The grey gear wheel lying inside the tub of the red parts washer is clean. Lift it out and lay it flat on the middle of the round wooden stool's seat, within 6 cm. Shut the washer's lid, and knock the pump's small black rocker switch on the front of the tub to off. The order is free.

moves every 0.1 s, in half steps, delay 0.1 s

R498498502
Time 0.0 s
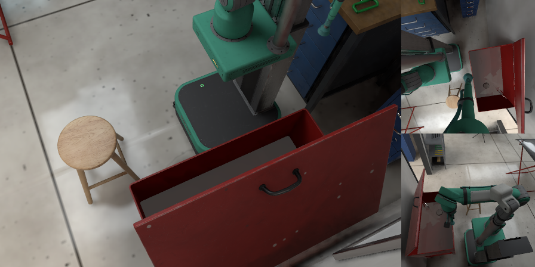C566 R587685410500600500543500410040e539631491

R491512491
R476534474
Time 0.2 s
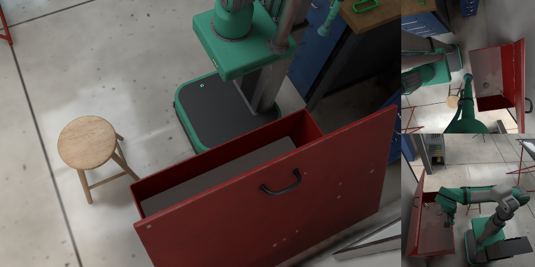C566 R586685410500600500543500410040e539631491

R462554460498500500500
R455568451
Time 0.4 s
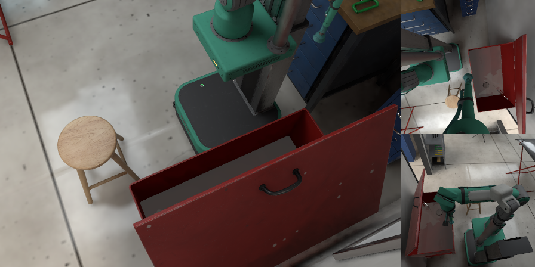C566 R582692405500600500543500410040e539631490

R453576447496500500500
R451580445
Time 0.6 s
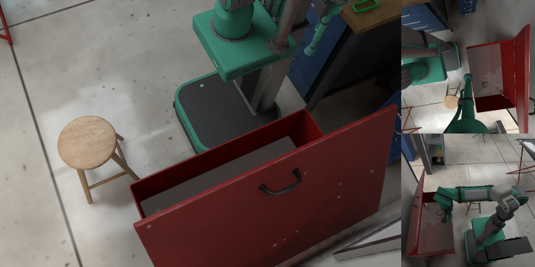C566 R579698401500600500544500410040e539631489

R451578445496500502500
R451578445494500502500
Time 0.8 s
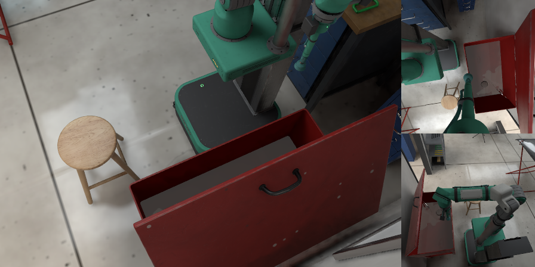C566 R573707394500600499543499410040e540631486

R451580445494500502500
R451580445494500502500
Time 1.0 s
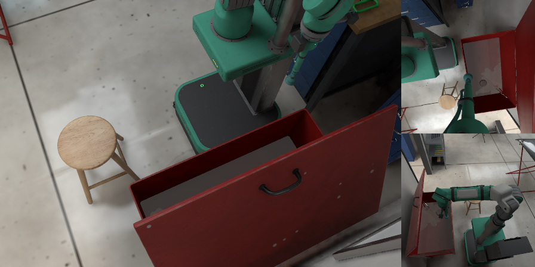C566 R567718386500600498543498410040e541632481

R453580445494500502500
R453580447
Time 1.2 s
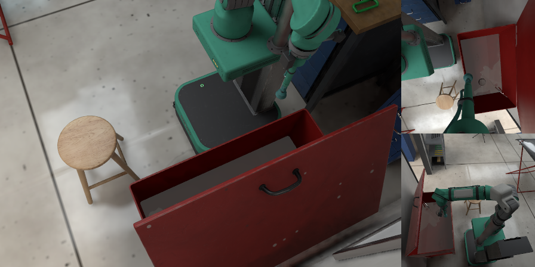C566 R563725382499600497543497410040e541632478

R451580447494500502500
R451580447
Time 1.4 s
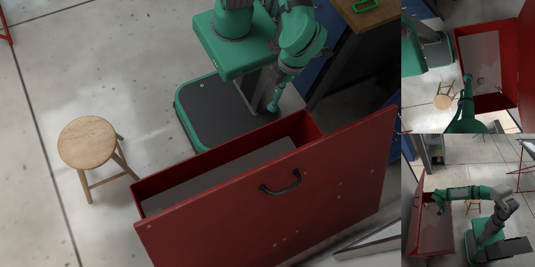C566 R558734376499600496543497410040e541634472

R453580447494500500500
R453580445492500500500
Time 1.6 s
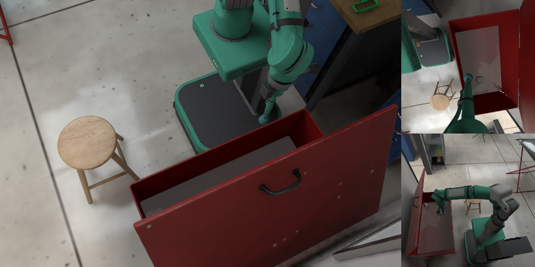C566 R553743370499600495543496410040e541635466

R453580447492500502500
R455582449
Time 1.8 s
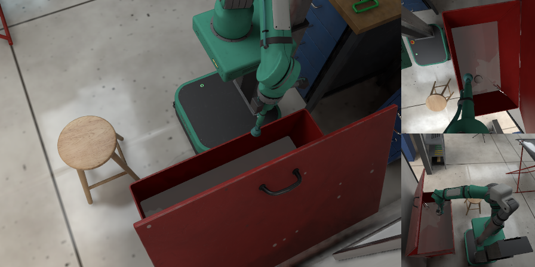C566 R547754362499600492543493410040e540639456

R455582449494500502500
R455582447
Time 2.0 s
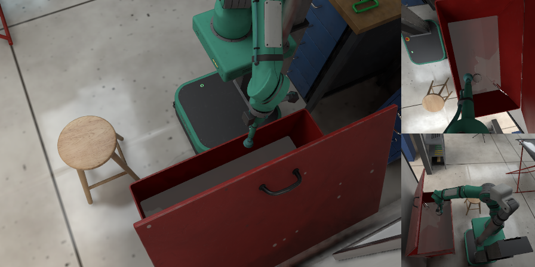C566 R542764356499600491544493410040e539643448

R455582449494500502500
R455582449494500502500
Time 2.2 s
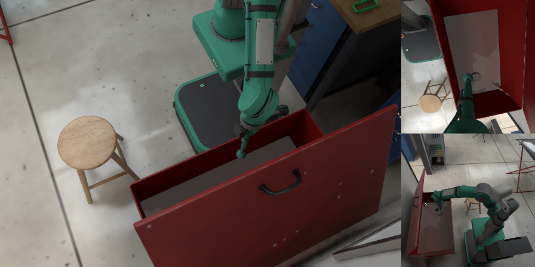C566 R538771352499600491543492410040e538645444

R455584449494500502500
R455584449494500502500
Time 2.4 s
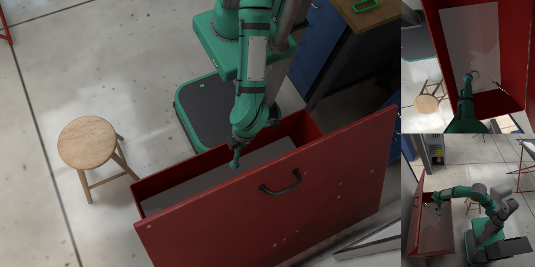C566 R534780346498599489543491410040e536650437

R457584451494500500500
R459584451494500500500
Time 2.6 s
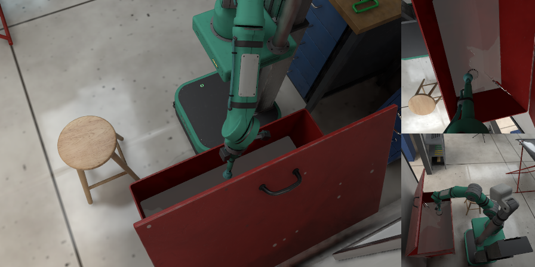C566 R529790340498599488544490411040e534656430

R459586451494500502500
R459586451494500502500
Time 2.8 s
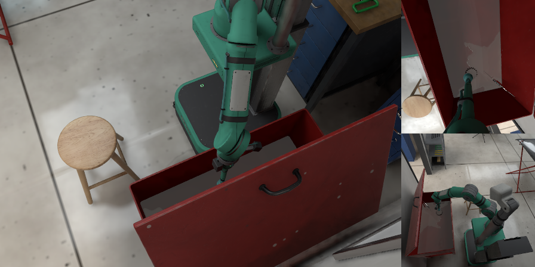C566 R524799335498599487544489411040e532663423

R459588453494500502500
R461590456494500502500
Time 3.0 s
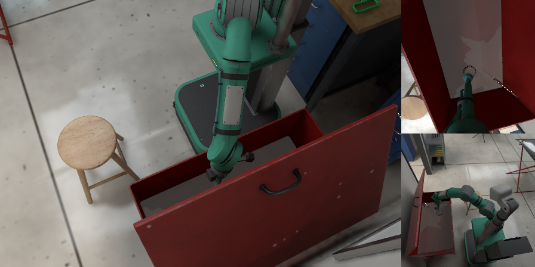C566 R519812328498599486544488411040e528675414

R464590458
R464590458494500500500
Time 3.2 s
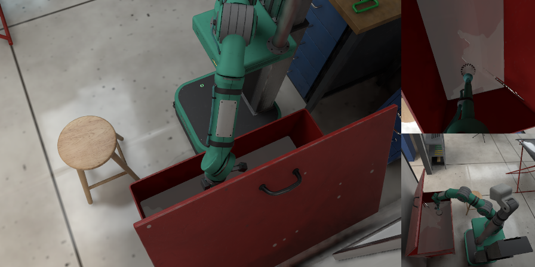C566 R516820324497599485543488411040e527680411

R468590462
R474588470
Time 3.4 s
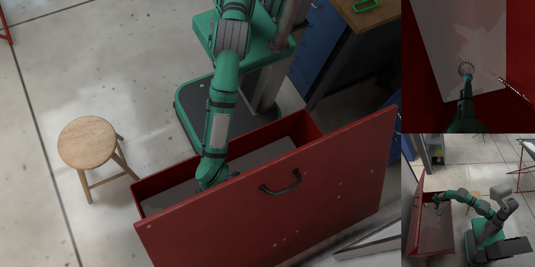C566 R512830320498599484543487411040e525690406

R483574479
R491558487
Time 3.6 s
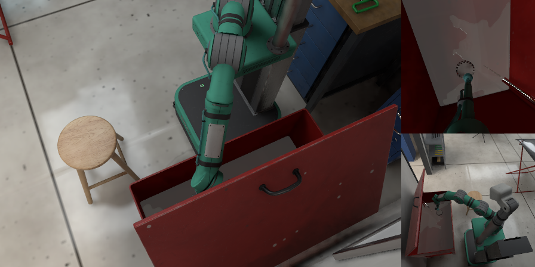C566 R509840317498599484543487411040e522699402

R494534494
R498512500
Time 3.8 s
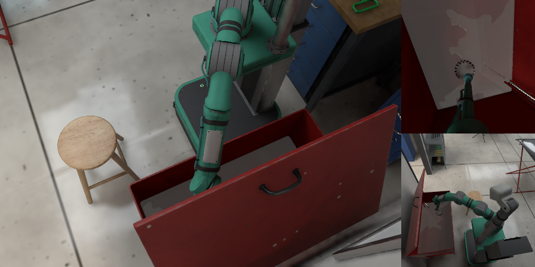C566 R509845315498599484543486411040e522706400

hold
hold
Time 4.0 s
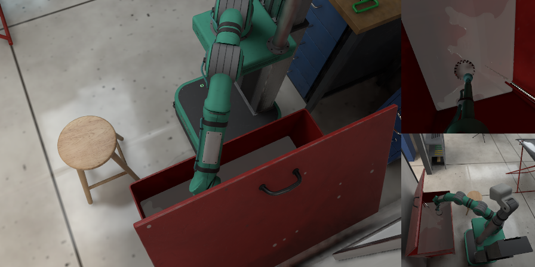C566 R508846315498599483543486411040e522707400

hold
hold
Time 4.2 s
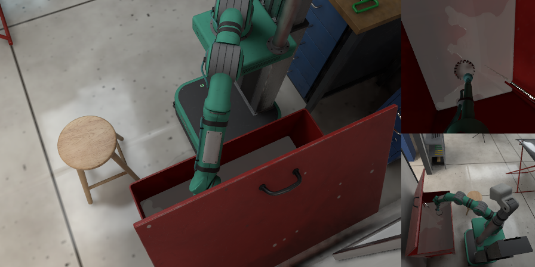C566 R508846315498598483543486411040e522707400

hold
R500496504
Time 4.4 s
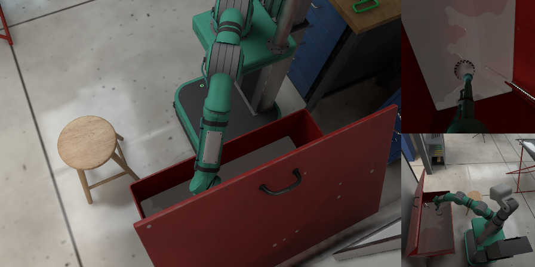C566 R508846315498598483543485411040e522707400

hold
R500496502
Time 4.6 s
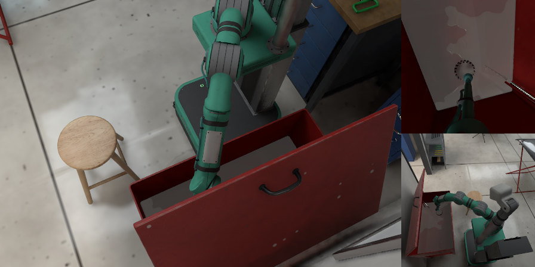C566 R508846315498598483543485411040e522707400

hold
hold
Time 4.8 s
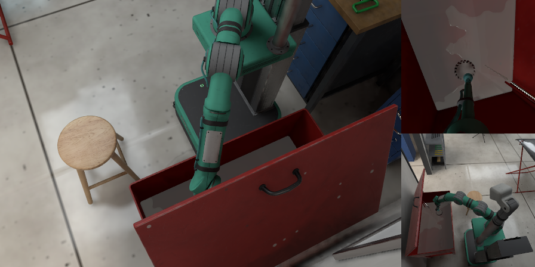C566 R508846315498598483543485411040e522707400

hold
hold
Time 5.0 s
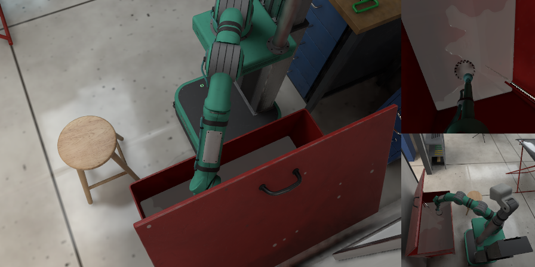C566 R508846315498598483543485411040e522707400

hold
hold
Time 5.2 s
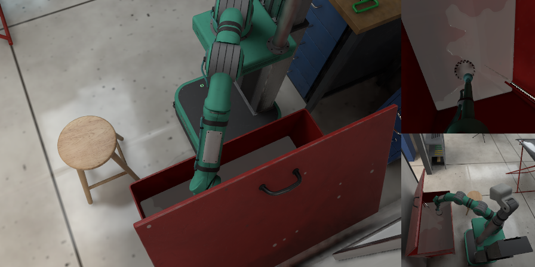C566 R508846315498598483543485411040e522707400

hold
hold
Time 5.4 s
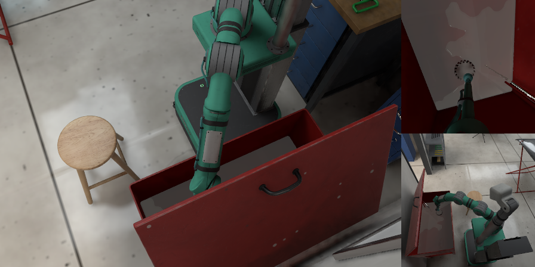C566 R508846315498598483543485411040e522707400

hold
hold
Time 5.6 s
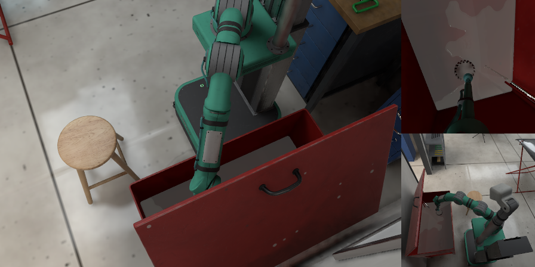C566 R508846315498598483543485411040e522707400

hold
hold
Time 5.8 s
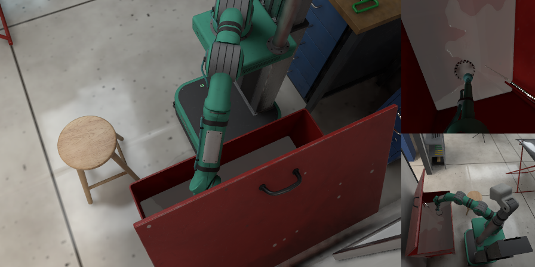C566 R508846315498598483543485411040e522707400

hold
hold
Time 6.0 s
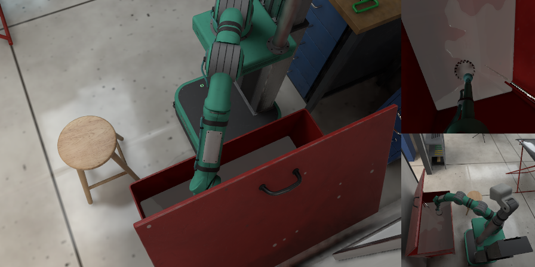C566 R508846315498598483543485411040e522707400

R500520502500500500460
R500544502
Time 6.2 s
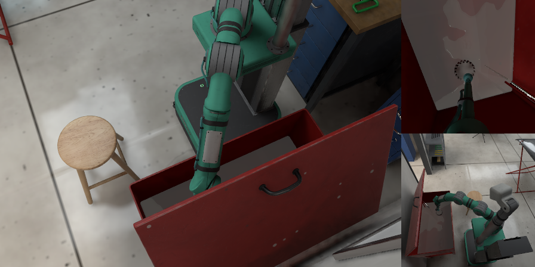C566 R508847315498598483543485411040e522708400

R500556504
R500548502
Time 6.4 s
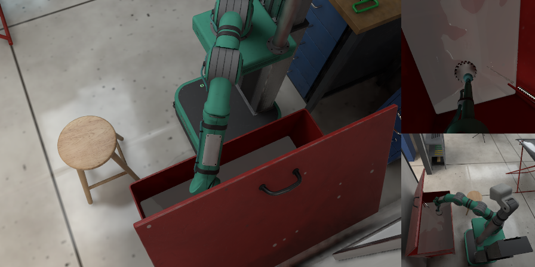C566 R508852315498599483543486411040e521711399

R500544504
R498536502
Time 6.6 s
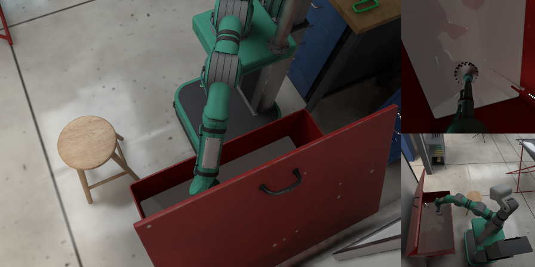C566 R508858316498599483543486411000e521716399

R498528500
R500518500
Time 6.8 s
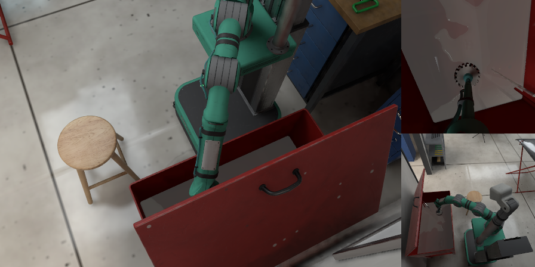C566 R508863316498599483543486411000e521721398

R502510502
hold
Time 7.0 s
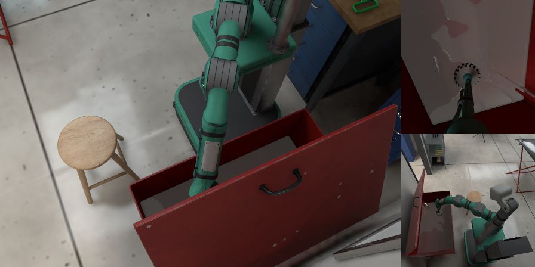C566 R508863315498599483543486411000e521722398

hold
R498476504
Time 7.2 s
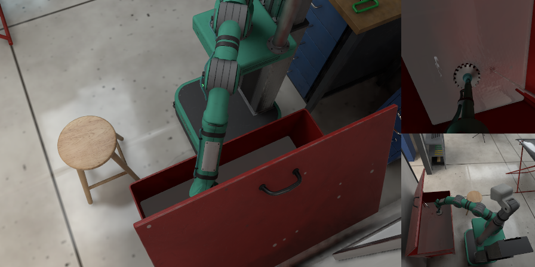C566 R508863315498599484543486411000e521723398

R494448506
R486414497
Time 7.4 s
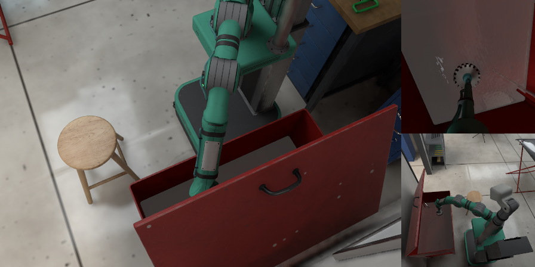C566 R508862317498599484543486411000e521721398

R482396499
R480406505
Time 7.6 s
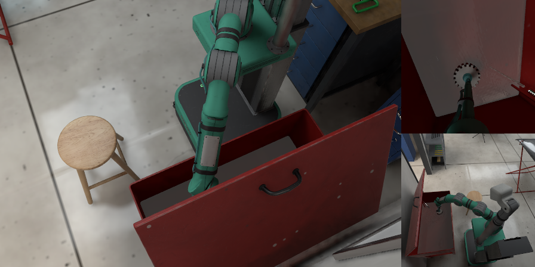C566 R506850317498599483544486411000e520710400

R480424505
R488456503
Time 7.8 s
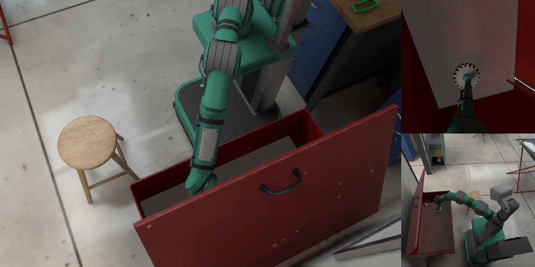C566 R504843318498599483543486411000e519704402

R496478498
hold
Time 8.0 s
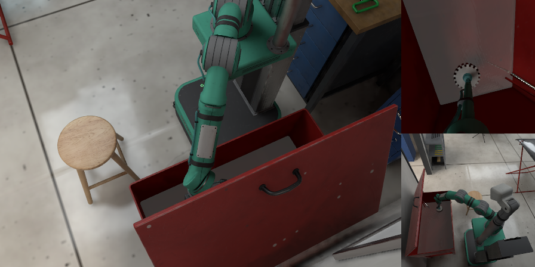C566 R504841318498599483543486411000e519703402

hold
hold
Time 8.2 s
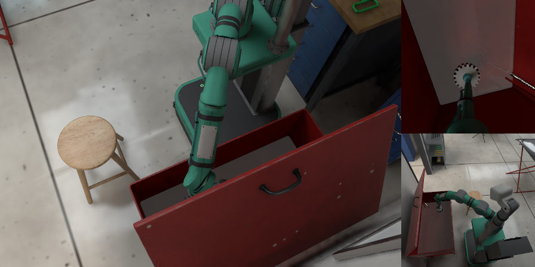C566 R504841317498599483543486411000e519703402

hold
R498492498
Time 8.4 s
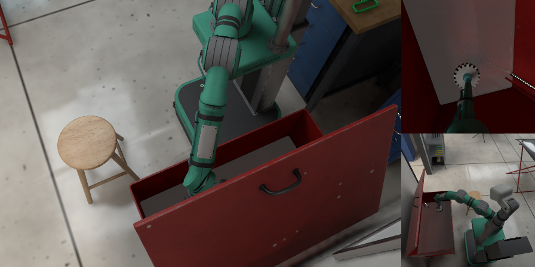C566 R504841317498599483543486411000e519703402

hold
hold
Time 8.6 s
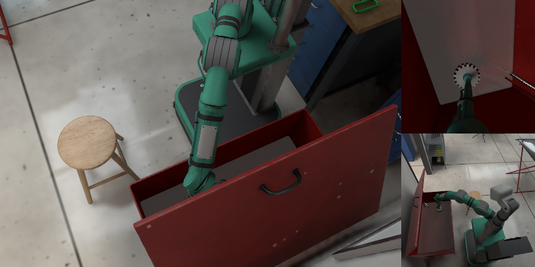C566 R504841317498599483543486411000e519703402

R498492500
hold
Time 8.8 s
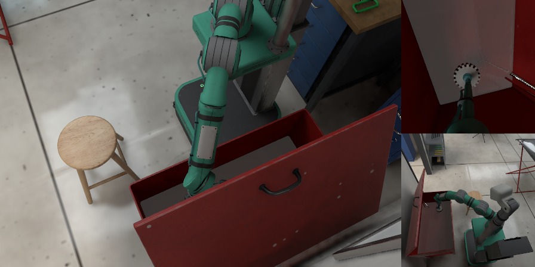C566 R504841317498599483543486411000e519703402

hold
hold
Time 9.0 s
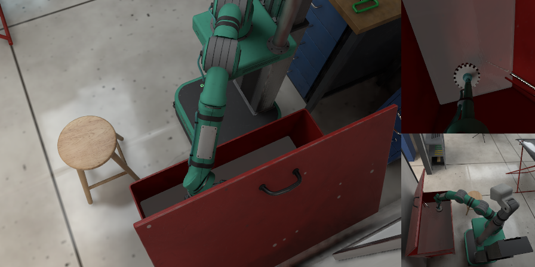C566 R503841317498599483543486411000e519703402

hold
hold
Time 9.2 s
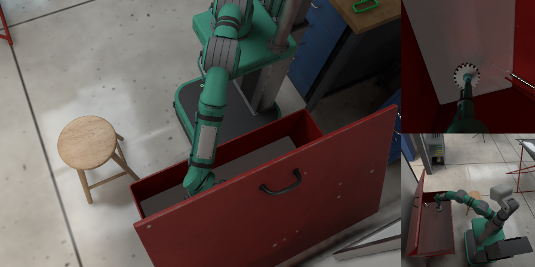C566 R503841317498599483543486411000e519703402

hold
hold
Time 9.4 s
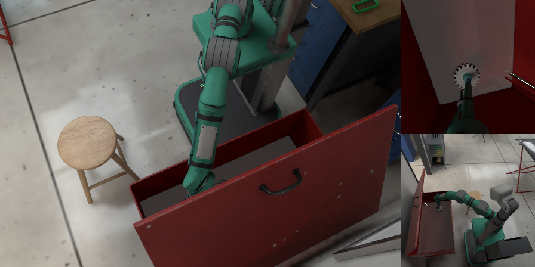C566 R503841317498599483543486411000e519703402

hold
hold
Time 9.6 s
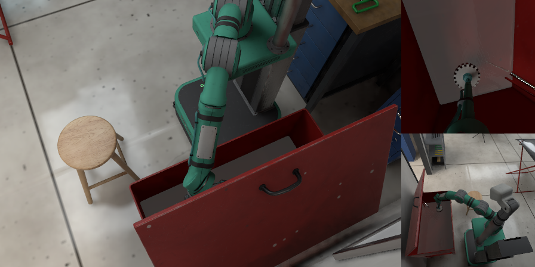C566 R503841317498599483543486411000e519703402

hold
hold
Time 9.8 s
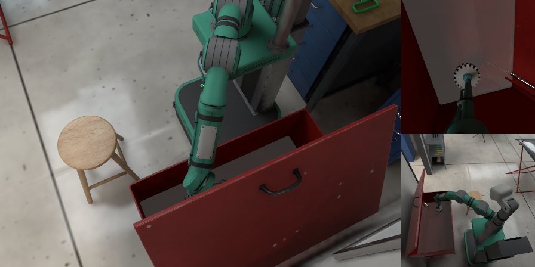C566 R503841317498599483543486411000e519703402

hold
hold
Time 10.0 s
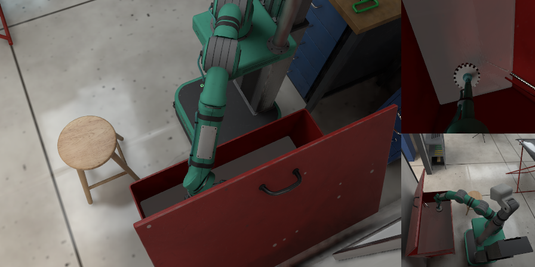C566 R503841317498599483543486411000e519703402

hold
hold
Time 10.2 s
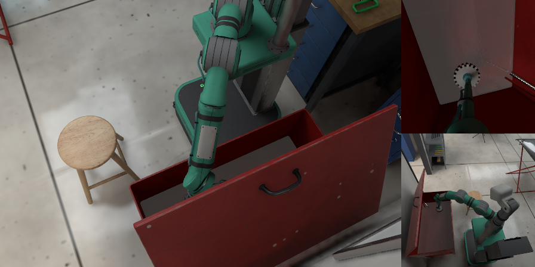C566 R503841317498599483543486411000e519703402

hold
hold
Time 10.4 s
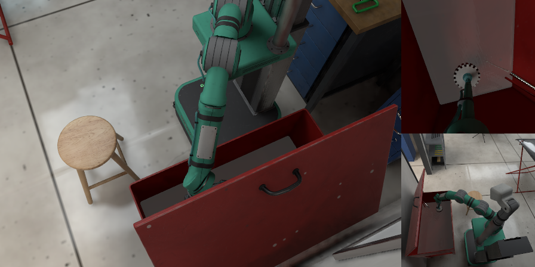C566 R503841317498599483543486411000e519703402

hold
hold
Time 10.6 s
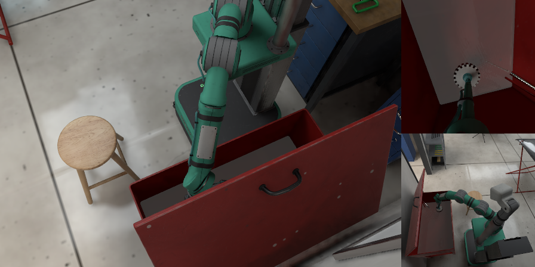C566 R503841317498599483543486411000e519703402

hold
R490464503
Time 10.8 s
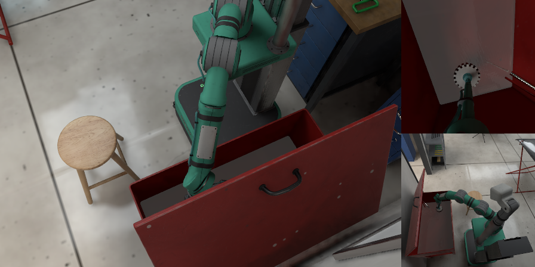C566 R503841317498599483543486411000e519703402

R477434509
R467406510
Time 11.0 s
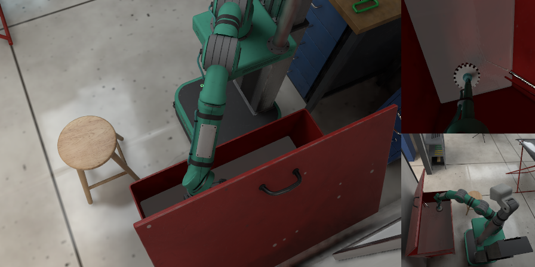C566 R502837317498598483543486411000e519702403

R461400516
R457396515500504502500
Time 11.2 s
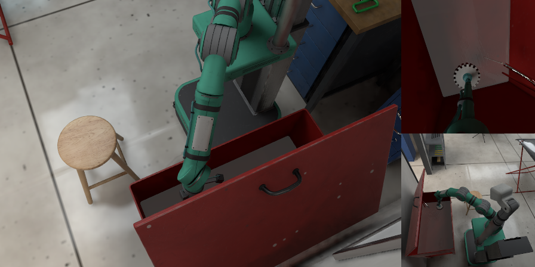C566 R497825319498598483543485411000e516691407

R453396519500510502500
R451398523500512500500
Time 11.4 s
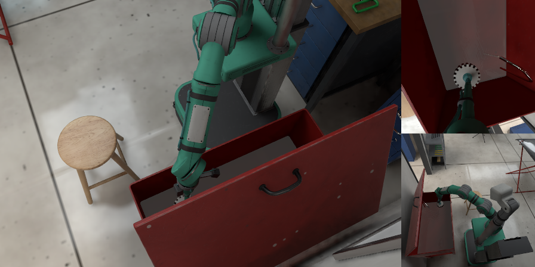C566 R494817321497598483542486410000e516687409

R446400527500512500500
R440406532500514500500
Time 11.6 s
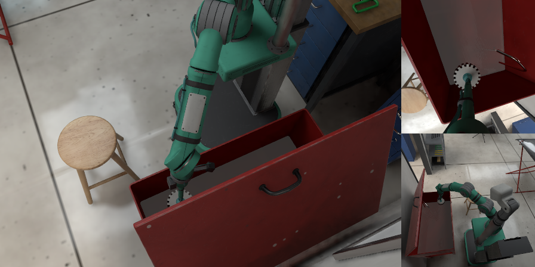C566 R488807323496598483537485408000e514681413

R436412538500514500500
R427422546500514500500
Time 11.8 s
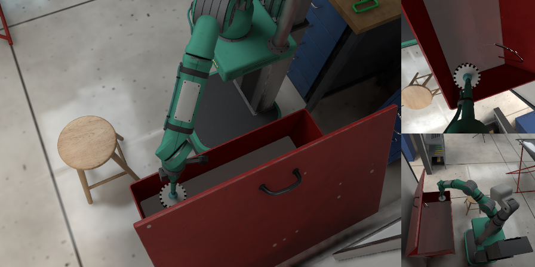C566 R482797327495598483533485407000e512675417

R421434549500516500500
R418452557500516500500
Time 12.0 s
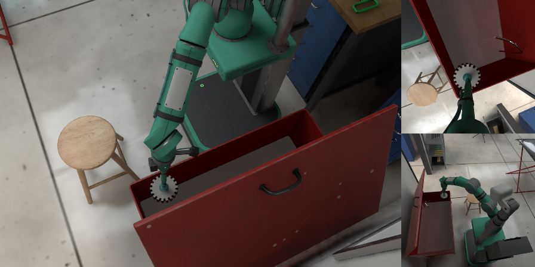C566 R474790332495598483527485405000e509670422

R414468563500516500500
R414486567500516500500
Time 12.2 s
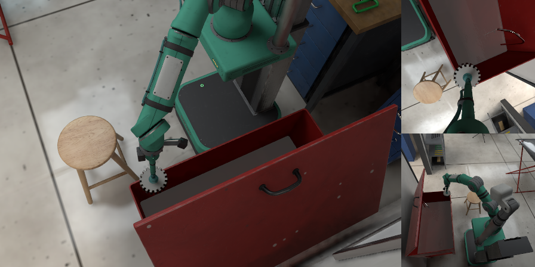C566 R465786338494598483522485404000e506666427

R414500567500516500500e464488528
R418516569502516502500e463492520
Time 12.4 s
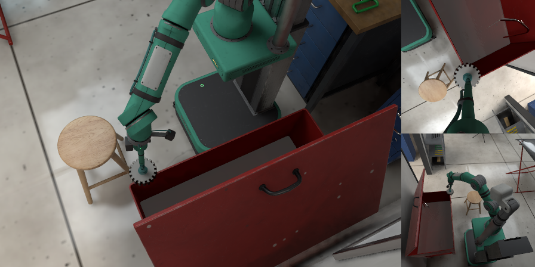C566 R455786345493598484516485402000e503664431

R420528567502516502500e461502520
R424538566500518500500e461510518
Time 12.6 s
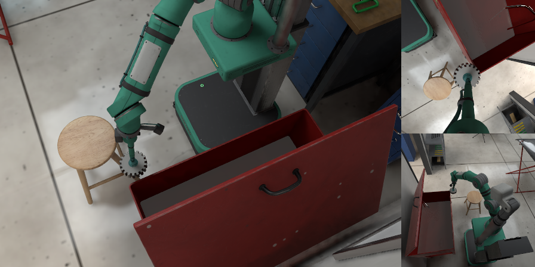C566 R446789353492598485510486402000e498663433

R426540566500518500500e459514518
R428544566500518502500e459516514
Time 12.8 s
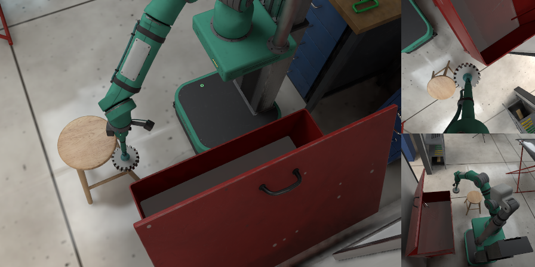C566 R438794360491599485503485401000e494665435

R432550564500516502500e459522510
R434554562500516502500e457526509
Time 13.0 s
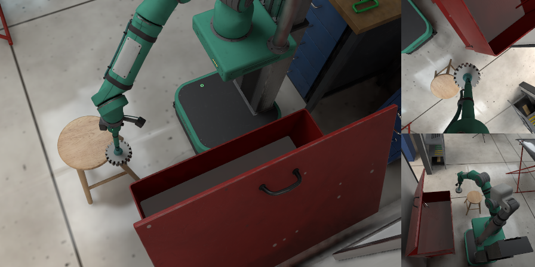C566 R430800367490598486497486401000e489667436

R434556560500518500500e455532509
R436560558500518500500e453536509
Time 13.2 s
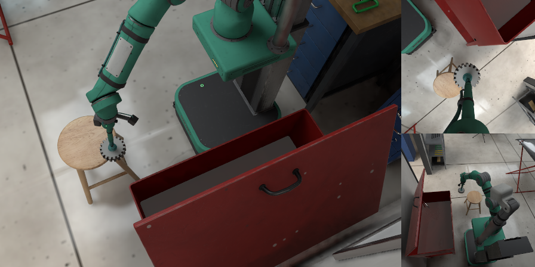C566 R421808375489599487489486402000e482672438

R436562558500516502500e453540509
R438562558500516502500e453542511
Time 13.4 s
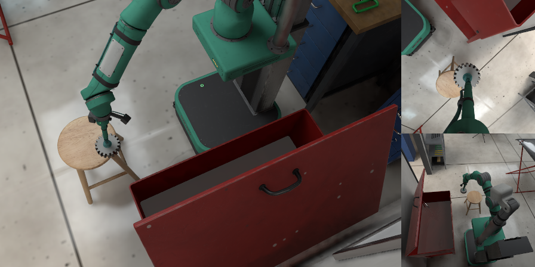C566 R416814379489599488484486402000e479674439

R440564556498518502500e453544513
R441566555498516502500e453548513
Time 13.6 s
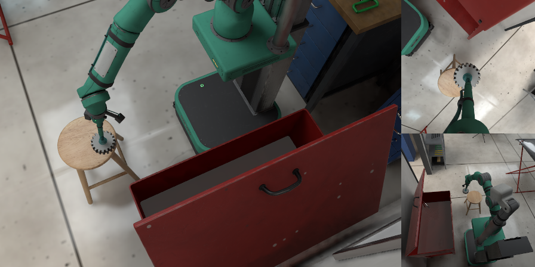C566 R408824387487599488476485404000e471682440

R441566555500516502500e453554511
R443568553500516502500e453558511
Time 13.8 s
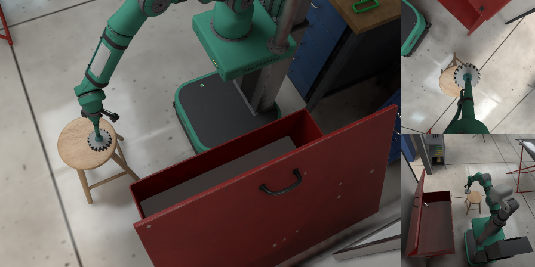C566 R403830392487598489472485405000e468685441

R445570553500514502500e455562513
R445572553500514502500e457566515
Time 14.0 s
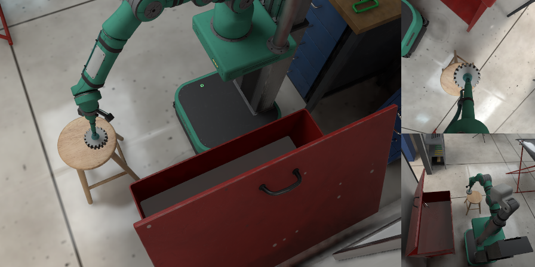C566 R395840399486599490465486407000e461695443

R447572551500514502500e459568516
R447572549500514502500
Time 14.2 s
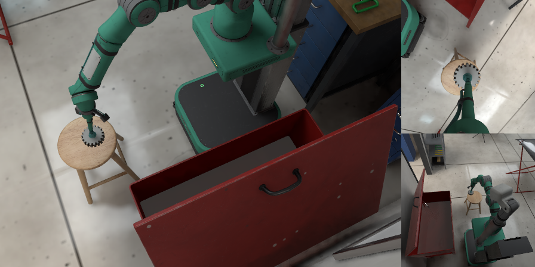C566 R391847403486599491461486409000e458699444

R447574547498514502500
R449578547498512502500
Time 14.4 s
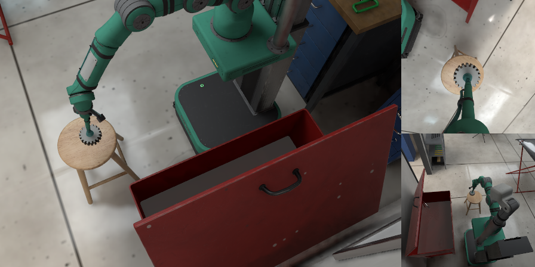C566 R385856408485599492457486411000e454707446

R453578545500510502500
R458576540500508502500
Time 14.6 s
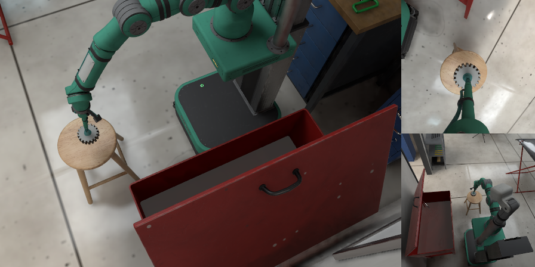C566 R380865414485599492453486413000e450717449

R462572532500506502500
R472560524
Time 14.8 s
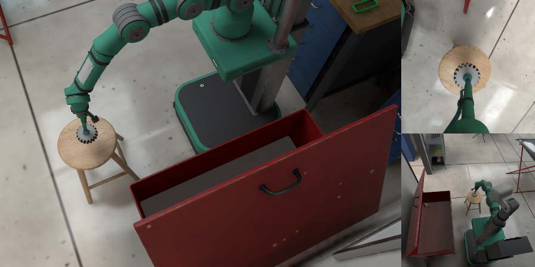C566 R375874418485599492450486415000e448727452

R485542513
R492518504
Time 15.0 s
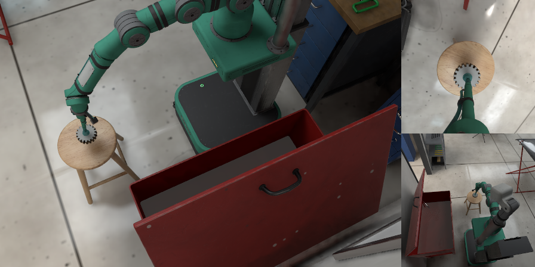C566 R373882420485599493450486415000e447739454

hold
hold
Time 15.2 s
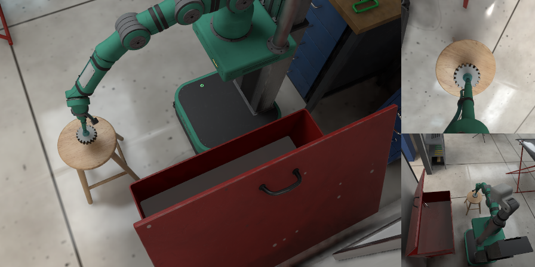C566 R372883420484598493450486415000e447740454

R500492500
R500498502
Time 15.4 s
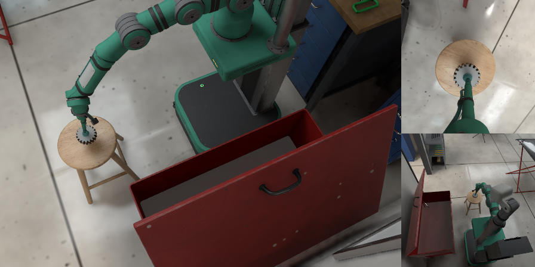C566 R372883420484598493450485415000e447740454

R500520502
R498544504
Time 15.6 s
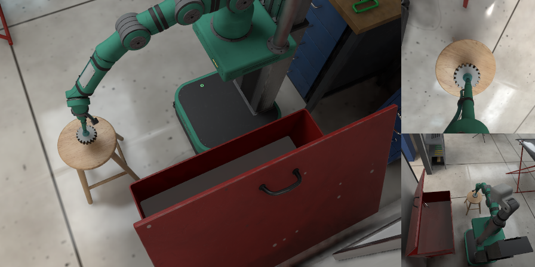C566 R372884420484598493450485415000e447741454

R500554504
R498546502
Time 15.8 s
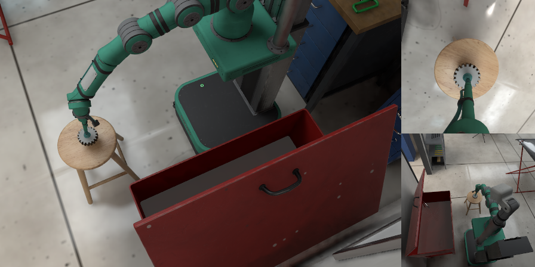C566 R372892421485599493450486415000e448751455

R496530500
R500520502
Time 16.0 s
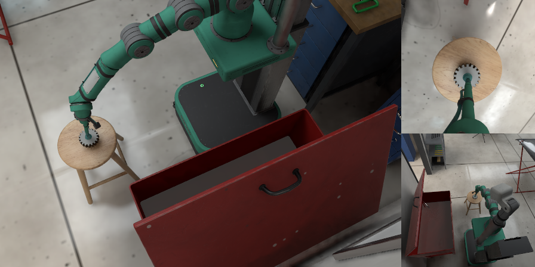C566 R372896421485599493450486415000e449754455

R498506500
R500506500500500500530
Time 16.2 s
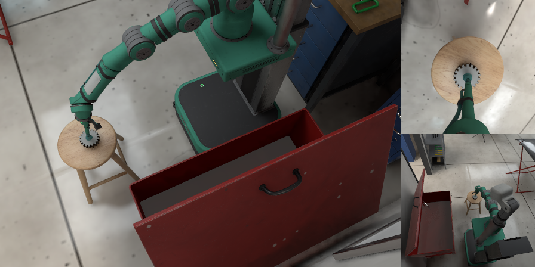C566 R372898421485599493450486415000e449758456

R500506500
hold
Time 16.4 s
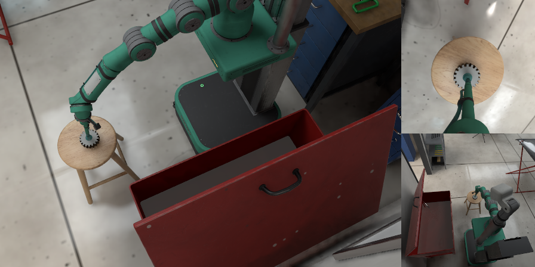C566 R372898421485599493450486415000e450760456

hold
hold
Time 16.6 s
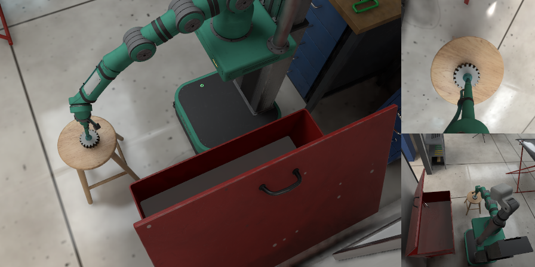C566 R371898421485599493450486415040e450760456

hold
hold
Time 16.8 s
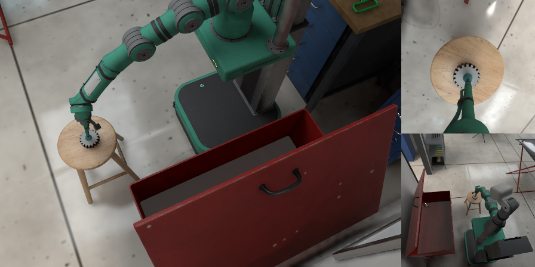C566 R372898421485599493450486415040e450760456

hold
hold
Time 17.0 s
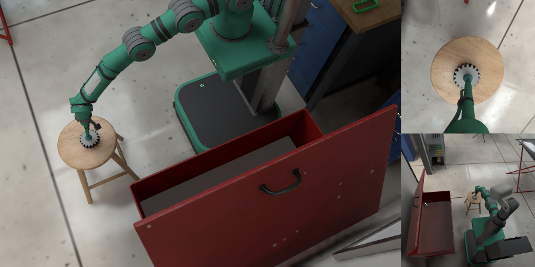C566 R372899421485599493450486415040e450759456

hold
hold
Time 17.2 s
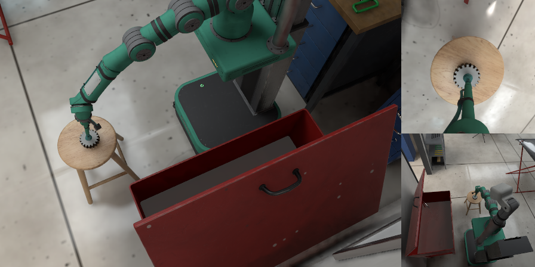C566 R372899421485599493450486415040e450759456

hold
hold
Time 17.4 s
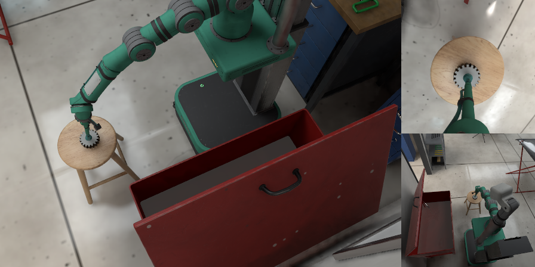C566 R372899421485599493450486415040e450759456

hold
hold
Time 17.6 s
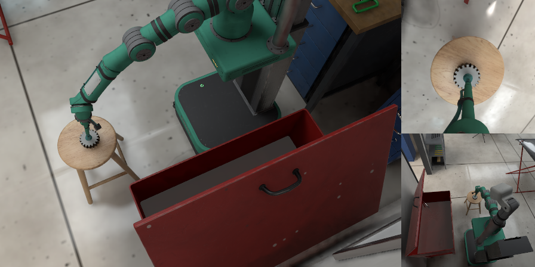C566 R372899421485599493450486415040e450759456

hold
hold
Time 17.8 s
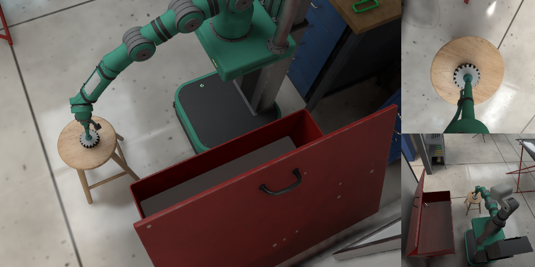C566 R372899421485599493450486415040e450759456

hold
hold
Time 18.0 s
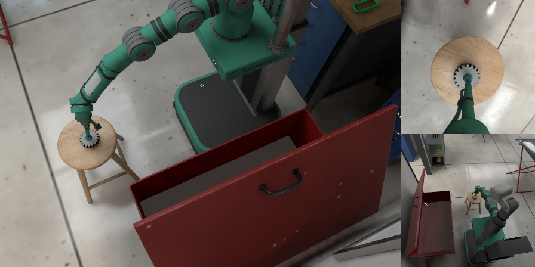C566 R372899421485599493450486415040e450759456

hold
hold
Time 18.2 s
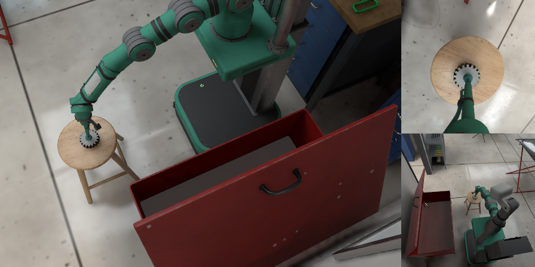C566 R372899421485599493450486415040e450759456

hold
R506470496
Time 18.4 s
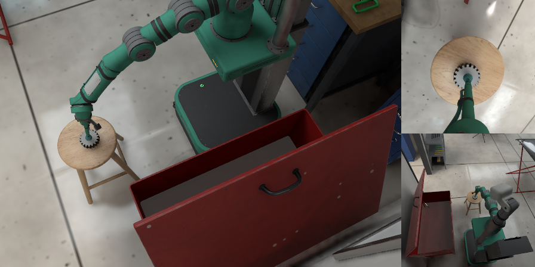C566 R372899421485599493450486415040e450759456

R513442491
R526424476496504498500
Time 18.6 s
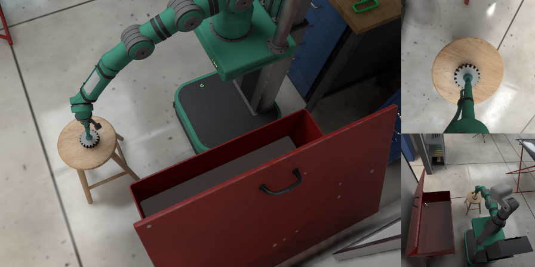C566 R373895420484598493450486415040e449756455

R548426463491506489500
R559428449485508483500
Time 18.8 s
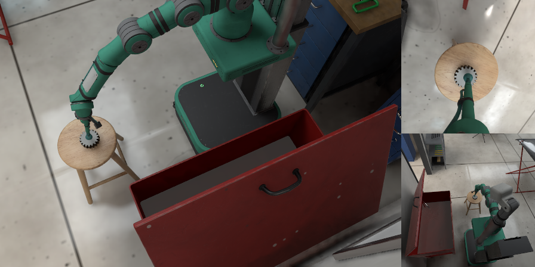C566 R376887417486599491448485416040e448745453

R568436444483512477500
R574448440480514473500
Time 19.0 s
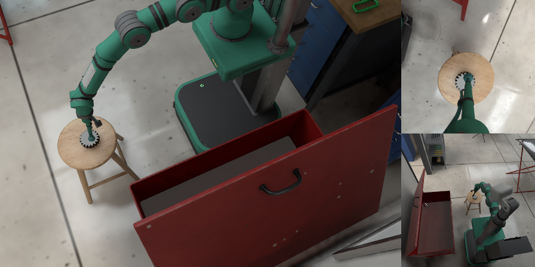C566 R385878410493599484443483420040e448732451

R576454436478514473500
R576460436476512472500
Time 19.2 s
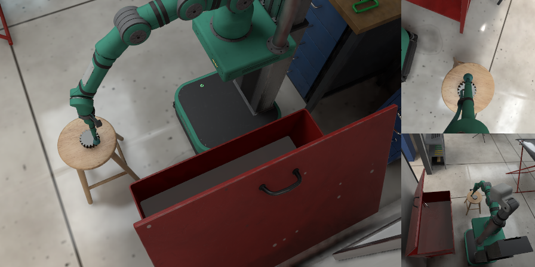C566 R393874403501597477437483425040e449727450

R576466436476512470500
R576470438476514470500
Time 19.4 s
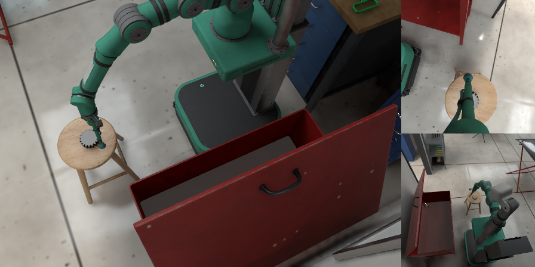C566 R401870396510594468431483429040e450725450

R574472438476514472500
R574474438476514472500
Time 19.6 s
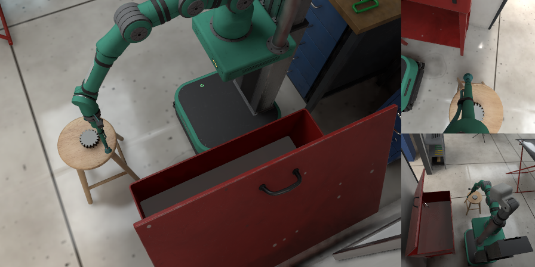C566 R407868391515591462427484433040e450724449

R574478438476514472500
R576480438476514472500
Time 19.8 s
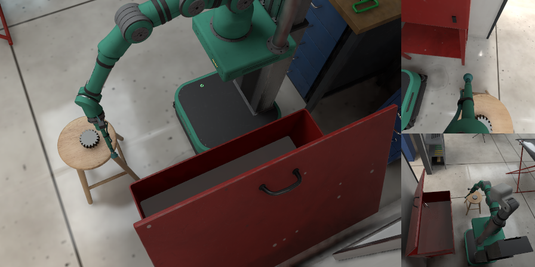C566 R416866384522586453422487439040e451724449

R578480437476514472500
R580482435476514474500
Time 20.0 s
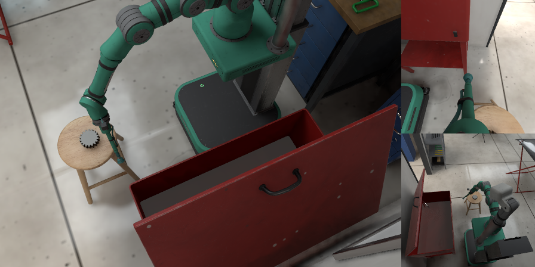C566 R424864377527579445418490444040e452725447

R582486433476514474500
R578488437479512477500
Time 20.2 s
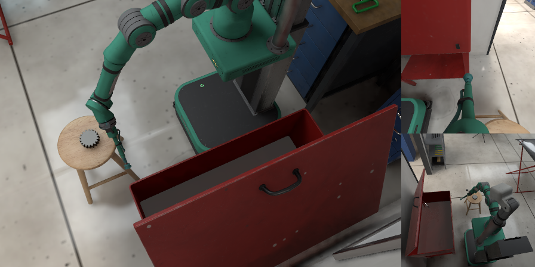C566 R433862370531571437414493449040e453726446

R572492444481510481500
R557492455485508485500e509516477
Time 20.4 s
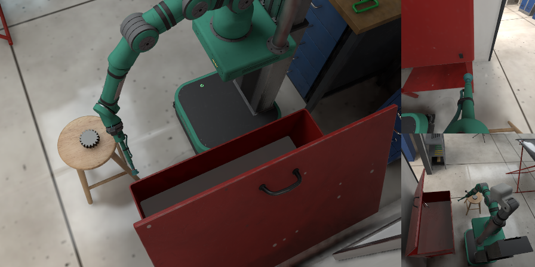C566 R441861363534564431412497453040e455728443

R544494467491506489500
R521494481494504496500
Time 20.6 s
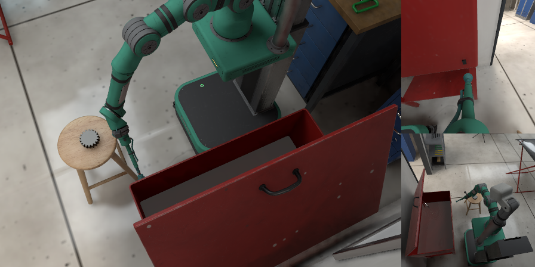C566 R447861358535559427410500456040e457730439

R510498495496500498500
hold
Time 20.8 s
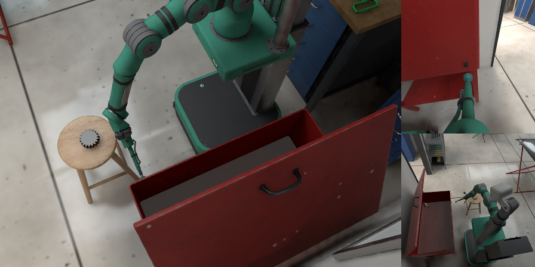C566 R449861357535558426410500457040e458731439

hold
hold
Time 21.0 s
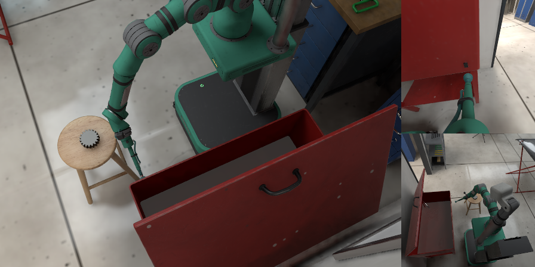C566 R448861357536557426410500456040e457731439

hold
hold
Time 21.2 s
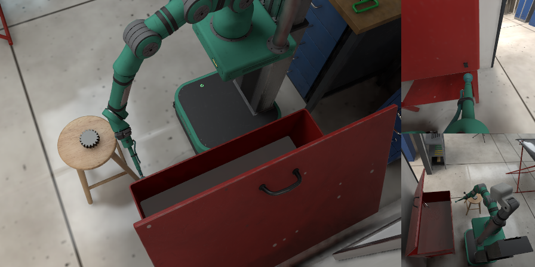C566 R448861357536557426410500456040e457731439

R502496504
hold
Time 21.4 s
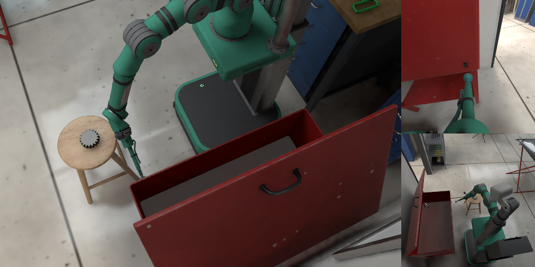C566 R448861357536557426410500456040e457731439

hold
hold
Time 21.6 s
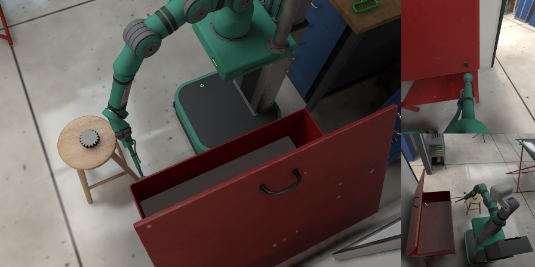C566 R449861357536557426410500456040e457731439

R513502481
R522506463
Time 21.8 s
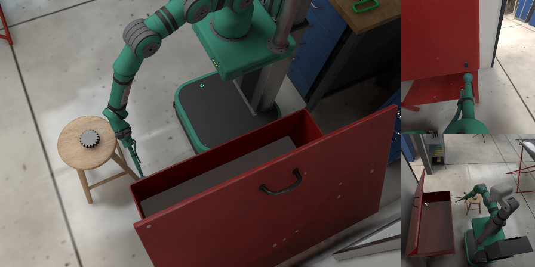C566 R449861356536557426410500456040e458731438

R524506461
R518500467
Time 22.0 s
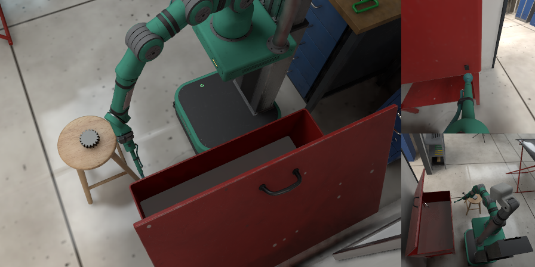C566 R452862352536557426410500456040e459732436

R514496473
R511496479
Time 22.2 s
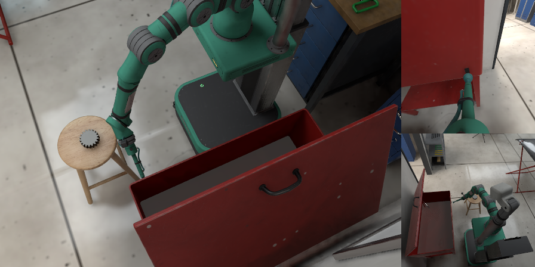C566 R453862349536557426410500456040e461733434

R509496483
R509496487
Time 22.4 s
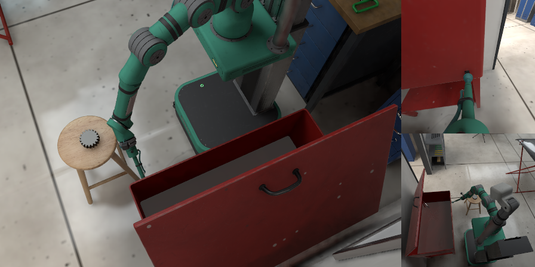C566 R454862346536557426410500456040e462733433

R505496490
hold
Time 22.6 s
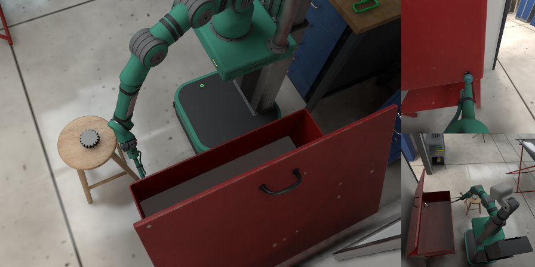C566 R455862345536557426410500456040e463733432

hold
hold
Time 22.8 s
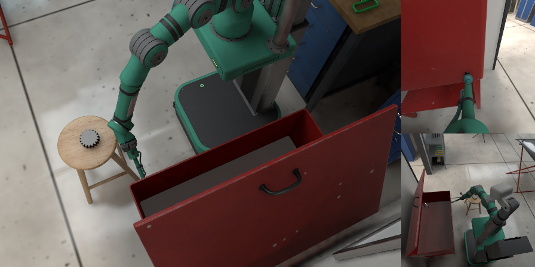C566 R455862345536557426410500456040e463734432

hold
R496486528
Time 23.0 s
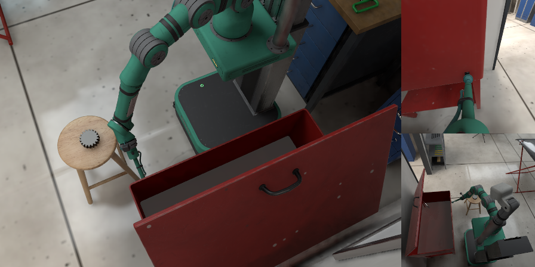C566 R455862345536557426410500456040e463734432

R490472558
R494448574502500502500
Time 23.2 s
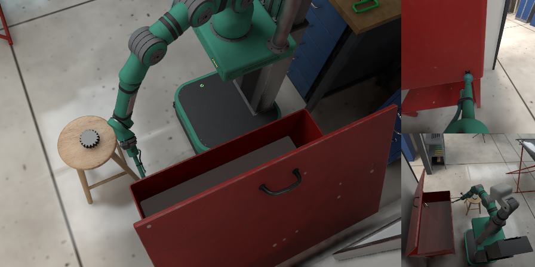C566 R454860349536557426410500457040e462732433

R504428572502498504500
R512412561502494504500
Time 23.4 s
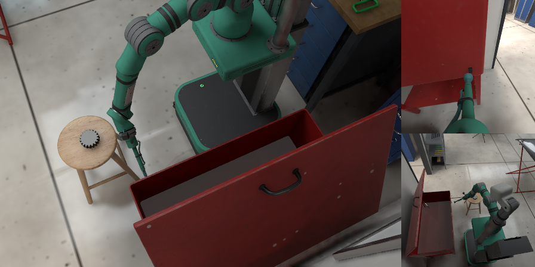C566 R454852358534558426410498457040e460719438

R521410549504492504500
R528404536506492506500
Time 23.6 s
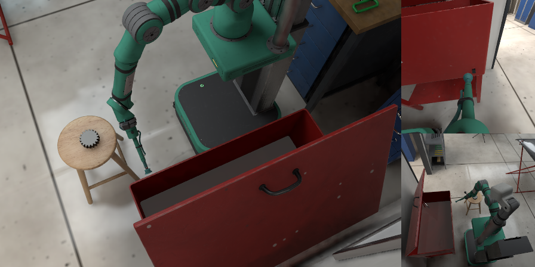C566 R455845363535559427411497455040e460714440

R532400526506492506500
R537396518504492506500
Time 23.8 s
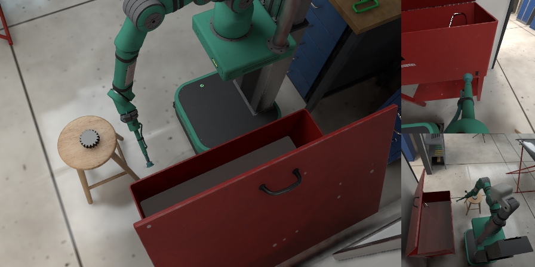C566 R459832367534562429412495453040e464696443

R541394513504492506500
R544394505506492506500
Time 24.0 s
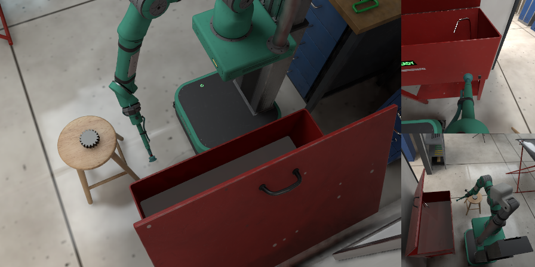C566 R462823368534563430413493452040e467690444

R546394499506490506500
R546396495506490506500
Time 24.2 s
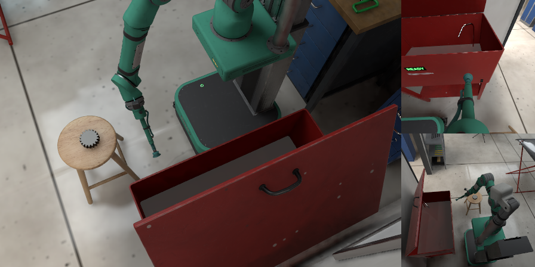C566 R467812368533566433414492450040e474678446

R549396491506490508500
R551398487506490508500
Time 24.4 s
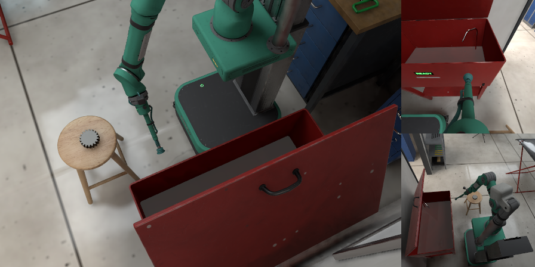C566 R472801367533568435416490447040e481668448

R553400485506492508500
R553402483506492508500
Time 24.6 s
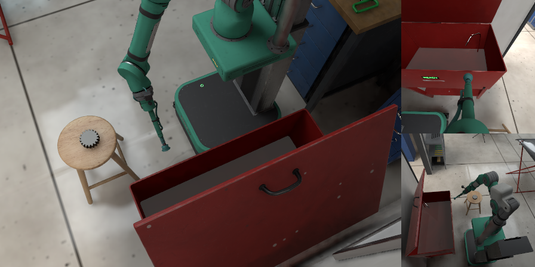C566 R478790366532571437418488444040e490658451

R553402481506490508500
R553404479506490506500
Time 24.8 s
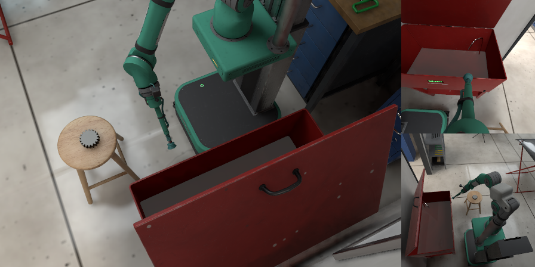C566 R485777363531574440421485441040e503648456

R555404477506490508500
R558404475504492508500
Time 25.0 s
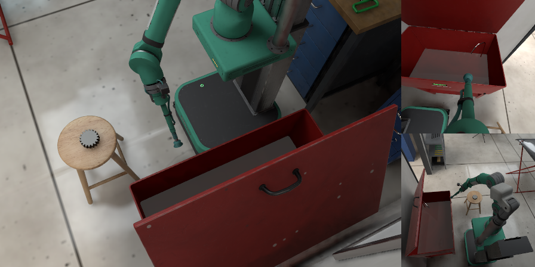C566 R489769361531576442422485439040e507645458

R558406475504492508500
R560410474506492508500
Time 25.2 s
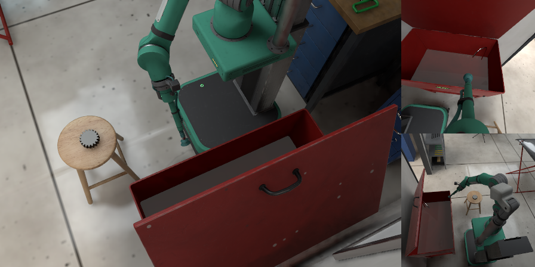C566 R497757358529578444425482436040e517639465

R560410472506492508500
R562410472506492508500
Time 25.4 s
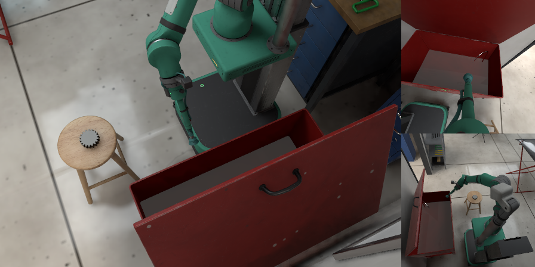C566 R504747354527580447428480433040e522636468

R562410470506492506500
R564414470506492506500
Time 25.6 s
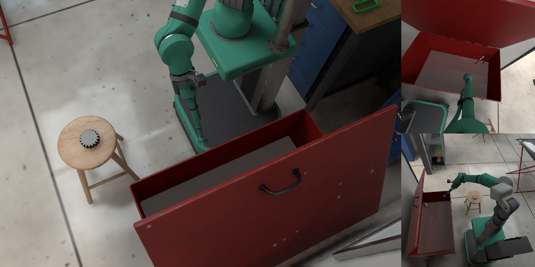C566 R511737351526582449430480431040e526635470

R566416470504492506500
R568416468504492508500
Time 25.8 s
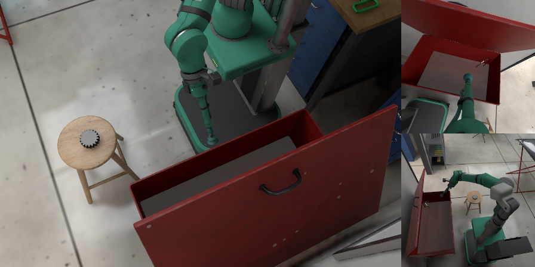C566 R516731348525584451432479429040e527634471

R570418468504492508500
R572420468504494506500
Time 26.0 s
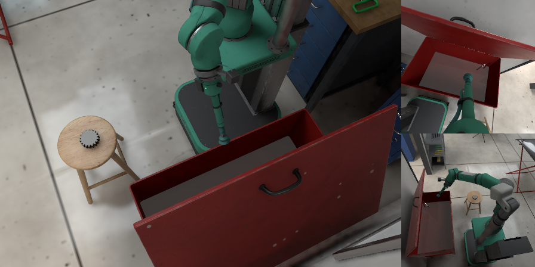C566 R524722345523585453435478427040e530633471

R574422468504494506500
R578426469504494506500
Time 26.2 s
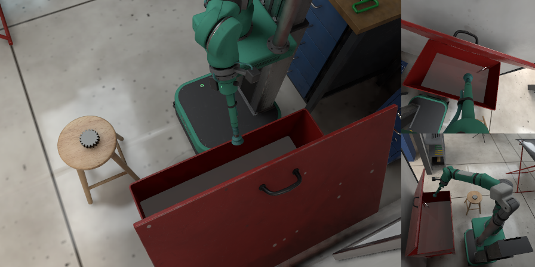C566 R532713341522587455437477426040e532633470

R582430469504494504500
R586436471502496502500
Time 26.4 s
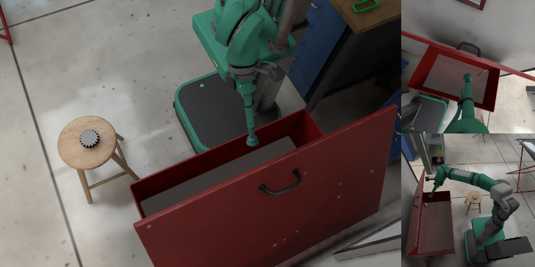C566 R541705338520588457440477424040e534634467

R588442471
R594450474
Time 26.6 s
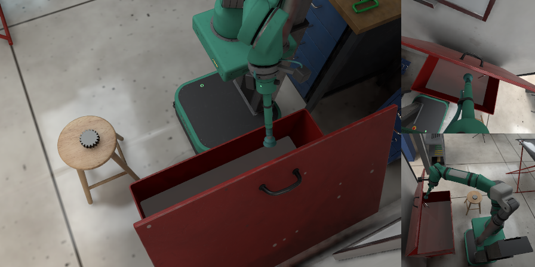C566 R553697333520589458441477423040e537636462

R600462478
R603484484
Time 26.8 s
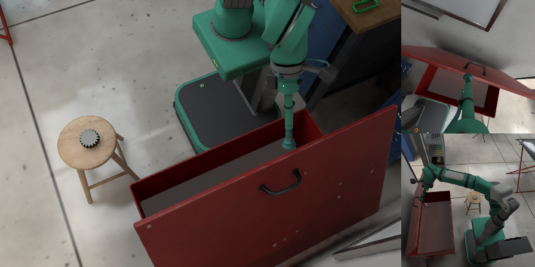C566 R561694331520589458441477423040e538636460

R603510490
R590538497
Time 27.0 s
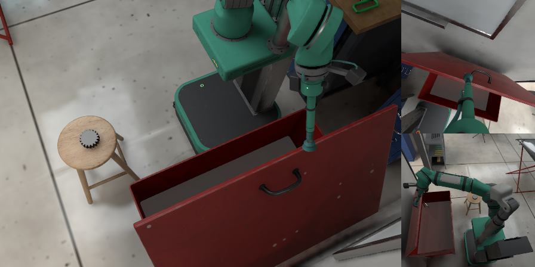C566 R573693329520589458441477423040e542638457

R570558498
R546560497
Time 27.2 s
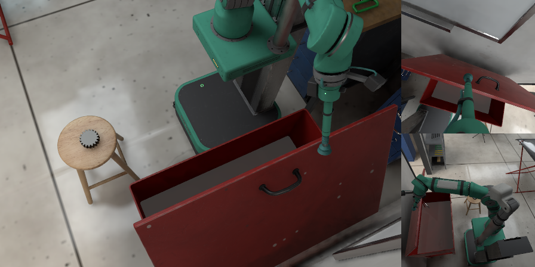C566 R584701329519589458441476423040e546639455

R527552492
R510530493
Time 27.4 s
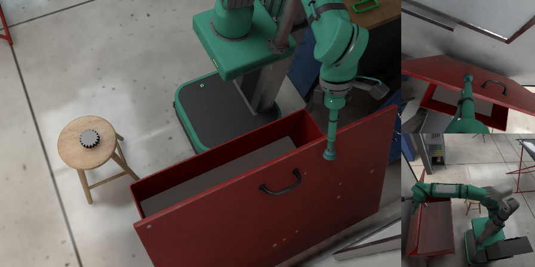C566 R587705328520588458441476423040e547639454

R504512498500498500500
hold
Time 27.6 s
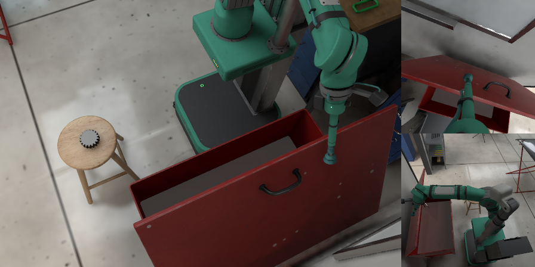C566 R587709327520588458441477423040e548640453

hold
hold
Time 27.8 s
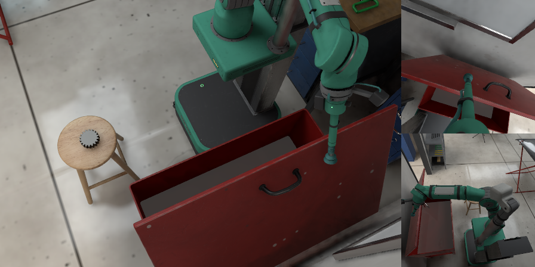C566 R588709327520589458441476423040e548640453

hold
R496496502
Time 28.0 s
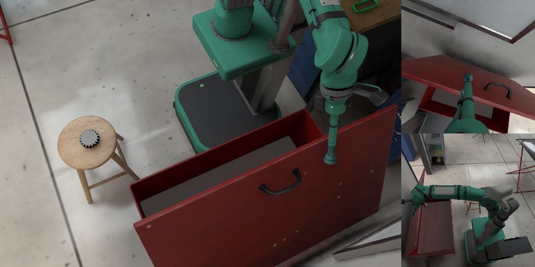C566 R588709327520589458441476423040e548640453

hold
R496496502
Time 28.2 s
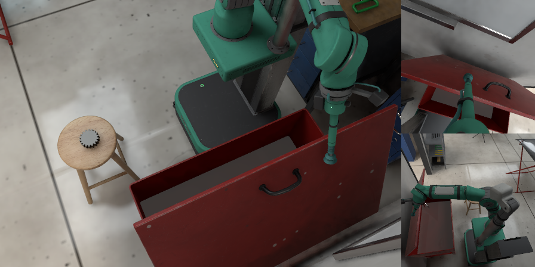C566 R587708327520589458441476423040e548640453

hold
hold
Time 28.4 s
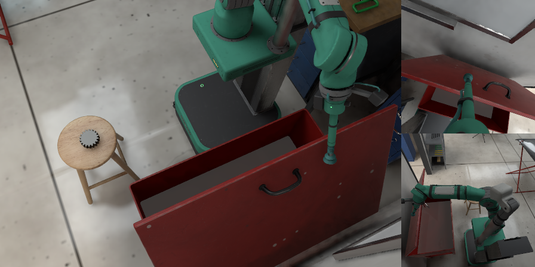C566 R587708327520588458441476423040e547640453

R489510521502500500500
R479522543504500502500
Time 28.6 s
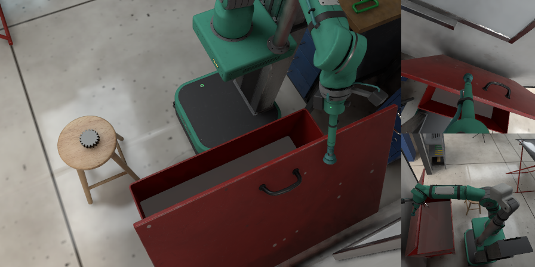C566 R587709328520589458441477422040e547640453

R470532560506500502500
R466546572510500505500
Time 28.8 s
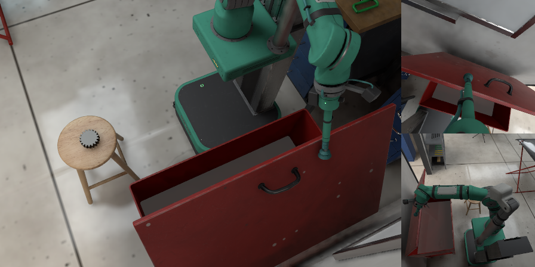C566 R584713335519590460442478422040e546637459

R461556578512500505500
R461560578514500505500
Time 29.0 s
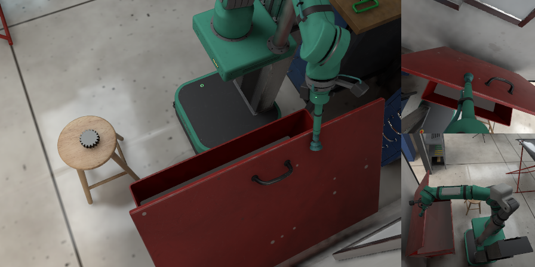C566 R580719343518591464442480421040e544635464

R463564574514500507500
R466568570514500507500
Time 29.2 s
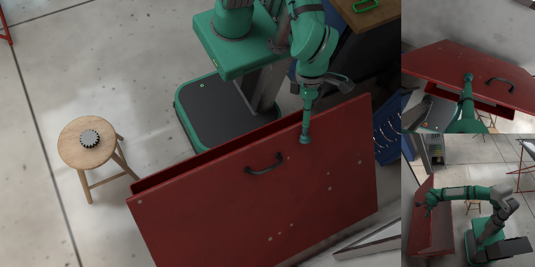C566 R576724349516593467442482420040e543635466

R468572568514500507500
R468576566514500507500
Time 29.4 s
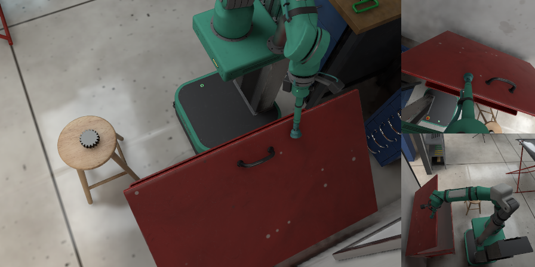C566 R573732357514595471443484420040e542634469

R470580562514500507500
R473582556514500507500
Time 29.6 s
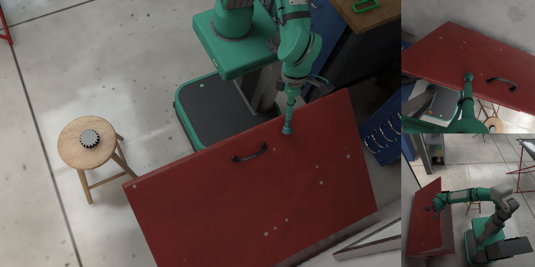C566 R569743365511597477443487419040e542634471

R475586551514500507500
R477590547514500507500
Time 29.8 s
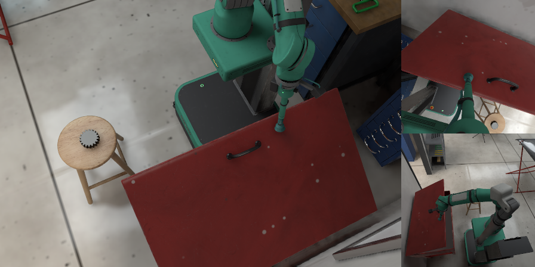C566 R567750369509598481443489418040e542634470

R479592543514500505500
R482594537512502505500
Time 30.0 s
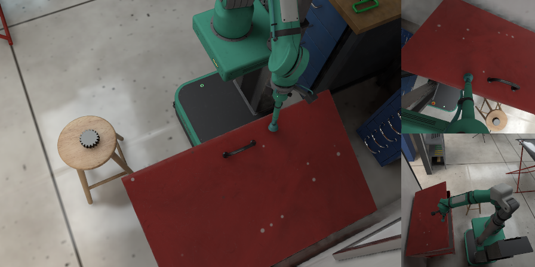C566 R565760374507599486444492418040e542636467

R484592531512502507500
R488588525510500507500
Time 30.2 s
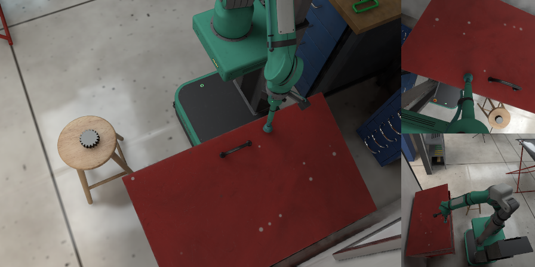C566 R563771378505599490443495418040e543637463

R491580519510500505500
R491572517508500504500
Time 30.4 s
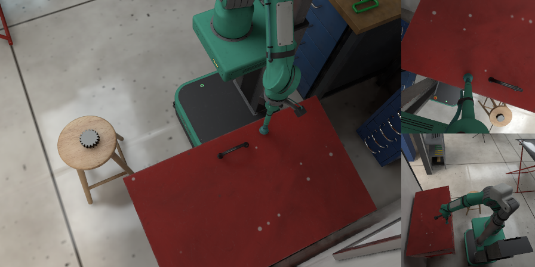C566 R561783381502600496443498418040e545642454

R493562512506500502500
R498554508506500502500
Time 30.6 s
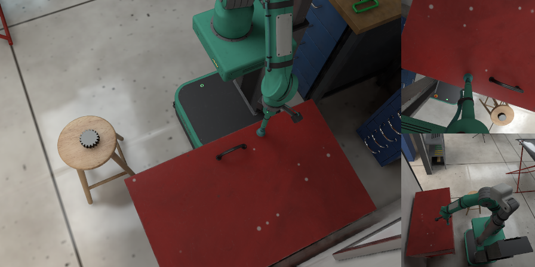C566 R561790382501600499443499418040e546645449

R498546504
R498538504
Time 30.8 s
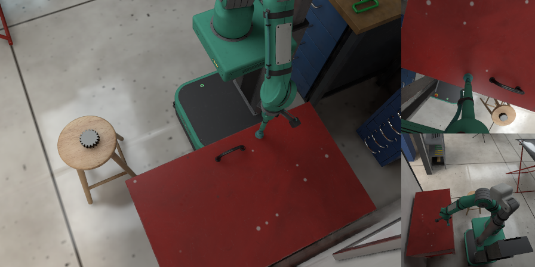C566 R561794382500600500443500418040e547646447

R498528504e503508478
R498520504
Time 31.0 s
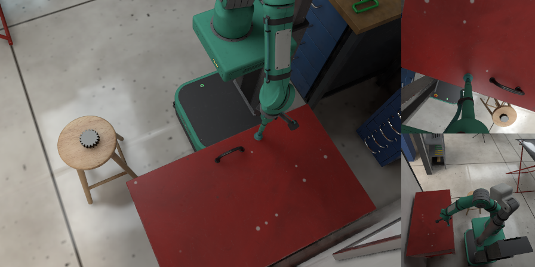C566 R561798382500600500443500418040e547648444

R498510502
hold
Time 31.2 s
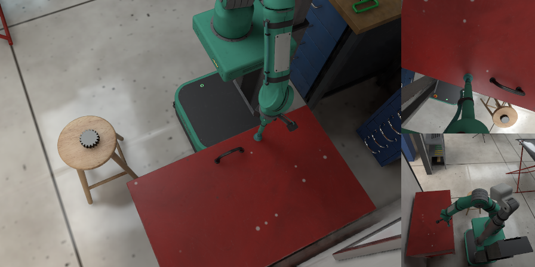C566 R561800382500600500443500418040e548649442

hold
R498474506
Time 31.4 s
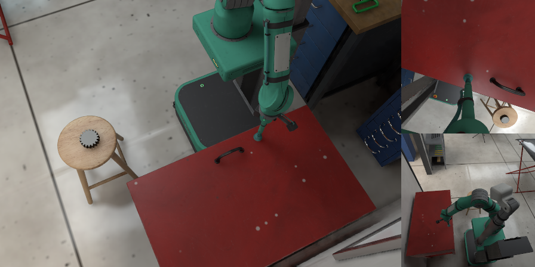C566 R561800382500600500443500418040e548649442

R495448510
R491426517
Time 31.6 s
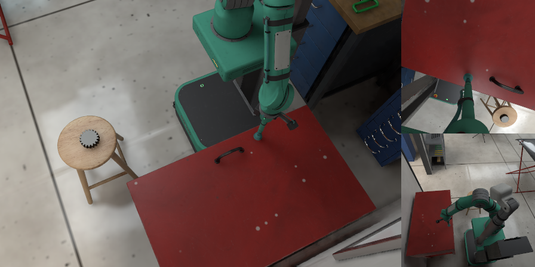C566 R560797383500600500443500418040e548648443

R487418523
R486420529
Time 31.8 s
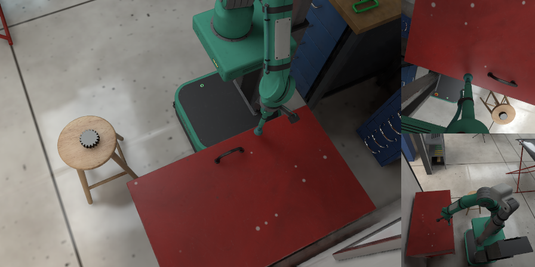C566 R559786386500600499443499418040e545642453

R486428529
R488442527
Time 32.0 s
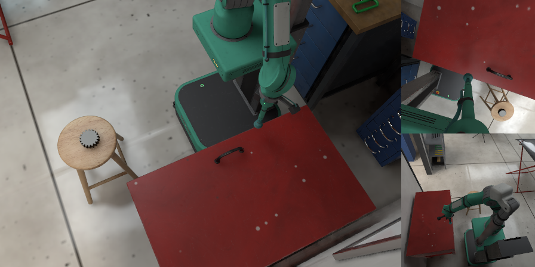C566 R558780388500600499443499418040e544640457

R491458521
R493476512
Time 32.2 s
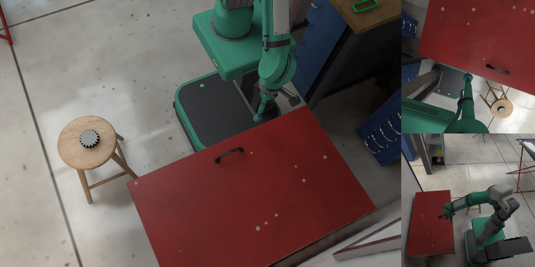C566 R556774391500600499443499418040e542636465

hold
hold
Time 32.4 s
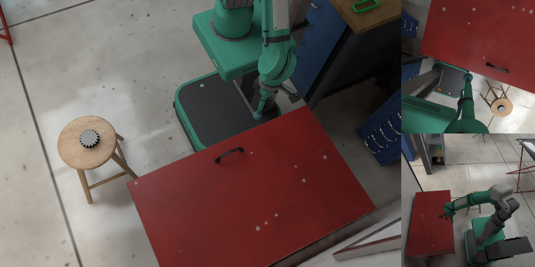C566 R556773391500600499443500418040e542636466

R500500502
hold
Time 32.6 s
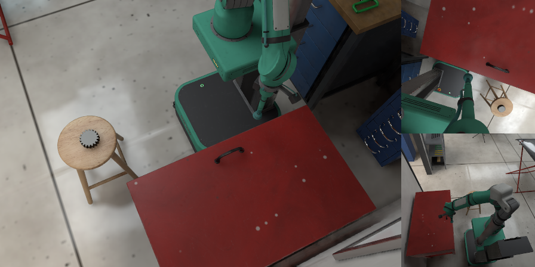C566 R556773391500600500443500418040e542636466

hold
hold
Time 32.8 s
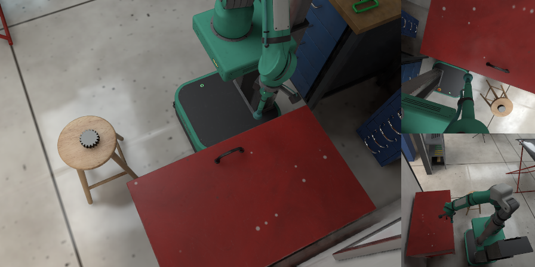C566 R556773391500600500443500418040e542636466

hold
hold
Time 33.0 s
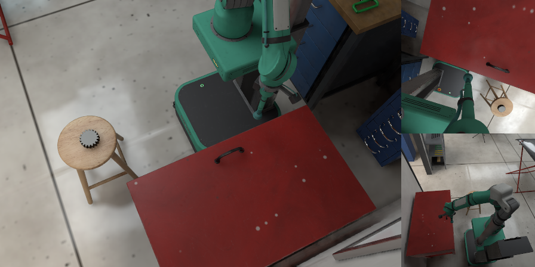C566 R556773391500600500443500418040e542636466

hold
hold
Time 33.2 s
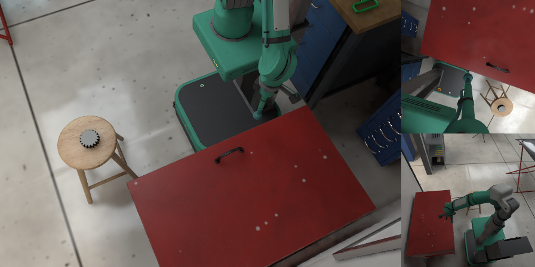C566 R556773391500600500443500418040e542636466

hold
hold
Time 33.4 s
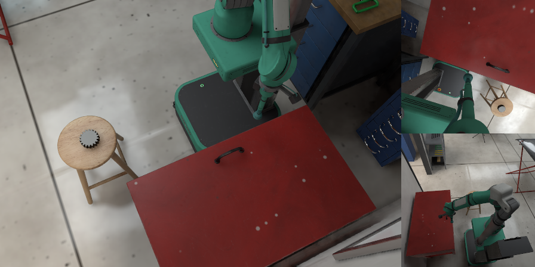C566 R556773391500600500443500418040e542636466

hold
hold
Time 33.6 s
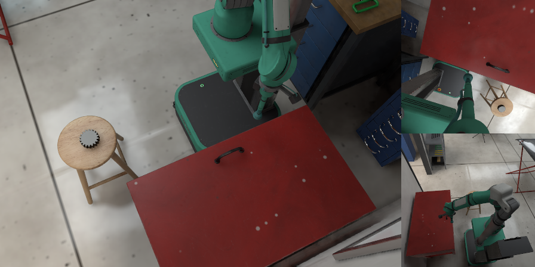C566 R556773391500600500443500418040e542636466

hold
hold
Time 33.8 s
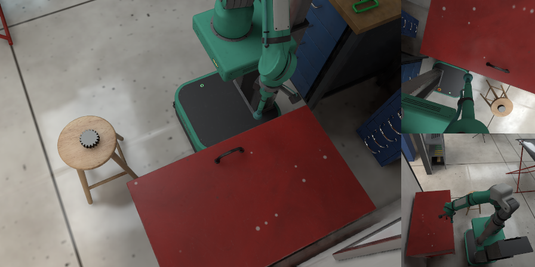C566 R556773391500600500443500418040e542636466

hold
hold
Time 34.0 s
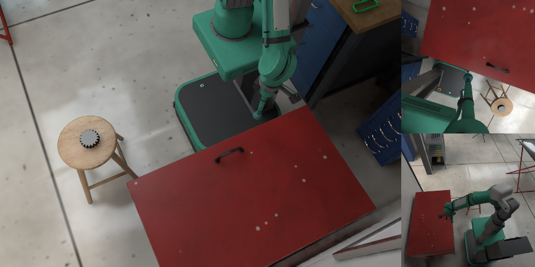C566 R556773391500600500443500418040e542636466

hold
hold
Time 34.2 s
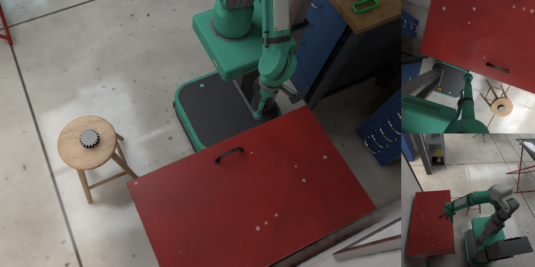C566 R556773391500600500443500418040e542636466

done
